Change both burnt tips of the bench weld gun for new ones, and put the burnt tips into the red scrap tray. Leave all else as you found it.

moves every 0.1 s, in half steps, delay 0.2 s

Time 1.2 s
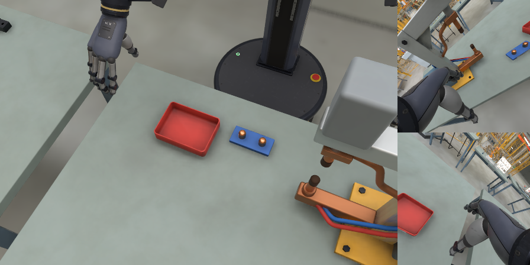C561 R443668380500600500458500409096t515488623i521606624m504606625r487607622l472604602e428643476 L594668355500600500542500591096t515512623i521394624m504394625r487393622l472396602e666659410

hold
B503500505
B509500518
B518501536
R504502492 L503504495 B525501552
L505504495 B530502561
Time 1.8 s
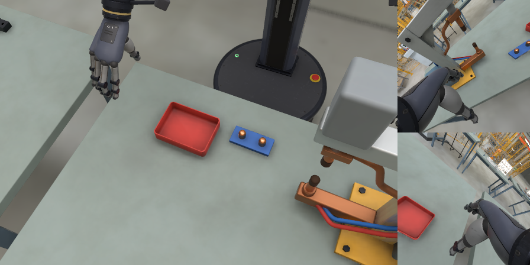C561 R448667371500600499463500407096t515488623i521606624m504606625r487607622l472604602e428643466 L600667354500600500537500593096t515512623i521394624m504394625r487393622l472396602e669659412

L504502499 B532502565
B532502563
B529501556
B522501545
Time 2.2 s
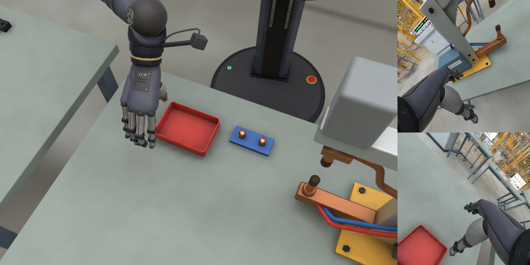C561 R471668339500600500482500402096t515488623i521606624m504606625r487607622l472604602e434643428 L624668351500600500519500598096t515512623i521394624m504394625r487393622l472396602e680659422

B514501529
R498498506 L498496504 B506500512
R494496508 L496496504
R494498504
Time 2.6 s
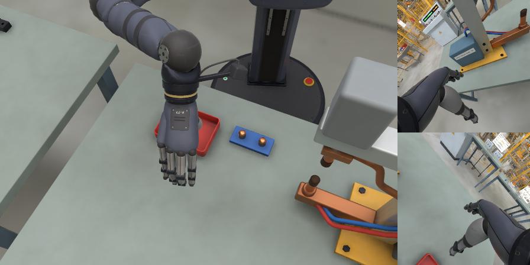C561 R485668324500600500491500400096t515488623i521606624m504606625r487607622l472604602e439643410 L636668351500600500509500600096t515512623i521394624m504394625r487393622l472396602e685659428

hold
hold
hold
hold
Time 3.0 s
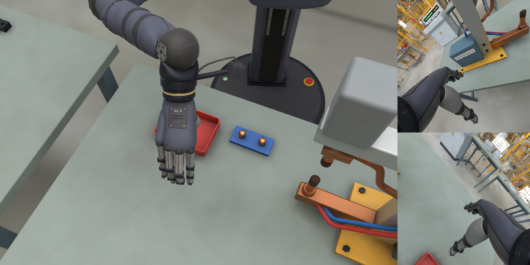C561 R484668325500600500491500400096t515488623i521606624m504606625r487607622l472604602e439643411 L635668351500600500510500600096t515512623i521394624m504394625r487393622l472396602e685659427

hold
Rm500498500
Ri498500500m500481499r500489501l500498501
Ri496500500m500456485r500458494l502476507
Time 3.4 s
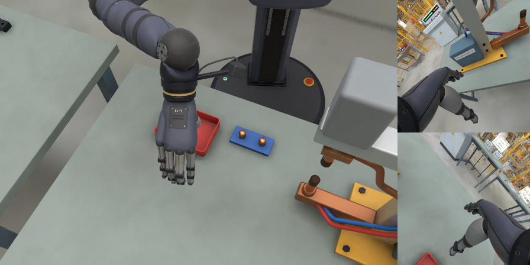C561 R484668325500600500491500400096t515488623i521606624m504606625r487607622l472604602e439643411 L635668351500600500510500600096t515512623i521394624m504394625r487393622l472396602e685659427

Ri495500500m502445462r502437467l506446496
Rm502459456r503450448l507439468
Ri498500500m502483469r502477457l505462455
Rl501489465
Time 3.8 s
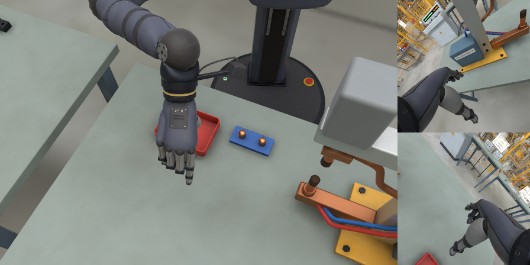C561 R484668325500600500491500400073t515488623i516605624m505548591r489543590l477549597e439643411 L635668351500600500509500600096t515512623i521394624m504394625r487393622l472396602e685659427

Rm500499494l500500486
Rt500501500i500499500m500500496r500501495l500501494
R504500500498506496500t500509501i500491501m500500497
R512500502496518488500t500513501i500489501
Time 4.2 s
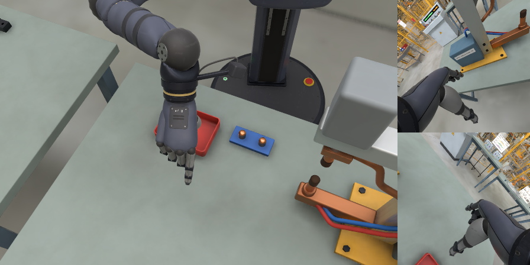C561 R484668325500600500491500400071t515488623i515605624m506544576r490539569l478538562e439643411 L635668351500600500509500600096t515512623i521394624m504394625r487393622l472396602e685659427

R540502504494530480500t500515501i500485501
R576506506490540472500t500513500i500486500
R606510506488542470500t500513500i500487500
R618512506486540470500t500514500i500488500
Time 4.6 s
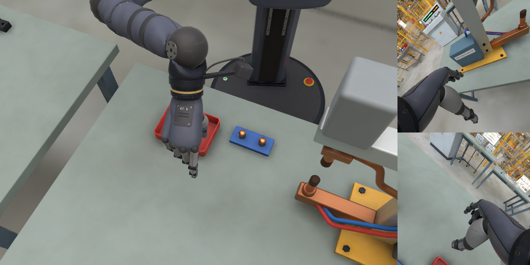C561 R493668326514599494470498405046t515505624i516588625m506544575r490540566l478539560e441644409 L635668351500600500509500600096t515512623i521394624m504394625r487393622l472396602e685659427

R622516502486536470500t500506500i500495500l501500499
R620518498484534470500t501519497i501481497m500500497r500500497l501500498
R618524494480534470500t500502500i500497500m500500499r500500499l501500500
R618528488476536470500t499501500r500500501
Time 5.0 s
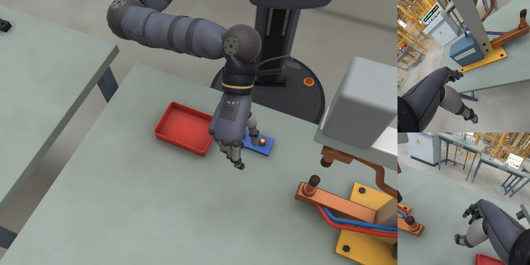C561 R520671326531592477445498417026t515518624i516574625m506544574r490540566l479539559e452649400 L635668351500600500509500600096t515512623i521394624m504394625r487393622l472396602e685659427

R604532480476536470500t499495501i499506501m500500502l500500501
R578532474476534472500m500500501
R552528470482524480500e554516482
R534524470490510490500e536500488
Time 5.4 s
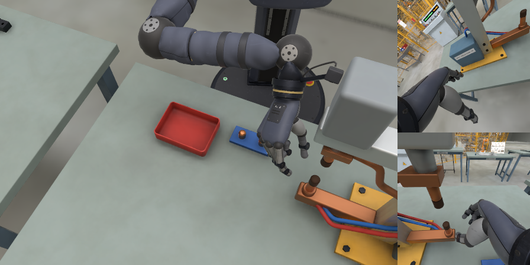C561 R542677321540578453425499434025t515519624i515574625m506544574r490540566l479539560e470657392 L635668351500600500509500600096t515512623i521394624m504394625r487393622l472396602e685659427

R518514476
R508508488
R504504494
Re500488498
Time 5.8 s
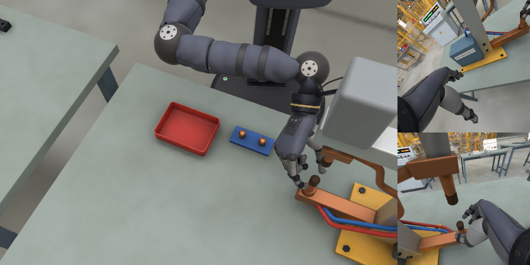C561 R547681316542574447422500438025t515519624i515574625m506544574r490540566l479539560e475657390 L635668351500600500509500600096t515512623i521394624m504394625r487393622l472396602e685659427

R500500500
Re498482498
hold
hold
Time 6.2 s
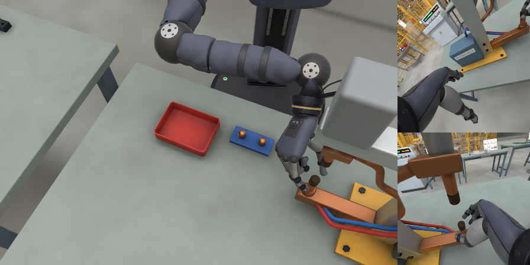C561 R548681315542574447422500438025t515519624i515574625m506544574r490540566l479539560e475655390 L635668351500600500509500600096t515512623i521394624m504394625r487393622l472396602e685659427

hold
Rt500504500i500496500
Rt500506500r500500499
Rt501516497i501486497m500500497r500500497l500500498
Rt500504500i500496500m501500500r500500499l500500499
Rt501510498i501489498m500500498r500500498l500500498
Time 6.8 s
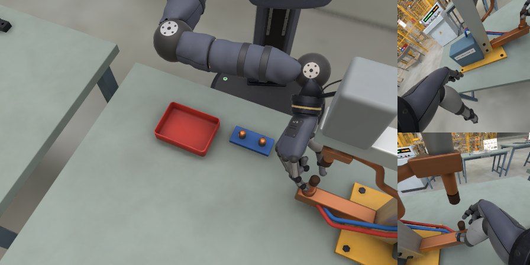C561 R548681315542574447422500438019t515524624i515571625m506544574r490540566l479539560e475654390 L635668351500600500509500600096t515512623i521394624m504394625r487393622l472396602e685659427

Rt501517495i502484495m500500497r500500497l501500497
Rt503527489i504474489
Rt503526490i504476490m500500497r500500497l501501498
Rt503526489i503475489m500500497r500500497l501501498
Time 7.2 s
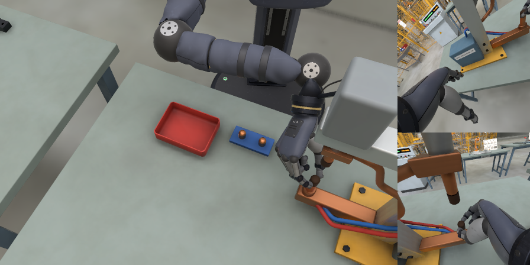C561 R548681315542574447422500438006t515532623i516562624m506544570r490540563l479539557e475654390 L635668351500600500509500600096t515512623i521394624m504394625r487393622l472396602e685659427

R500496500i503475489m500500497l500501498
R498494500500498500500m500500497r500501497l500500498
R498492496500484500500t503526489m500500497l500500498
R496492496500468500500
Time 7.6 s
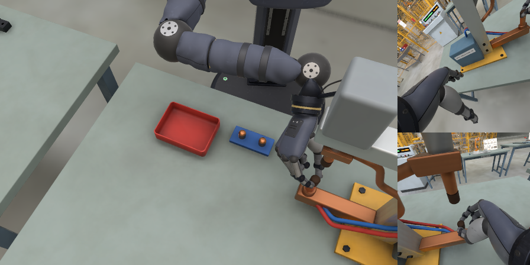C561 R548681315542574448422500438005t515533623i519561624m506544567r490540560l479540554e475654390 L635668351500600500509500600096t515512623i521394624m504394625r487393622l472396602e685659427

R494492496500462500500t505527489m500501498r500501498l500501498
R496490496498462498500
R498488496498462498500
R498488498498464500500i503477490m500501499r499501499l500501499
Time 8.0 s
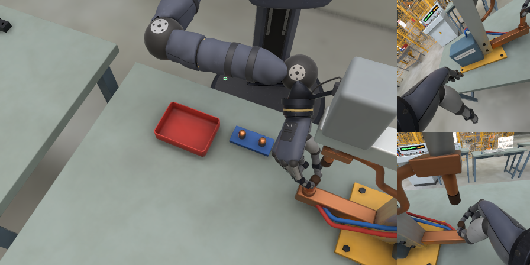C561 R548681315552575459437500422006t516532623i517560624m506544564r490541557l478541552e467654393 L635668351500600500510500600096t515512623i521394624m504394625r487393622l472396602e685659427

R498488498498478500500
R498488500498492498500
hold
Rt506529487r500501500
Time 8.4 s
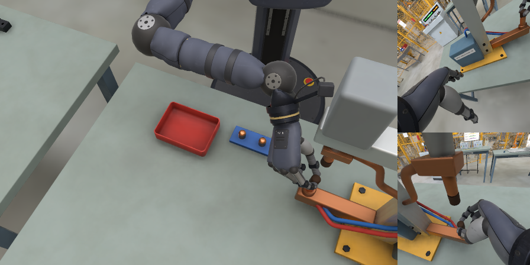C561 R547681315559575470454500411006t515532624i522559624m506545563r490542556l478542551e462654395 L635668351500600500509500600096t515512623i521394624m504394625r487393622l472396602e685659427

R500490498498496500500
R500490496498482500500
R500490494500468500500
R500488494500462498500t508529487i498477489
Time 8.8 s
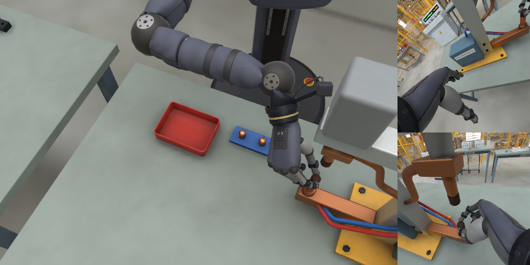C561 R547680315560575471457500410006t514532623i523559624m506545563r490543556l478542550e461653395 L635668351500600500509500600096t515512623i521394624m504394625r487393622l472396602e685659427

R500488494498462498500
R500488494498462500500
R500490496500462500500t508528488i504477490
R500490498500462498500
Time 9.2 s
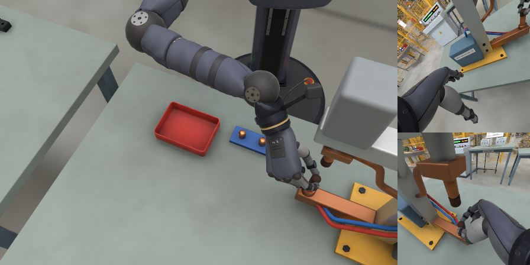C561 R548679314566575489483500401006t516532623i516561624m506545563r490543556l478542550e459652396 L635668351500600500509500600096t515512623i521394624m504394625r487393622l472396602e685659427

R500498496500462500500
R500500494500462500500t502527488i501475488
R500498496500464500500
R500500500498478500500
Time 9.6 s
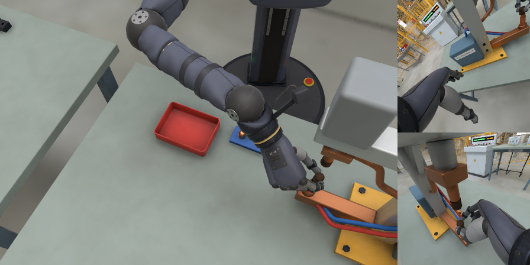C561 R548677314566574508511500401006t520533623i521561625m506545563r490543556l478542550e461653395 L635668351500600500509500600096t515512623i521394624m504394625r487393622l472396602e685659427

Rt501527488i505477489
R500500502500500500500
hold
R494496500t498524490i504479491
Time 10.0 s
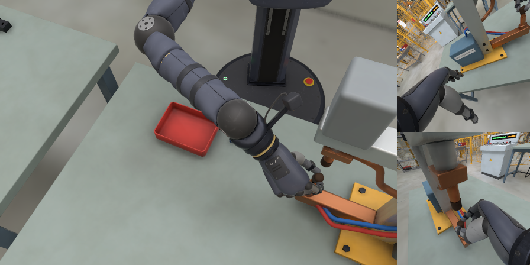C561 R548677314565574516524500403005t521533623i516561624m506545563r490543556l478542550e463655394 L635668351500600500509500600096t515512623i521394624m504394625r487393622l472396602e685659427

R476484496500500504500t498521492i504482493
R452476498500502508500t497518493i503484494
R424482520498508520500t498516494i502485494
R404496546496512530500t499515495i501485495
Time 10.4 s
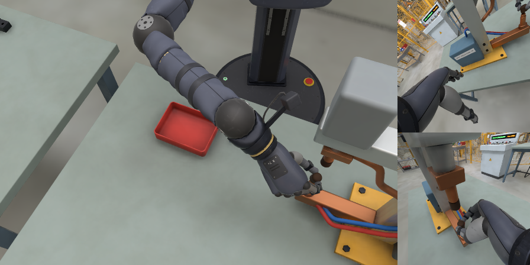C561 R544675313564576516524500403006t519533623i517562624m506545563r490543556l478542550e461652395 L635668351500600500509500600096t515512623i521394624m504394625r487393622l472396602e685659427

R400510564496510530500t500514495i502486495
R408522574498508526500t500513496
R414532578498508522500i502487496
R416536580498508522500t500513496
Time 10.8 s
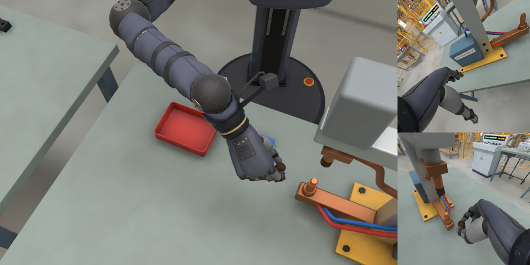C561 R524676323549587509516501401006t517533623i515562624m506545563r490543556l478542550e443647406 L635668351500600500510500600096t515512623i521394624m504394625r487393622l472396602e685659427

R418538582500506522500t500515496i502486496
R420540582500506522500
R422546582500508522500
R426546580498508524500
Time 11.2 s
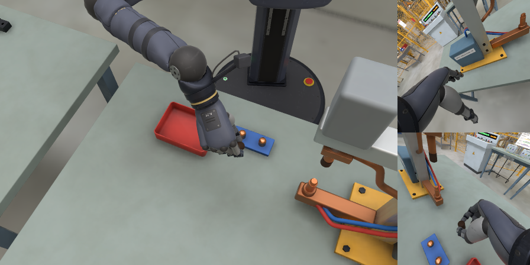C561 R505684340534594505510502400006t516533624i515562625m506545563r490543556l478542550e429647423 L635668351500600500509500600096t515512623i521394624m504394625r487393622l472396602e685659427

R436546572498508526500t501514495
R450542558498508526500
R470536536500508522500
R486528518500506518500
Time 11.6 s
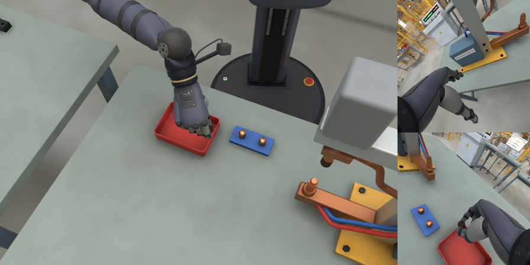C561 R489694356517598501503500400006t516533624i515562625m506545563r490543556l478542550e421648438 L635668351500600500509500600096t515512623i521394624m504394625r487393622l472396602e685659427

R496518506
R500512502
hold
Rt500513496i503485495
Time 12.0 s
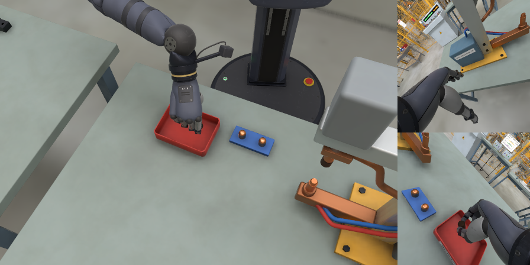C561 R486699360507600500499500400006t516533624i515562625m506545563r490543556l478542550e421649438 L635668351500600500509500600096t515512623i521394624m504394625r487393622l472396602e685659427

hold
hold
R500518500
R500536500
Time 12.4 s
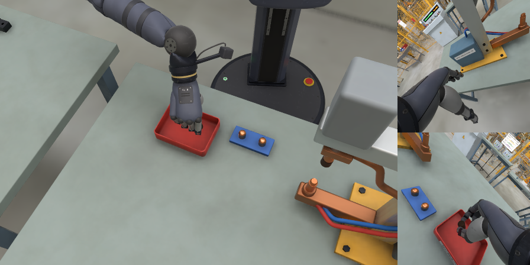C561 R486700360507600500499500400006t515533624i516562625m506545563r490543556l478542550e421649438 L635668351500600500509500600096t515512623i521394624m504394625r487393622l472396602e685659427

R500538500e502504496
R500530500e502500496
R500518500e502504498
R500510502t501510497i501489497e500508502
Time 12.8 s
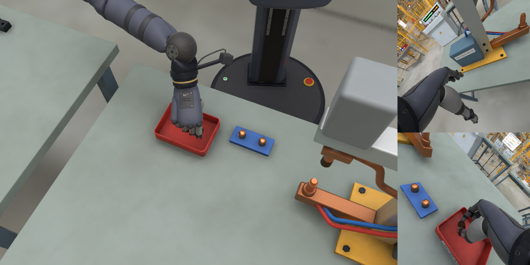C561 R486707360507600500499500400006t515533624i516562625m506545563r490543556l478542550e421650437 L635668351500600500510500600096t515512623i521394624m504394625r487393622l472396602e685659427

R500504500t500504499i500496499e500502500
Rt500499500i500501500e500502500
Rt500498500i500502500
Rt500497500i500503500
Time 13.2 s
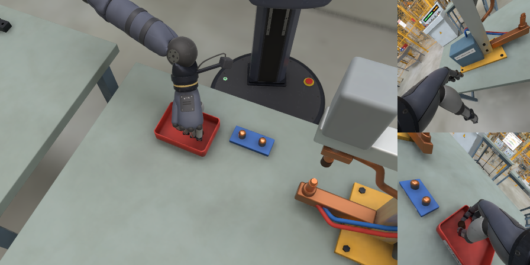C561 R486709360507600500499500400007t515532624i516563625m506545563r490543556l478542550e421651437 L635668351500600500509500600096t515512623i521394624m504394625r487393622l472396602e685659427

Rt500496500i500504500
Rt500493500i500506500m500499505r500498503l500498504
Ri499504500m500498507r500497504l500499503
Rt500496500i499503500m500498507r500499505l501498506
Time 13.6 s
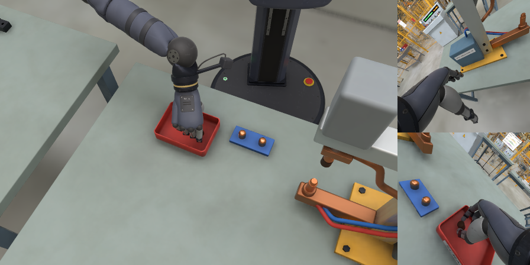C561 R486709360507600500499500400013t515528624i516567625m506545563r490543556l478542551e421652437 L635668351500600500509500600096t515512623i521394624m504394625r487393622l472396602e685659427

Rm500500506r500500503l501499503
Rm500500502r500500502
Rm500500502r500500502l500500502
Rm500500502r500500502
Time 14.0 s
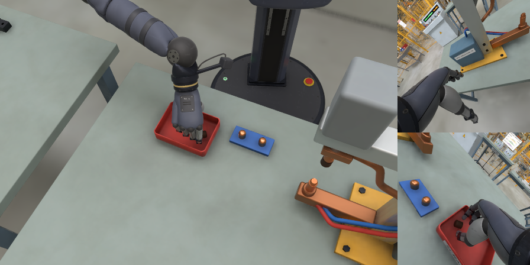C561 R486709360507600500500500400019t515523624i515571625m507543572r490541561l478539556e421652437 L635668351500600500509500600096t515512623i521394624m504394625r487393622l472396602e685659427

Rr500500502
Rr500500502l501500502
R500496500t501497500i500502500r500500502
R500472500m500500501
R506446500500500496500t500498500r500499501
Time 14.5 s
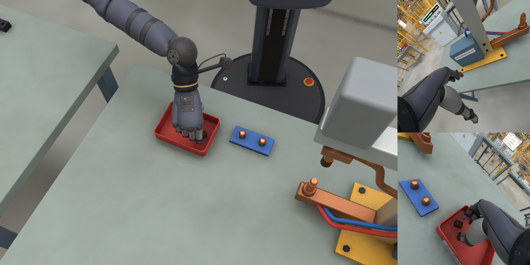C561 R486708360507600500499500400020t515523624i515572625m507543574r490541565l479539559e421651437 L635668351500600500509500600096t515512623i521394624m504394625r487393622l472396602e685659427

R532432492500500476500
R562434482500498452500
R592466474500496444500
R608500468500498448500e522520454
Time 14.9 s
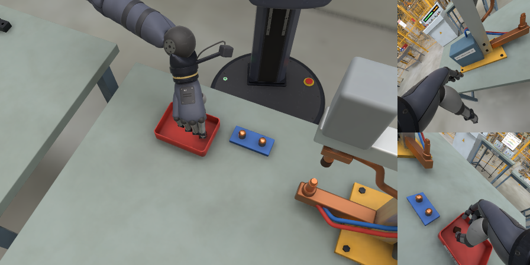C561 R494695358525597500500500400023t515521624i515573625m507543574r490540566l479539559e421649437 L635668351500600500509500600096t515512623i521394624m504394625r487393622l472396602e685659427

R604522472502498452500
R586530478500498456500
R556528486498498464500
R528522494500500474500
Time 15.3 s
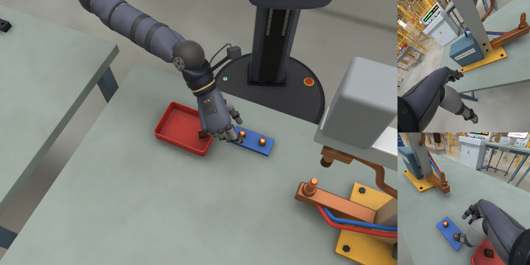C561 R516697352557582502502501400023t515521624i515573625m507543574r490540566l479539559e426655429 L635668351500600500509500600096t515512623i521394624m504394625r487393622l472396602e685659427

R514516500500500486500
R508512500
R504506500
hold
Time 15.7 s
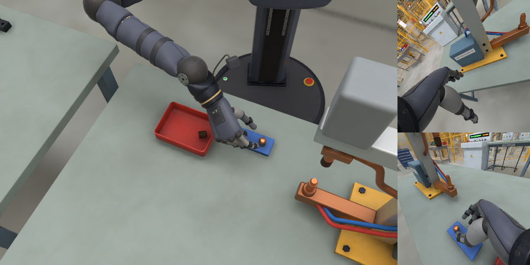C561 R521701352567574502503500400023t515521624i515573625m507543574r490540566l479539559e427659428 L635668351500600500509500600096t515512623i521394624m504394625r487393622l472396602e685659427

hold
hold
hold
R510516502t500502500i500498500
R518530502t501507499i501493499m500500498r500501498l500500499
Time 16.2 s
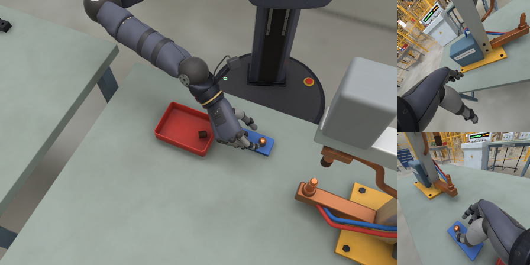C561 R521701352567574502503500400023t515521624i515573625m507543574r490540566l479539559e427660428 L635668351500600500509500600096t515512623i521394624m504394625r487393622l472396602e685659427

R520534502t500501500i500499500m499500500r500501500l500499500
R518526500t500506499i500495499m500500499r500500499l500500499
R512518500t499500501i499500501m500500501r500500501l500500501
R506510502t500501500i500498500
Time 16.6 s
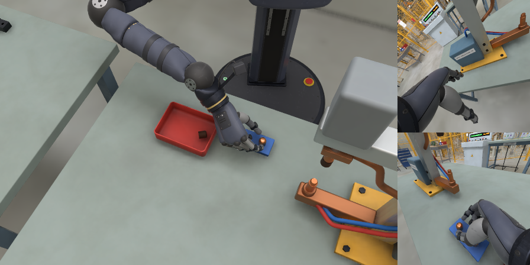C561 R525707352567574502503500400017t515524624i516569625m506543574r490541565l479539559e429664426 L635668351500600500509500600096t515512623i521394624m504394625r487393622l472396602e685659427

Rt501507499i501492499m500500498r500500499l500500499
Rt500501500i500498500m500500501r500500501l501500500
Rt500506499i500494499m500500499r500500499l501500499
Rt499501501i499498501m500500502r500500501l500500501
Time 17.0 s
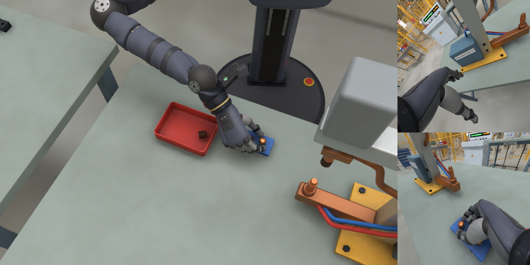C561 R526709352567574502503500400009t516529623i516564625m506543573r490540565l478539559e430665426 L635668351500600500509500600096t515512623i521394624m504394625r487393622l472396602e685659427

hold
R500500500t500499500i500501500m500500501
Rt501506498i501494497m500500498r500500498l501500498
Ri501493497m500500497r500500497
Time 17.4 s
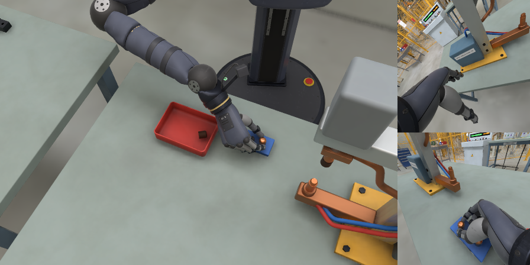C561 R526708352567575502503500400009t515530624i515563626m507543574r490540566l478539560e430665426 L635668351500600500509500600096t515512623i521394624m504394625r487393622l472396602e685659427

Rt501504499i501496499m500500497l501501497
Rt501505499i501495499m500500497r500500497l501500497
Rt500506499m500500497r500500497
Rm500500497l500500498
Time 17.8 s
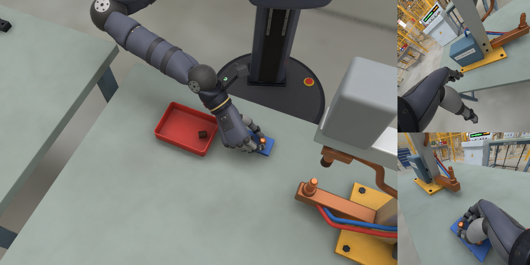C561 R526709352567575502503500400007t515531623i516562624m507543571r490540563l479540556e430665426 L635668351500600500509500600096t515512623i521394624m504394625r487393622l472396602e685659427

Rt500507499i500494499m500500497r500500497l500500498
Ri501493498m500500497l500500498
R500486500t501508498i501492498m500500497r500501497l500501498
R500464500t501509498i502491498m500500497l500501498
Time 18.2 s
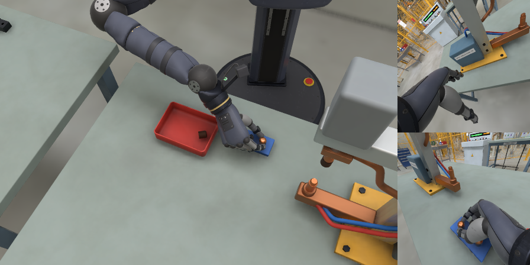C561 R526708352567575502503500400007t515531624i515562625m507544567r490540559l479539554e430665426 L635668351500600500509500600096t515512623i521394624m504394625r487393622l472396602e685659427

R504436488504504502500m500500497
R510412470510510504500t501510497i501490497m500501498r500501499l500501499
R516406448512510506500t501511497i501488497
R522414428512506506500i501488496m500501499r499501499l500501499
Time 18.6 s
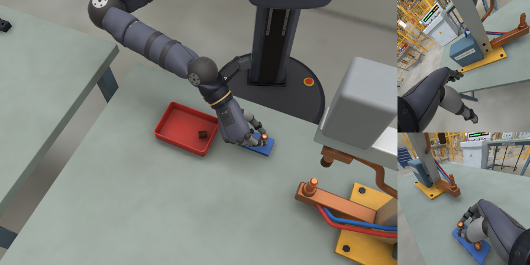C561 R527696349566575502499503400006t515532624i516562625m507544564r490541557l478541552e431659422 L635668351500600500509500600096t515512623i521394624m504394625r487393622l472396602e685659427

R528428414508500504500t501512497i502487496r499501499e556454428
R530438406504494502500t501513496e564460430
R534446402498484500500t501514495i502487495r500501499e574478432
R542456400494474496500t502516495i503485495e584498436
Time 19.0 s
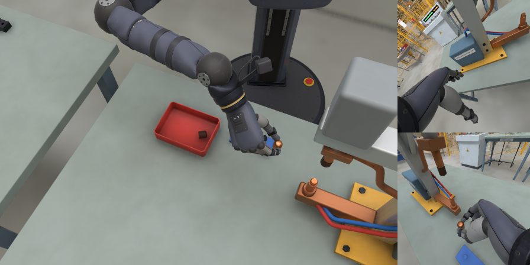C561 R532680332563577507498510401007t515532624i515561625m507545563r490542556l478542551e442650407 L635668351500600500509500600096t515512623i521394624m504394625r487393622l472396602e685659427

R546474414490466494500t502516495i503484494
R544496440488462492500
R538510468488468492500
R530518492492482494500
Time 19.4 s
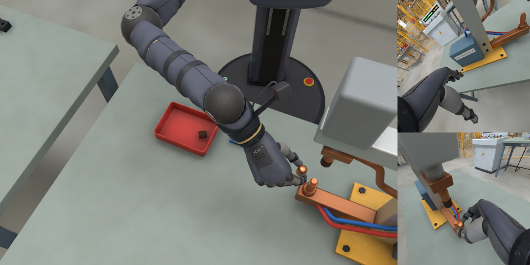C561 R542673314563575518523504403006t515532624i516561625m507545563r490543556l478542551e461651395 L635668351500600500509500600096t515512623i521394624m504394625r487393622l472396602e685659427

R520518504496494498500
R512512506
R506506504
hold
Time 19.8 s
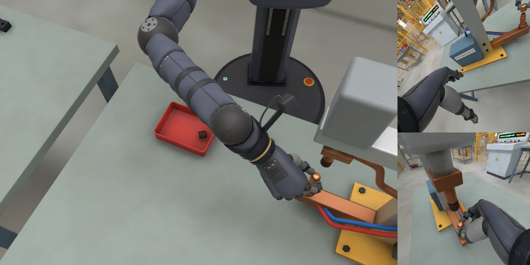C561 R547677314563574521531500405006t515532624i516561625m507545563r490543556l478542551e466655393 L635668351500600500509500600096t515512623i521394624m504394625r487393622l472396602e685659427

hold
hold
R500506500t503525491i504476490m500500501r500500501
R498514498t505532486i506469485
R498514498t504533485i506469484
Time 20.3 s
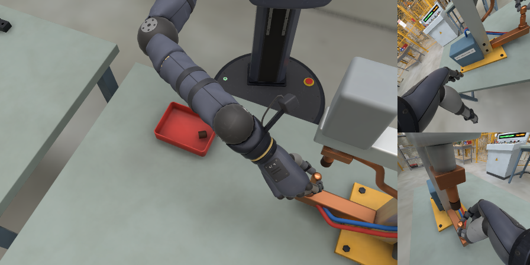C561 R547677314563575521531500405006t515532624i516561625m507545563r490543556l478542551e465655393 L635668351500600500509500600096t515512623i521394624m504394625r487393622l472396602e685659427

R500510500i507468484
R500508500m500500499r500500499
R500510500500502500500
R500510502500516500500
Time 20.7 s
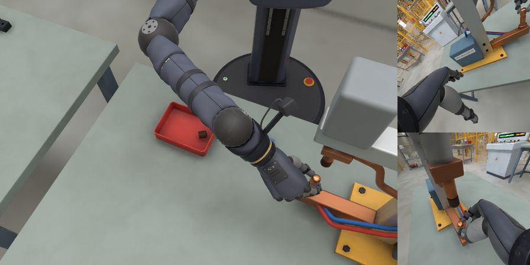C561 R547679314564574521531500405005t516533624i516560625m507545563r490543557l478542551e466657393 L635668351500600500509500600096t515512623i521394624m504394625r487393622l472396602e685658427

R500512504500528500500
R500510504500520500500
hold
R500510500502502502500
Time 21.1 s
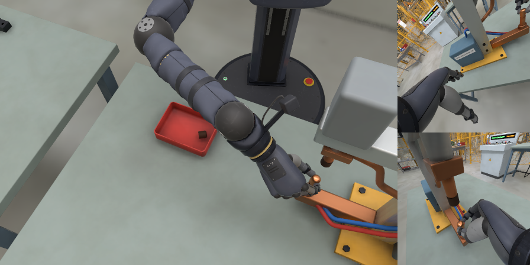C561 R547680314566574512519499402005t516533624i516560625m507545562r490543556l478542551e461655395 L635668351500600500510500600096t515512623i521394624m504394625r487393622l472396602e685659427

R500510500
hold
R500510500502502502500
R502512500502516502500
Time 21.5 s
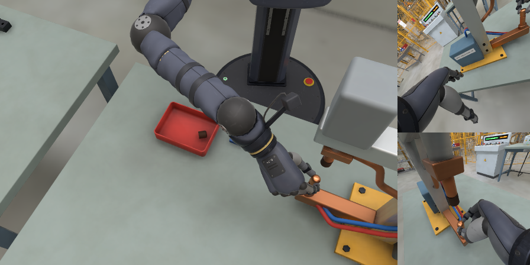C561 R547680314566574511517499402005t516533624i516560625m507545562r490543556l478542551e461655395 L635668351500600500509500600096t515512623i521394624m504394625r487393622l472396602e685659427

R504514504500532500500
R504514504500538500500
R504516504502538500500
R504516504502540502500
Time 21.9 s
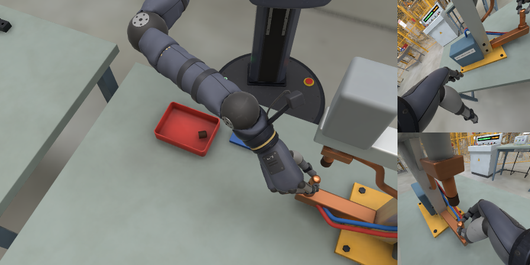C561 R547680314567574501502499400005t516533624i516560625m507545562r490543556l478542551e458652396 L635668351500600500510500600096t515512623i521394624m504394625r487393622l472396602e685659427

R504518504502540502500
R504518502502540502500
R504518502502536502500
R504516500500524500500
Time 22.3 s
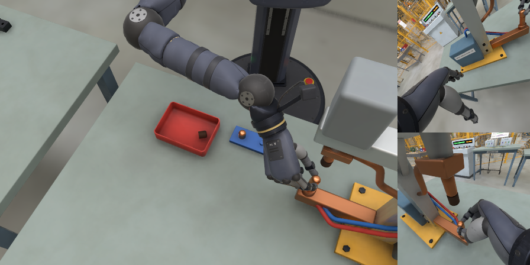C561 R547680315565574482474500403005t516533624i516560625m507545562r490543556l478542551e459652396 L635668351500600500509500600096t515512623i521394624m504394625r487393622l472396602e685659427

hold
hold
hold
R504516498502516502500
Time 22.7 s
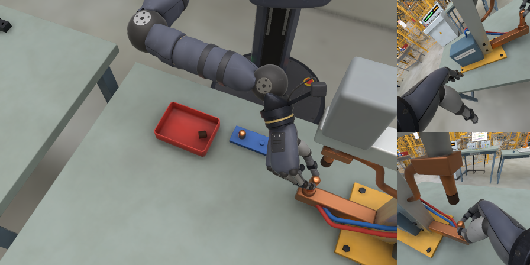C561 R547681315562573473461499408005t516533624i516560625m507545562r490543556l478542551e460653395 L635668351500600500509500600096t515512623i521394624m504394625r487393622l472396602e685659427

R504516500502534502500
R506516502502540502500
R506516500502540500500
R506516500502540500500
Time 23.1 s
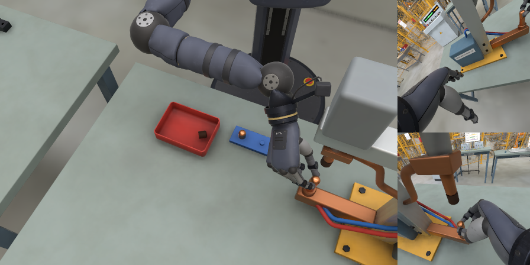C561 R547681315557574464447499415005t516533624i516560625m507545562r490543556l478542551e464653393 L635668351500600500509500600096t515512623i521394624m504394625r487393622l472396602e685659427

R504516500502540502500
R506516500502540502500
R506516498502540500500e556490482
R506516498502540500500e558470482
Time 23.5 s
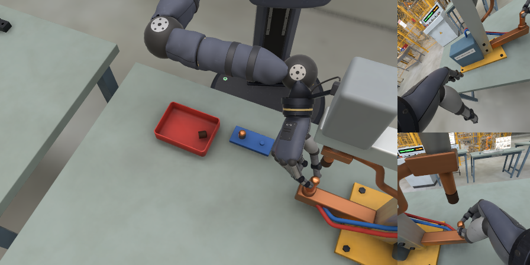C561 R547681315545574450426500433005t515533624i516560625m507545562r490543556l478542551e474653390 L635668351500600500509500600096t515512623i521394624m504394625r487393622l472396602e685659427

R506516498502540502500e560458484
R506516498502540502500e566460486
R504514498502538502500t505524490i505474489e564478488
R500510498504526502500t502508498i502491497e542490496
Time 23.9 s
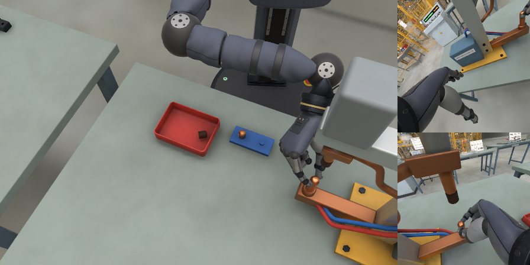C561 R548681316529573439410500457004t513534623i515561625m507545562r490543556l478542551e486645387 L635668351500600500509500600096t515512623i521394624m504394625r487393622l472396602e685659427

R498504498t501499501i500500499
Rt501497501i499501500
Rt501497500i499503500
Rt501497499i500504500
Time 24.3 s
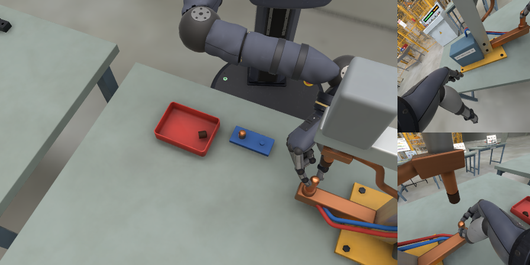C561 R548682315520575436405500470007t512532624i516562625m507545562r490543556l478542551e491643386 L635668351500600500509500600096t515512623i521394624m504394625r487393622l472396602e685659427

Rt502490500i500509500m500499505r500500503l500499504
Rt502490500m500499504r500499504l500499503
Rt502494501m500498508r500498507l501498505
R500498502t501497501i500503500m499500506r500499504l500500503
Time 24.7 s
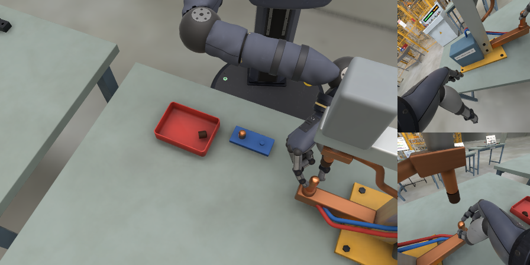C561 R548682315519575436404500471017t514525624i515569625m507544565r490542558l478541553e491643386 L635668351500600500509500600096t515512623i521394624m504394625r487393622l472396602e685659427

R494488520498500498500i500502500m499500506r500501504l500500503e486480502
R488480536500496494500t500499500i500502500r500500502l500500503e462468506
R482482530502482478500m500500502r500500502l500500502e428480512
R482490516504470460500l501500501e396506522
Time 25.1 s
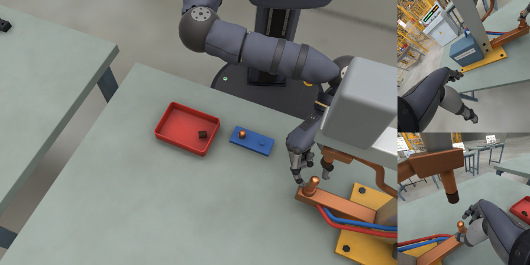C561 R547680318520574436404501470024t515520625i515574626m506543572r490542563l478540557e487640387 L635668351500600500509500600096t515512623i521394624m504394625r487393622l472396602e685659427

R480492506506462450500r500499501l501500501
R480490504504458450500r500499501
R482486504502456452500r500499501l500499501
R480484504500454454500e408552552
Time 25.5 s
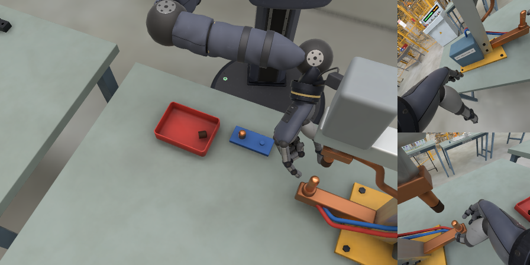C561 R545677322554565447418528450025t515519624i515575626m506543574r490541565l479540559e464644393 L635668351500600500510500600096t515512623i521394624m504394625r487393622l472396602e685659427

R476480502498452456500
R474478500496450458500
R474474500494452460500
R476470498492454464500
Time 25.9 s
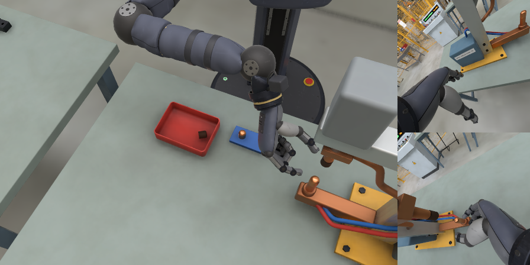C561 R542673323586542472452550428025t515519624i515575626m506543574r490540566l478539560e447652404 L635668351500600500509500600096t515512623i521394624m504394625r487393622l472396602e685659427

R476466496486454466500
R476464494480456468500
R480464496468464470500
R488462496456474470500
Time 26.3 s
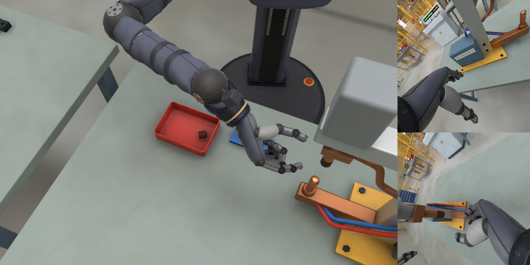C561 R537665324599517502493552415025t515519624i515575626m506543574r490540566l478539560e444661408 L635668351500600500509500600096t515512623i521394624m504394625r487393622l472396602e685659427

R498472496450496474500
R510486496450520476500
R516496498456536478500
R518500498466542478500e496530522
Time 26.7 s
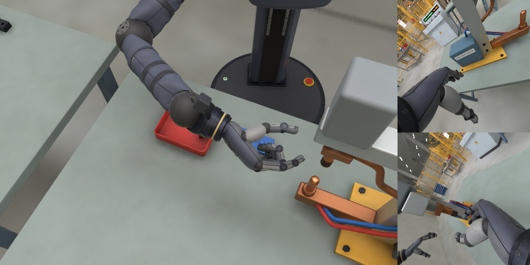C561 R535658324599500511511521403025t515519624i515575626m506543574r490540566l478539560e447676411 L635668351500600500509500600096t515512623i521394624m504394625r487393622l472396602e685659427

R520502500472540478500
R518502502478534480500e482452488
R512504502484532482500e494460482
R510506498486534482500e514490482
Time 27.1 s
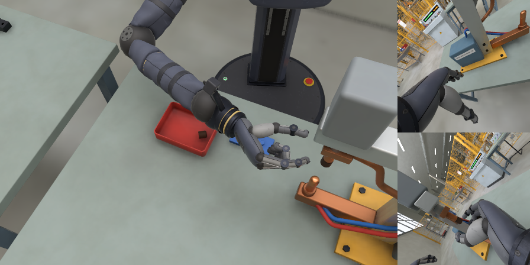C561 R539657322597483484484497401025t515519624i515575626m506543574r490540566l478539560e445675413 L635668351500600500509500600096t515512623i521394624m504394625r487393622l472396602e685659427

R516508498484538478500e538526480
R518506498482546472500e562554478
R520508498482550466500e584570480
R518506496484550464500
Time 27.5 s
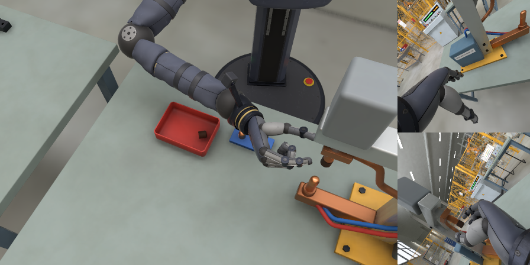C561 R541658321586466462457490410025t515519624i515575626m506543574r490540566l478539560e452679409 L635668351500600500509500600096t515512623i521394624m504394625r487393622l472396602e685659427

R516504496488546466500
R514504496490540468500
R516500488492526478500
R520496478
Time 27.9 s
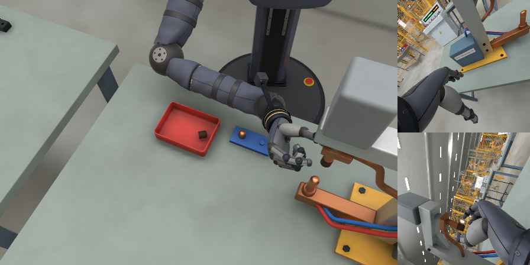C561 R544658320558444441427496432025t515519624i515575626m506543574r490540566l478539560e473692405 L635668351500600500509500600096t515512623i521394624m504394625r487393622l472396602e685659427

R516494478
R508496488
R504498496
hold
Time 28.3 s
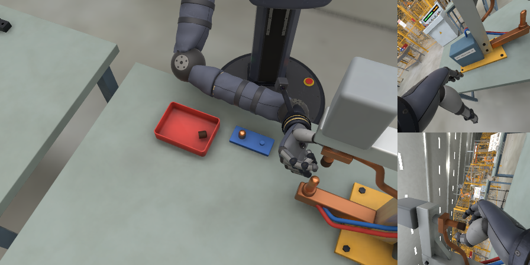C561 R547658316549438439422500438025t515519624i515575626m506543574r490540566l478539560e480692403 L635668351500600500509500600096t515512623i521394624m504394625r487393622l472396602e685659427

hold
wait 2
R500502500t500502500i500498500
R500502498t501509499i501491499m500501499r500500499l501500499
Rt500503500i500496500m500501501r500500501l501500500
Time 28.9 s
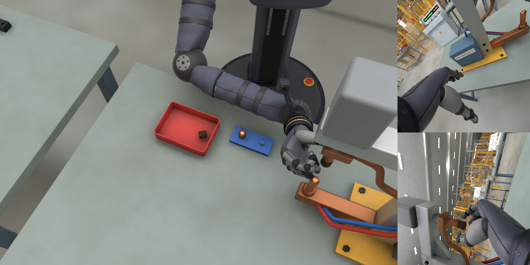C561 R548657315549439439422500438025t515519624i515575626m506543574r490540566l478539560e481692403 L635668351500600500509500600096t515512623i521394624m504394625r487393622l472396602e685659427

Rt500504500i500495500
Rt499503500i499496500m500500501r500500501
R500500502500502500500
Rt500504500i500495500
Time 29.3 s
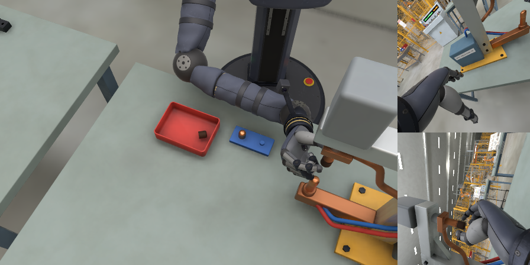C561 R548658315549439438422500438017t515525624i515569625m506544574r490540566l479539560e481692403 L635668351500600500509500600096t515512623i521394624m504394625r487393622l472396602e685659427

R500500500t500504500i500496500
Rt500504500i500495500
Rt500504500i500495500
Rt500501500i500498500
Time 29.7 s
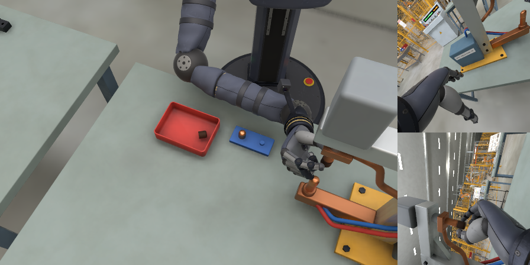C561 R548658315549439438421500438009t515529624i515563625m506544574r490540566l479539560e481692403 L635668351500600500509500600096t515512623i521394624m504394625r487393622l472396602e685659427

Rt501514496i502486495m500500498r500501498l500500499
Rt503525490i505476489m500500497r500500497l500500497
Rt504531486i506470485m500500497r500500497
R500500502t503530487m500500497r500500497l501500497
R498502502500498500500t503530487i503469485m500500497r500500497l501501497
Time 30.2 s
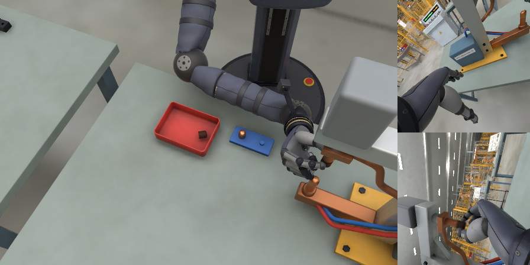C561 R548658315549439438421500438006t516532624i518561625m506544572r490540564l479539558e481692403 L635668351500600500509500600096t515512623i521394624m504394625r487393622l472396602e685659427

R496504500500484500500m500500497r500500497
R496506498500470500500i506470485m500500497r500500497l500500498
R496508496500462500500m500500497r500500497l500500498
R496510496502460500500
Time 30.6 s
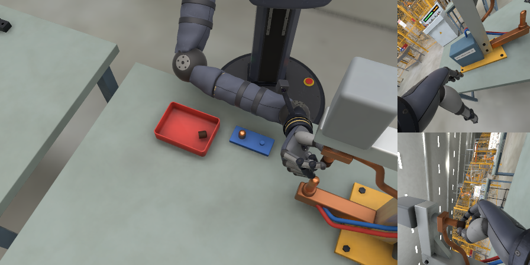C561 R548658315553438442426500432005t514532624i516560625m506544568r491540561l479540554e477690403 L635668351500600500509500600096t515512623i521394624m504394625r487393622l472396602e685659427

R496510496502460500500i506471486m500500497r499501498l500501498
R496512496502464502500
R498512498502476502500
Rt506531487m500501498r500501499l500501499
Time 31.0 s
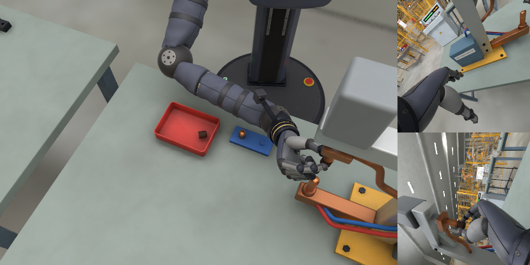C561 R547658315567438459448500414005t514532624i516560625m506544565r490540558l479540552e469686403 L635668351500600500510500600096t515512623i521394624m504394625r487393622l472396602e685659427

hold
hold
R498510500500484502500r500501499
R498512498500468502500
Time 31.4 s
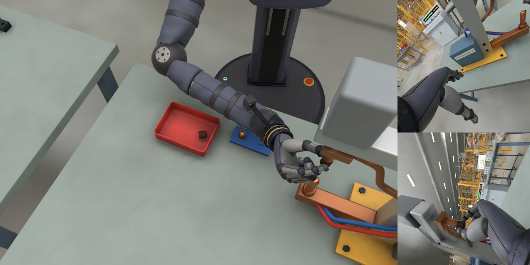C561 R547658315570438464454500411006t515532624i516560625m507545563r490541557l478541551e468685403 L635668351500600500509500600096t515512623i521394624m504394625r487393622l472396602e685659427

R498512496500460500500
R498512496502460500500
R498514496502460502500
R498514496502460502500
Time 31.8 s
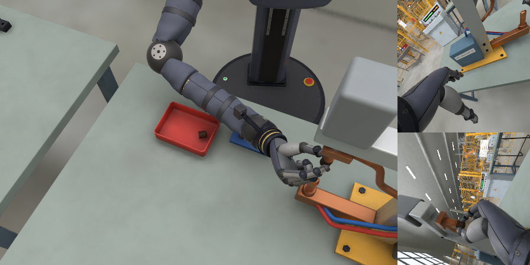C561 R548659315576437481475499403006t516532624i516560625m507545562r490542556l478542551e464679401 L635668351500600500509500600096t515512623i521394624m504394625r487393622l472396602e685659427

R498514496502460502500
R498512494500462502500
R500502494498462500500t502531486r500501500
R502500496500464502500
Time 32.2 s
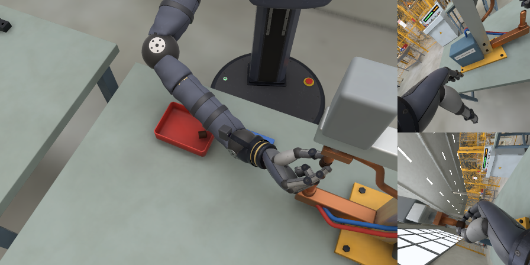C561 R547661314579438502503500400006t517532624i516560625m507545562r490542556l478542551e465670397 L635668351500600500509500600096t515512623i521394624m504394625r487393622l472396602e685659427

R502500498500476502500
hold
hold
hold
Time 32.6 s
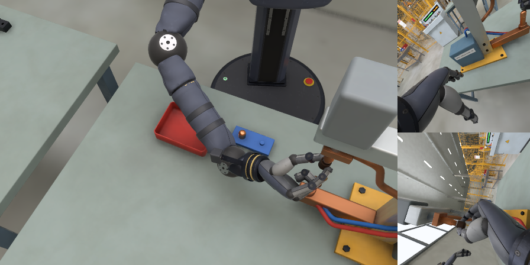C561 R548661314577439519524500403006t515532624i516560625m507545562r490543556l478542551e470666394 L635668351500600500509500600096t515512623i521394624m504394625r487393622l472396602e685659427

hold
R480504496504502498500t503529488i505473487
R462508494512504494500t503525490i504476490
R460510500530508486500t503523491i504478491
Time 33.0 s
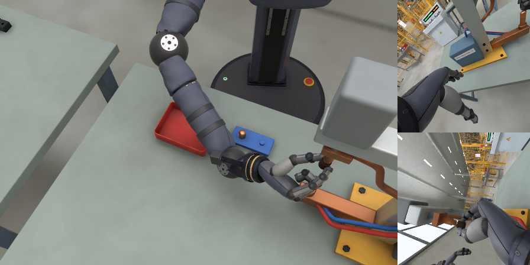C561 R546662314576438518524501403006t515532624i516560625m507545562r490543556l478542551e469666394 L635668351500600500509500600096t515512623i521394624m504394625r487393622l472396602e685659427

R466510510548512478500t505521493i502480492e434510534
R466514520558514474500t507519493i499481492e426516546
R464516526558514474500t508518494e430524552
R458516532558514474500t508517494i499482493e434526556
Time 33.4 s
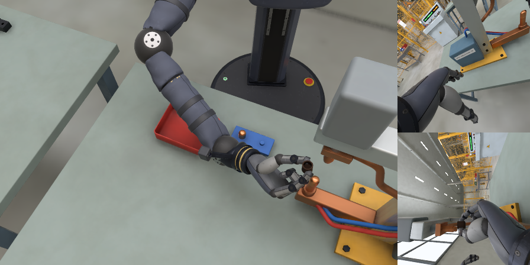C561 R538664314567426490518529406005t512533624i520560625m507545562r490543556l478542551e456668401 L635668351500600500510500600096t515512623i521394624m504394625r487393622l472396602e685659427

R454516538558514472500i500483493e438514556
R450518544556514472500i501484494e440494552
R448518546556514474500t502517494e444472544
R446522548558514474500e446456540
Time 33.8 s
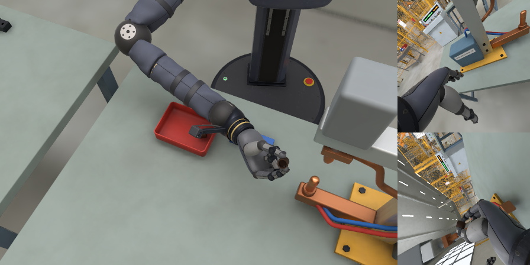C561 R527668321549427452518563424006t518532624i516560625m507545562r490543556l478542551e442671413 L635668351500600500510500600096t515512623i521394624m504394625r487393622l472396602e685659427

R442522550558516474500
R438524552558516474500t500517495
R436524554558516474500
R436524554558518474500
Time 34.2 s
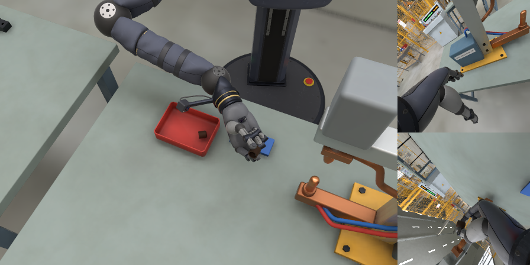C561 R514673330530448420525585455006t518532624i516560625m507545562r490543556l478542551e431661422 L635668351500600500509500600096t515512623i521394624m504394625r487393622l472396602e685659427

R436522554558518474500
R436522552558516474500
R436524552560516474500
R436524550560518474500
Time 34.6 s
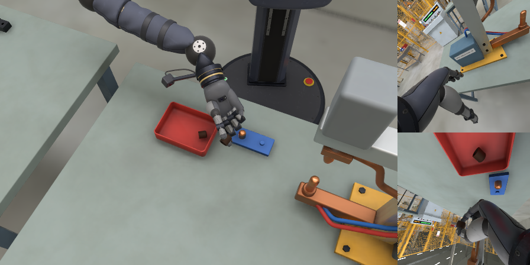C561 R499680342513484402539592490007t517531624i516560625m507545562r490543556l478542551e422649435 L635668351500600500509500600096t515512623i521394624m504394625r487393622l472396602e685659427

R438524548560518474500
R442522544560516474500
R444522542558516474500
R446522538560518474500
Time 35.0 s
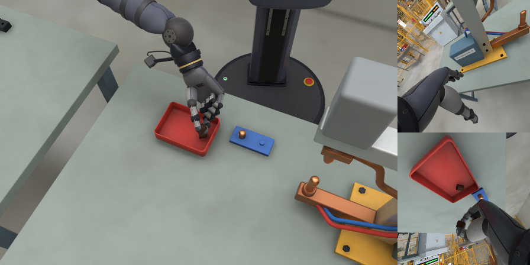C561 R486687353502527404556579523007t517531624i516560625m507545562r490543556l478542551e418642447 L635668351500600500510500600096t515512623i521394624m504394625r487393622l472396602e685659427

R448520534560516476500
R454518528560516476500t500517494
R460518524560516474500e504490486
R466518518560516474500
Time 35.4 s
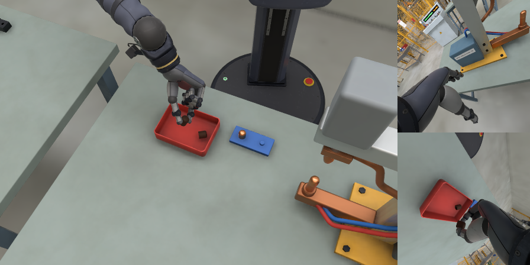C561 R476693362501565424572552545007t517531624i516560625m507545562r490543556l478542551e417641451 L635668351500600500509500600096t515512623i521394624m504394625r487393622l472396602e685659427

R470516512558516476500
R480512506554514478500
R486510500546512480500
R492510498532508486500
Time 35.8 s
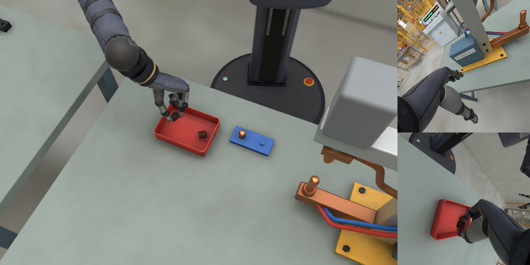C561 R470697367509590457584516552006t516531624i516560625m507545562r490543556l478542551e419641444 L635668351500600500509500600096t515512623i521394624m504394625r487393622l472396602e685659427

R496510500522504490500
R498510500
R500510500502502500500
R500506500
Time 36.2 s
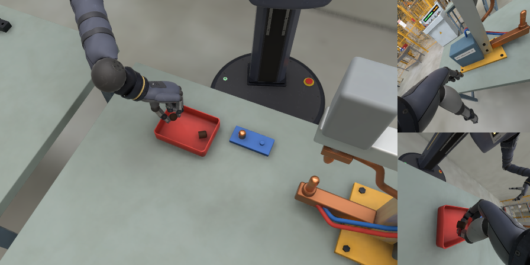C561 R469699367516595473587500550006t516531624i516560625m507545562r490543556l478542551e421642438 L635668351500600500509500600096t515512623i521394624m504394625r487393622l472396602e685659427

hold
R500500500500500500500
hold
R500502500
R500518500
R500536500e502504496
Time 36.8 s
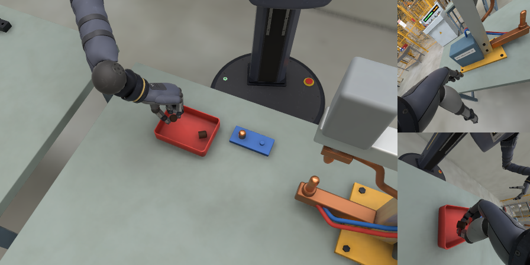C561 R469700367515595473587500549006t516531624i516560625m507545562r490543556l478542551e421642438 L635668351500600500509500600096t515512623i521394624m504394625r487393622l472396602e685659427

R500540500
R500532500
R500520502
R500510502t501513496i502488496
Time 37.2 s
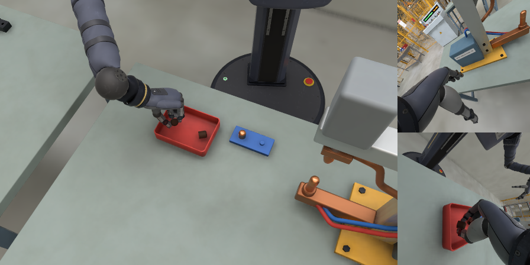C561 R469707367515595473587500549006t515531624i516560625m507545562r490543556l478542551e421644437 L635668351500600500509500600096t515512623i521394624m504394625r487393622l472396602e685659427

Rt500504499i500496499
Rt500499500i500501500
Rt500498500i500502500
Rt500497500i500503500
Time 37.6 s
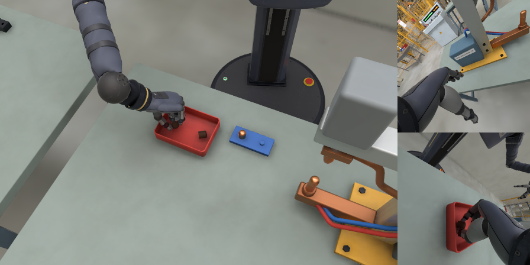C561 R469709367515595473587500549008t515531624i515561625m507545562r490543556l478542551e421644437 L635668351500600500509500600096t515512623i521394624m504394625r487393622l472396602e685659427

Rt500496500i500504500
R500500500t500493500i500508500m500499505r500499502l500500503
Rt500495500m500499504r500498506l500499503
Rm500498508r500499504l501498506
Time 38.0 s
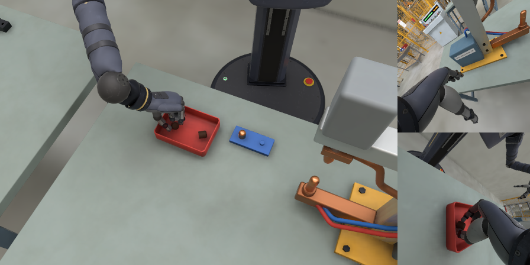C561 R469709367515595473587500549014t515527624i515565625m507545563r490543556l478542551e421644437 L635668351500600500509500600096t515512623i521394624m504394625r487393622l472396602e685659427

Rm500499507l500499504
Rm500500506r500500502l500500503
Rm500501503l500500502
hold
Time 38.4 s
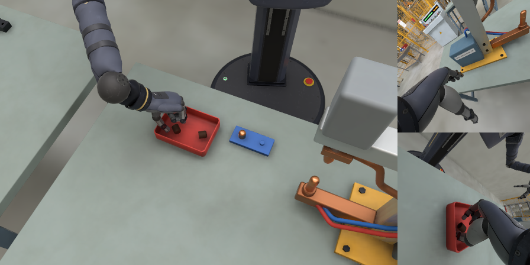C561 R469709367515595473587500549020t515523624i515571625m507543572r490541561l478540557e421644437 L635668351500600500509500600096t515512623i521394624m504394625r487393622l472396602e685659427

Rm500500501r500500502
Rl500500501
R500496500t500498500i500502500r500500502
R500474500
R504450500498500498500r500499501l501499501
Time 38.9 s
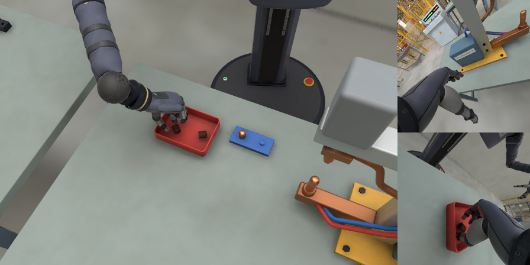C561 R469709367515595473587500549021t515522624i516572625m507543574r490541564l478540559e421644437 L635668351500600500509500600096t515512623i521394624m504394625r487393622l472396602e685659427

R526432502484504492500r500499501
R552428504472508488500
R582452506468508484500e488496538
R604484504468508484500e494500520
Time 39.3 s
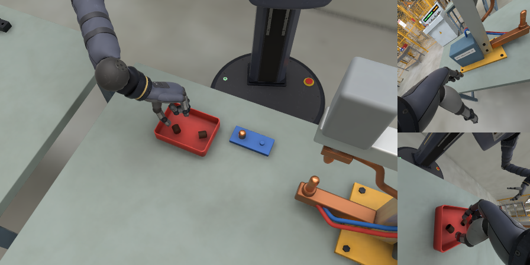C561 R475696367519591462588501547023t515521624i516573625m507543574r490540566l479539560e419642443 L635668351500600500509500600096t515512623i521394624m504394625r487393622l472396602e685659427

R612510502468508484500e500506502
R612524500468508486500
R600530500470506486500
R582532498472506484500
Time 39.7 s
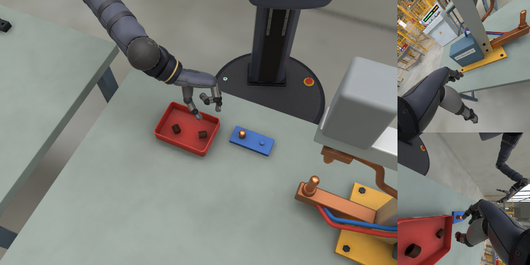C561 R499696367525577441591502541023t515521624i516573625m507543574r490540566l479539560e419643444 L635668351500600500509500600096t515512623i521394624m504394625r487393622l472396602e685659427

R554528494476506486500
R528522494482504490500
R512516494490502496500
R504510496
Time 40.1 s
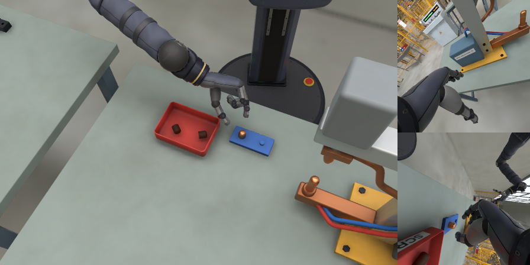C561 R511700365529563428593500537023t515521624i516573625m507543574r490540566l479539560e420647441 L635668351500600500509500600096t515512623i521394624m504394625r487393622l472396602e685659427

R502506496498500500500
R500502498
hold
hold
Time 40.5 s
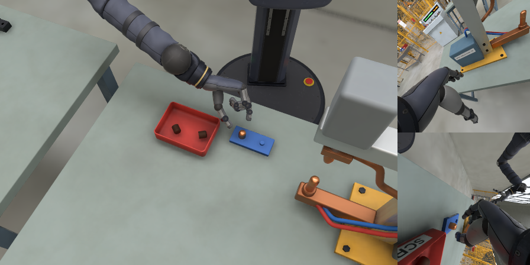C561 R512702364529561427593500537023t515521624i516573625m507543574r490540566l479539560e420648440 L635668351500600500509500600096t515512623i521394624m504394625r487393622l472396602e685659427

hold
R504514488t500503500i500497500
R508528478t500508499i500493499m500500498r500500498l500501498
R510532476t500502500i500499500m499500500r500500501l500500499
R508526480t500506499i500494499m500500499r500500499l500500499e510512478
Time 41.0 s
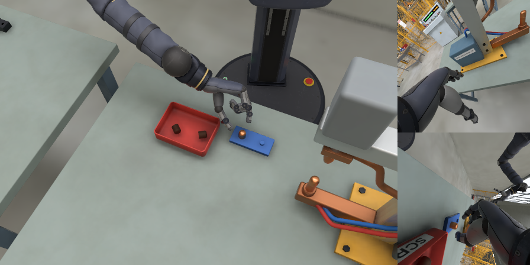C561 R513705362529561427593500537019t515523624i516570625m507543574r490540565l479539559e421650437 L635668351500600500509500600096t515512623i521394624m504394625r487393622l472396602e685659427

R504516488t500501500i499499500m500500501r500500501l500500501e508504484
R502508494t500504499i500496499
Rt500499501i500500501
Rt500503500i500496500
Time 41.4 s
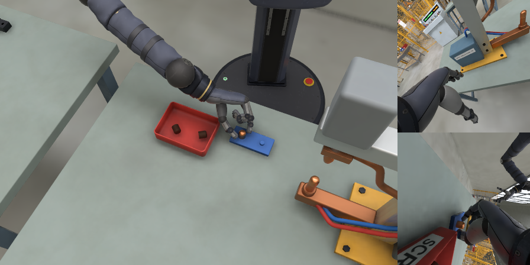C561 R514709359529561427593500537013t515527624i515567625m506543573r490540565l479539559e423651434 L635668351500600500509500600096t515512623i521394624m504394625r487393622l472396602e685659427

R500500500t500500501i500500501
Rt500504500i500496500
Rt500504500i500496500
Rt500504500i500495500
Rt500499500
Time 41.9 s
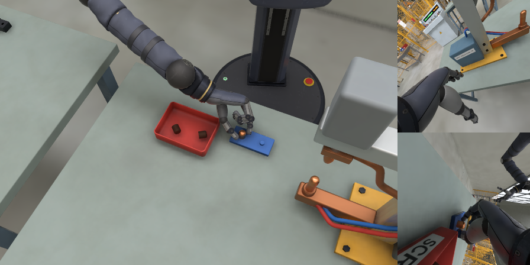C561 R514709359529561427593500537009t515530624i515564626m506543574r490540566l479539560e423652434 L635668351500600500509500600096t515512623i521394624m504394625r487393622l472396602e685659427

Rt501505498i501494498l500500499
Rt501512497i502488496m500500497r500500497l500500497
Rt502518494i503485494l501500497
Rt501517495m500500497r500500497
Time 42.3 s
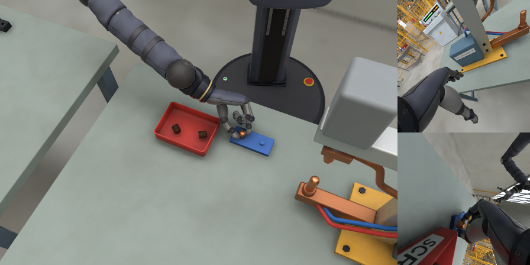C561 R514709359529561427593500537007t515531624i516561625m506543574r490540566l479539559e423652434 L635668351500600500509500600096t515512623i521394624m504394625r487393622l472396602e685659427

Rt501517495i502485495m500500497r500500497l501501498
Rm500500497l500500498
Rm500500497r500500497l500500498
Ri503484494m500500497r500500497l500500498
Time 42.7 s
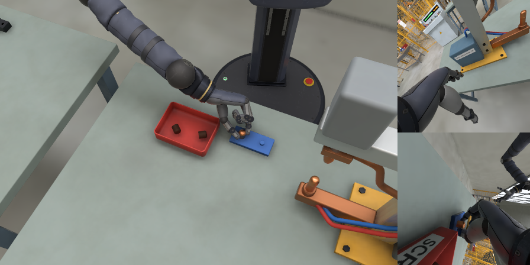C561 R514709359529561427593500537005t515532624i516561625m507543569r491540562l479540556e423652434 L635668351500600500509500600096t515512623i521394624m504394625r487393622l472396602e685659427

Rt501512496i502487496r500500498
Rt500504499i500496499m500500501r500500501l500500501
Rt500499500i499501500
Rt500498500i500502500
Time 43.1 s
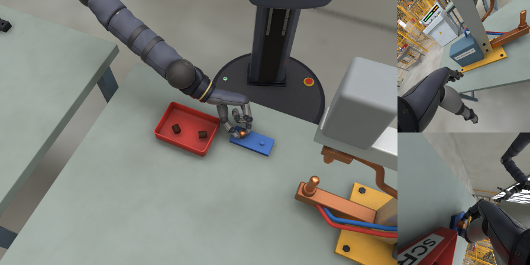C561 R514709359529561427593500537005t515532624i516561625m507543566r491540559l479540553e423652434 L635668351500600500509500600096t515512623i521394624m504394625r487393622l472396602e685659427

Rt500497500i500503500
Rt500496500i500504500
Rt500496500i499504500m500500502r500500502l500500502
Rl500499502
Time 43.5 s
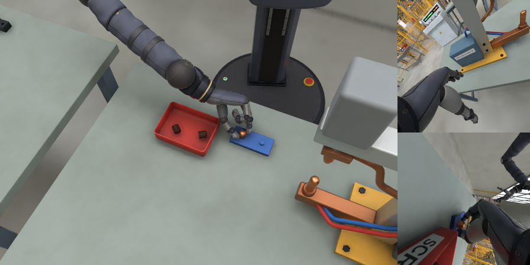C561 R514709359529561427593500537010t515529624i516565626m507544568r491540561l479540555e423652434 L635668351500600500509500600096t515512623i521394624m504394625r487393622l472396602e685659427

Rm500500502l501499503
Rt500499500m500500502r500500502
Rm500500502l500500502
R500500502m500500502r499500502
R498500504t500504500i500495500m499500503r499500502l500500501
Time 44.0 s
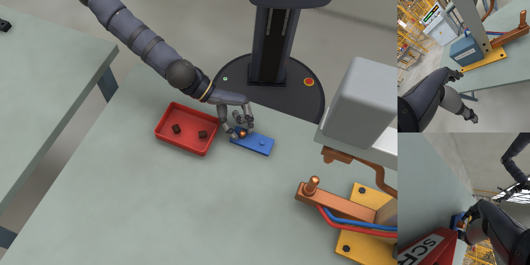C561 R514709359529561427593500537015t515526624i515568626m507543571r491540564l479539558e423652434 L635668351500600500509500600096t515512623i521394624m504394625r487393622l472396602e685659427

Ri500494500
Rt501504500i501494500
Rt500504500i501494500
Ri501494500
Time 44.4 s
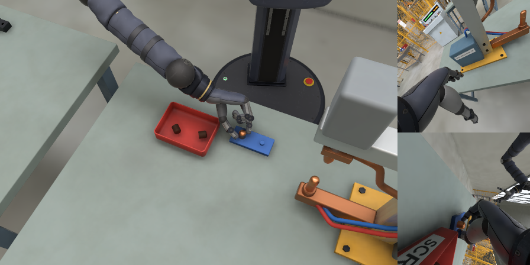C561 R514709359529561427593500537009t515529624i515563626m506543574r490540565l479539559e423652434 L635668351500600500509500600096t515512623i521394624m504394625r487393622l472396602e685659427

Rt500499500i500497499
Rt501506498i501492497m500500499r500501500
Rt502514496i502487495m500500497r500500497l500500498
Rt502518494i503484494l501500497
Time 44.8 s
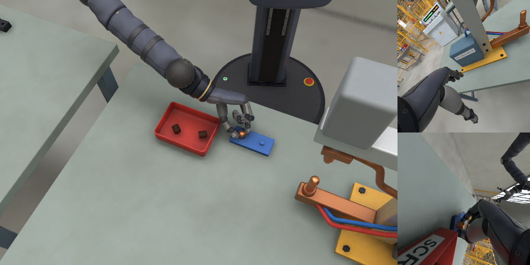C561 R514709359529561427593500537008t515529624i516560626m506543574r490540565l479539559e423652434 L635668351500600500509500600096t515512623i521394624m504394625r487393622l472396602e685659427

Rm500500497r500500497
Ri503484494m500500497r500500497l501501497
R500500500i502483494m500500497
Rt502516495m500500497r500500497l500500498
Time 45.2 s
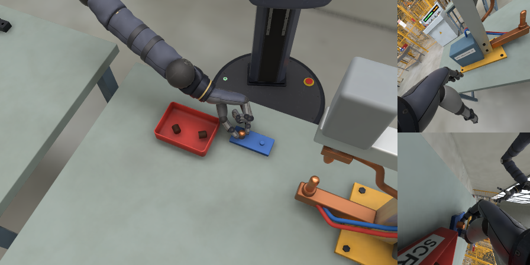C561 R514709359529561427593500537006t515531624i517560625m506544570r490540562l479539556e423652434 L635668351500600500509500600096t515512623i521394624m504394625r487393622l472396602e685659427

R500496500m500500497r500501497l500500498
R500474500
R500452500496498504500m500500497r500501498l500501498
R502452500478490516500
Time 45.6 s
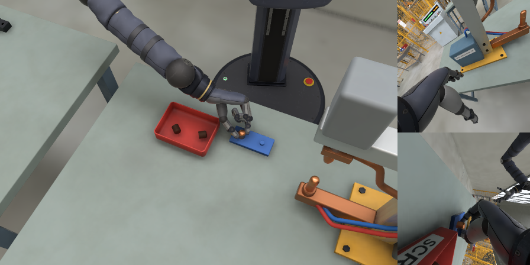C561 R514707359529561427593500537006t515531624i516560625m506544567r490540558l479540553e423650434 L635668351500600500509500600096t515512623i521394624m504394625r487393622l472396602e685659427

R504462496460482530500m500500497r500501498e502456496 Le500502500
R504466490452480538500
R506466484450482540500m500501498r500501499l500501499
R508466478452482542500
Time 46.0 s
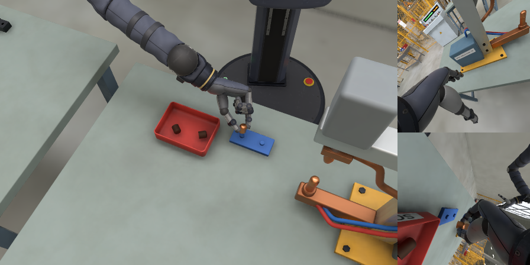C561 R514697358527547416586528543006t515531624i516560625m506544564r490541557l478540552e423642433 L635668351500600500509500600096t515512623i521394624m504394625r487393622l472396602e685659427

R510466472452484544500
R512466466452488544500r499502499
R514464462450492544500
R516464456448494544500
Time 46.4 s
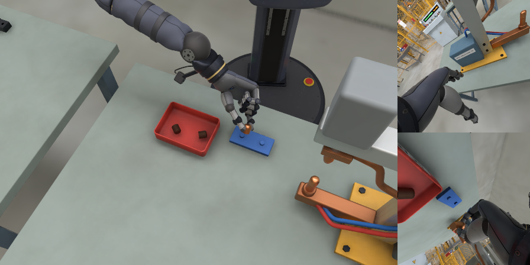C561 R517689352526523406566567535006t515531624i516560625m506545562r490542556l478541551e426638428 L635668351500600500509500600096t515512623i521394624m504394625r487393622l472396602e685659427

R518464454448496542500
R520466452448498540500
R524468450446500538500
R526470450444500536500
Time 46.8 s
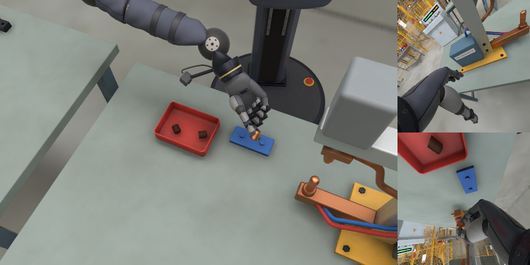C561 R520680342527494404540592505006t515531624i516560625m506545562r490543556l478541551e431641419 L635668351500600500509500600096t515512623i521394624m504394625r487393622l472396602e685659427

R526474448442500534500
R528476448440500532500
R528478448440498530500
R528480450440496528500e540542468
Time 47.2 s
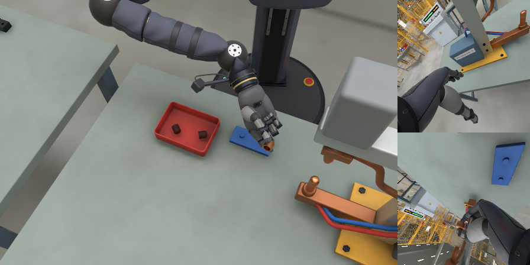C561 R527673331532461414517592465006t515531624i516560625m506545562r490543556l478541551e440649410 L635668351500600500509500600096t515512623i521394624m504394625r487393622l472396602e685659427

R530482452438494528500e540544472
R530486456438492526500e538542476
R528488458440488524500
R526490460442486526500
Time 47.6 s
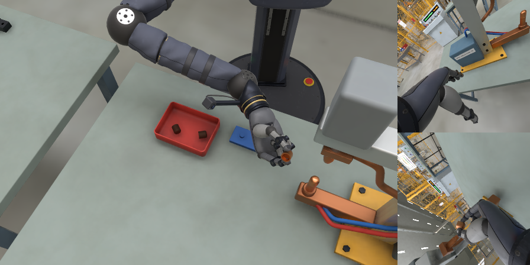C561 R534667321546434440503568427006t515531624i516560625m506545562r490543556l478541551e448658404 L635668351500600500509500600096t515512623i521394624m504394625r487393622l472396602e685659427

R524490464442484528500
R522490470442482528500e548504472
R520492474444480528500e556490466
R518490482450480528500
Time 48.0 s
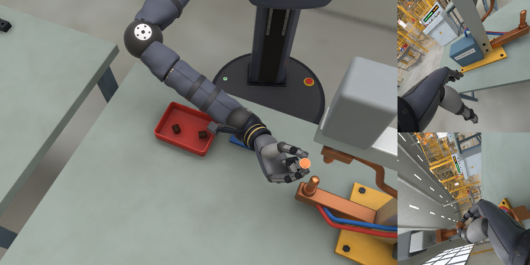C561 R540664315564426478504531405006t515531624i516560625m506545562r490543556l478541551e458663398 L635668351500600500509500600096t515512623i521394624m504394625r487393622l472396602e685659427

R518492490460482526500
R518492496474488518500
R518494500486494510500
R516494502494498504500
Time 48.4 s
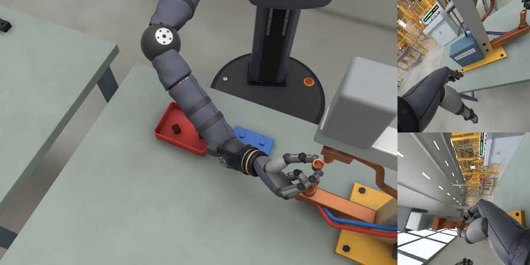C561 R545662314577437509514503401006t515531624i516560625m506545562r490543556l478541551e468660393 L635668351500600500509500600096t515512623i521394624m504394625r487393622l472396602e685659427

R510496502
R506498500
hold
hold
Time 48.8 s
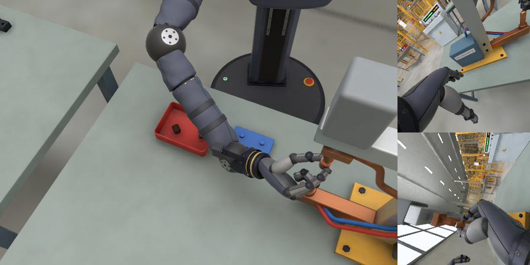C561 R547662314578438511515500401006t515531624i516560625m506545562r490543556l478541551e470660392 L635668351500600500509500600096t515512623i521394624m504394625r487393622l472396602e685659427

R500500502
hold
R500500500498500500500
hold
hold
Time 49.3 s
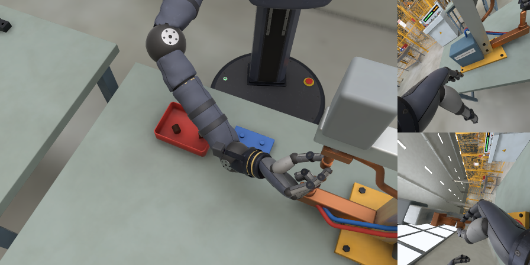C561 R548662314578438511515500401006t515531624i516560625m506545562r490543556l478541551e470660392 L635668351500600500509500600096t515512623i521394624m504394625r487393622l472396602e685659427

R498492500t502520493i504480492
R498486500t503530487i506470485m500500501r500500501
R498486500t504533485i506468483
R500490502i505467483
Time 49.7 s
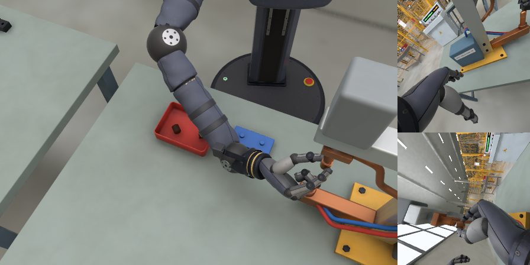C561 R547661314578438512515500401006t515532624i517560626m506545562r490543556l478541551e469659392 L635668351500600500509500600096t515512623i521394624m504394625r487393622l472396602e685659427

R500492502
R500490502500502500500r500500499
R502488504500516500500
R502490506500528500500
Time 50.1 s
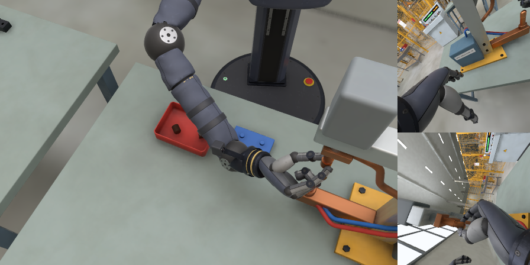C561 R547659314578438511514500401005t513532623i516560625m506545563r490543556l478541551e468658393 L635668351500600500509500600096t515512623i521394624m504394625r487393622l472396602e685659427

R500492506500522500500t509532486m500500499
hold
hold
hold
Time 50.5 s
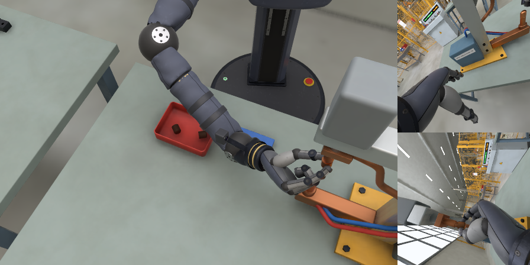C561 R547659314579439500500500400005t511533623i515560626m506545563r490543556l478541551e465660394 L635668351500600500509500600096t515512623i521394624m504394625r487393622l472396602e685659427

R502492504500516500500
R504490506500532500500e490516508
R504490508500538500500e492518508
R504490508498540500500t510532486
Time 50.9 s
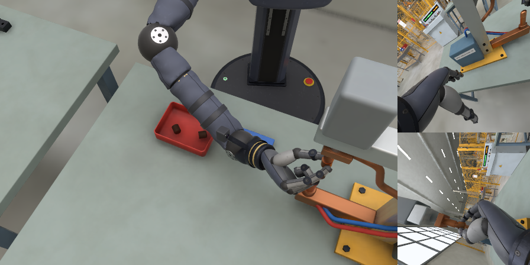C561 R547659314579439493492501400005t512533623i516560626m506545562r490543556l478541551e463662395 L635668351500600500509500600096t515512623i521394624m504394625r487393622l472396602e685659427

R504488508498540498500
R504488506500538498500
R504488506500538500500
R504488506498540500500
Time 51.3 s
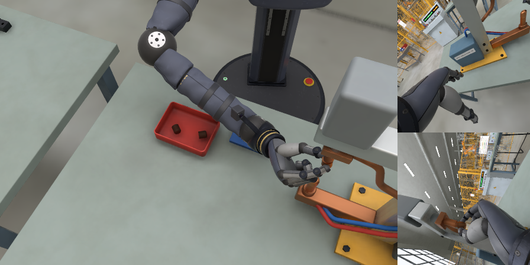C561 R547658314574439471464500407005t512533623i516560626m506545562r490543556l478541551e464668397 L635668351500600500509500600096t515512623i521394624m504394625r487393622l472396602e685659427

R506486506498540500500
R506486506498540498500t511532486
R506486506498540498500
R506486504498538498500
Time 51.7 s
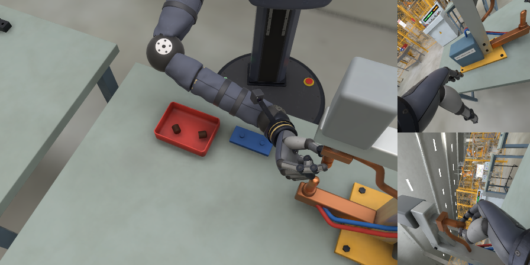C561 R547658315563440451439500421005t513533623i516560626m506545562r490543556l478541551e470673396 L635668351500600500509500600096t515512623i521394624m504394625r487393622l472396602e685659427

R506486504498538500500e552508488
R506488504498540500500e558506488
R506488504496540500500
R506488502496540498500
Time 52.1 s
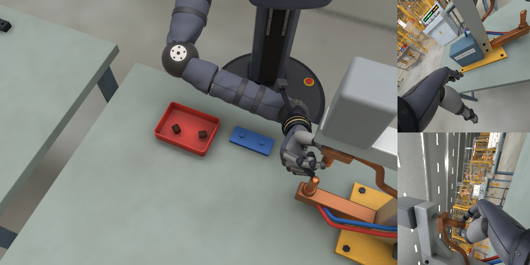C561 R548657315547440435419500441005t515532624i516560625m506545562r490543556l478541551e480676394 L635668351500600500509500600096t515512623i521394624m504394625r487393622l472396602e685659427

R506488502498540498500
R506490504498540500500t504532485
R506490504498538500500
R504490502498536500500t502525490i505474488
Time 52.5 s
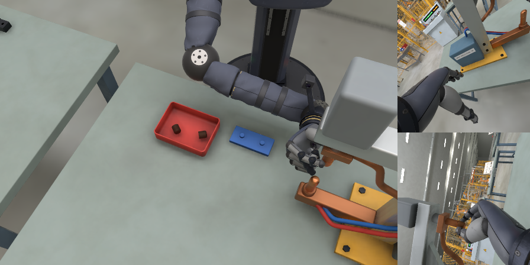C561 R548657315526439425405500467005t519532624i516560626m506545562r490543556l478541551e494678393 L635668351500600500509500600096t515512623i521394624m504394625r487393622l472396602e685659427

R502496502498524500500t500508498i501490497
R500502498t500498500i500501500
Rt501497501i500502500
Rt501496500i500503500
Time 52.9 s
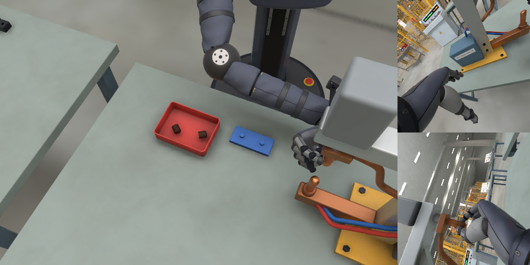C561 R548657316510439422401499488006t518533623i515561626m506545562r490543556l478541551e503678393 L635668351500600500509500600096t515512623i521394624m504394625r487393622l472396602e685659427

R500502498t500496500i499504500
Rt498490500i500510500m500499505r500498504l500500503
Rt497492500m500499504r500499503l500499503
Rt497495500m500499507r500498507l501498506
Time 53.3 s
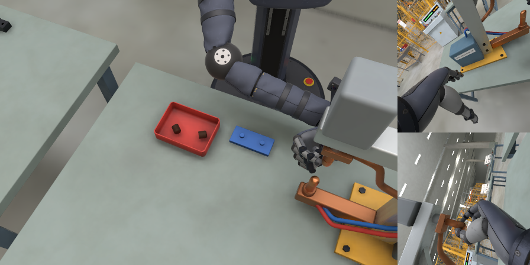C561 R548657315510438422401500488013t519527624i515565626m506545562r490543556l478541551e503678393 L635668351500600500510500600096t515512623i521394624m504394625r487393622l472396602e685659427

Rt498500500m500500506r500499504
R500502512t499499501i500502500m500500506r500500504l500500503
R496504534500498500500m500500504r500500502l500500502
R478500548498490500500t499499500r500500502
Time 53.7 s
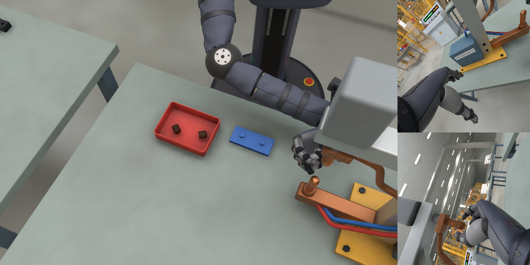C561 R548657316510438422401500488022t516521624i515573626m506543571r490541563l479539557e503679394 L635668351500600500509500600096t515512623i521394624m504394625r487393622l472396602e685659427

R450490552496478500500
R424476546496470500500t500494500i500506500m500500501r500500502l501500501
R406462532498468500500t500489500i500510499r500499501e354472519
R404456520498472500500r500499501e364464528
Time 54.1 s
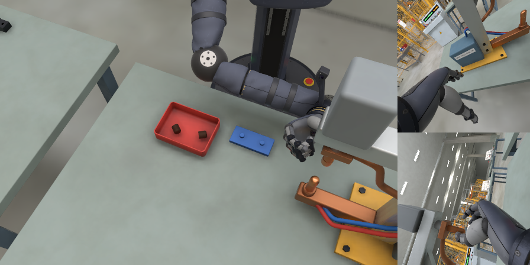C561 R542656326518438424403500477024t515520624i515574626m506543573r490541565l478539559e483680395 L635668351500600500509500600096t515512623i521394624m504394625r487393622l472396602e685659427

R414460514500478500500e386464534
R430468508500482500500t500498500e410468534
R450476504500484500500
R470486502502488500500
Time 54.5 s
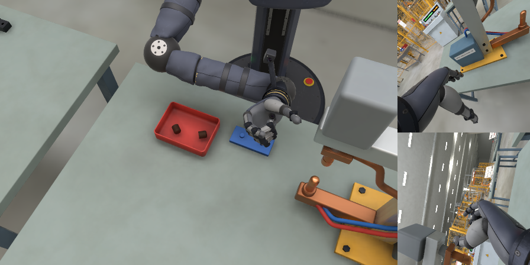C561 R523648330532438429409500459039t515509624i515584625m506543574r490540566l479539559e458672402 L635668351500600500510500600096t515512623i521394624m504394625r487393622l472396602e685659427

R486492500502492500500
hold
hold
hold
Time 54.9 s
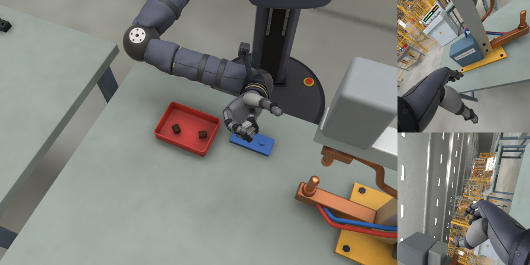C561 R517645330538438431413500451040t515509624i515584625m506543574r490540566l479539559e452670405 L635668351500600500509500600096t515512623i521394624m504394625r487393622l472396602e685659427

hold
hold
hold
hold
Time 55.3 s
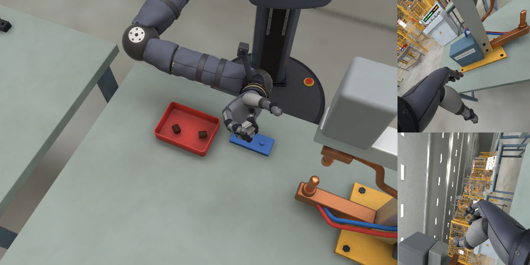C561 R517645330538438431413500451040t515509624i515584625m506543574r490540566l479539559e452670405 L635668351500600500509500600096t515512623i521394624m504394625r487393622l472396602e685659427

hold
hold
hold
hold
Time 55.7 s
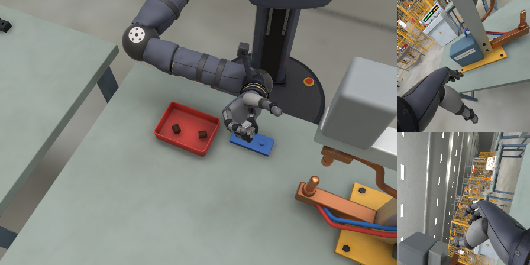C561 R517645330538438431413500451040t515509624i515584625m506543574r490540566l479539559e452670405 L635668351500600500509500600096t515512623i521394624m504394625r487393622l472396602e685659427

done
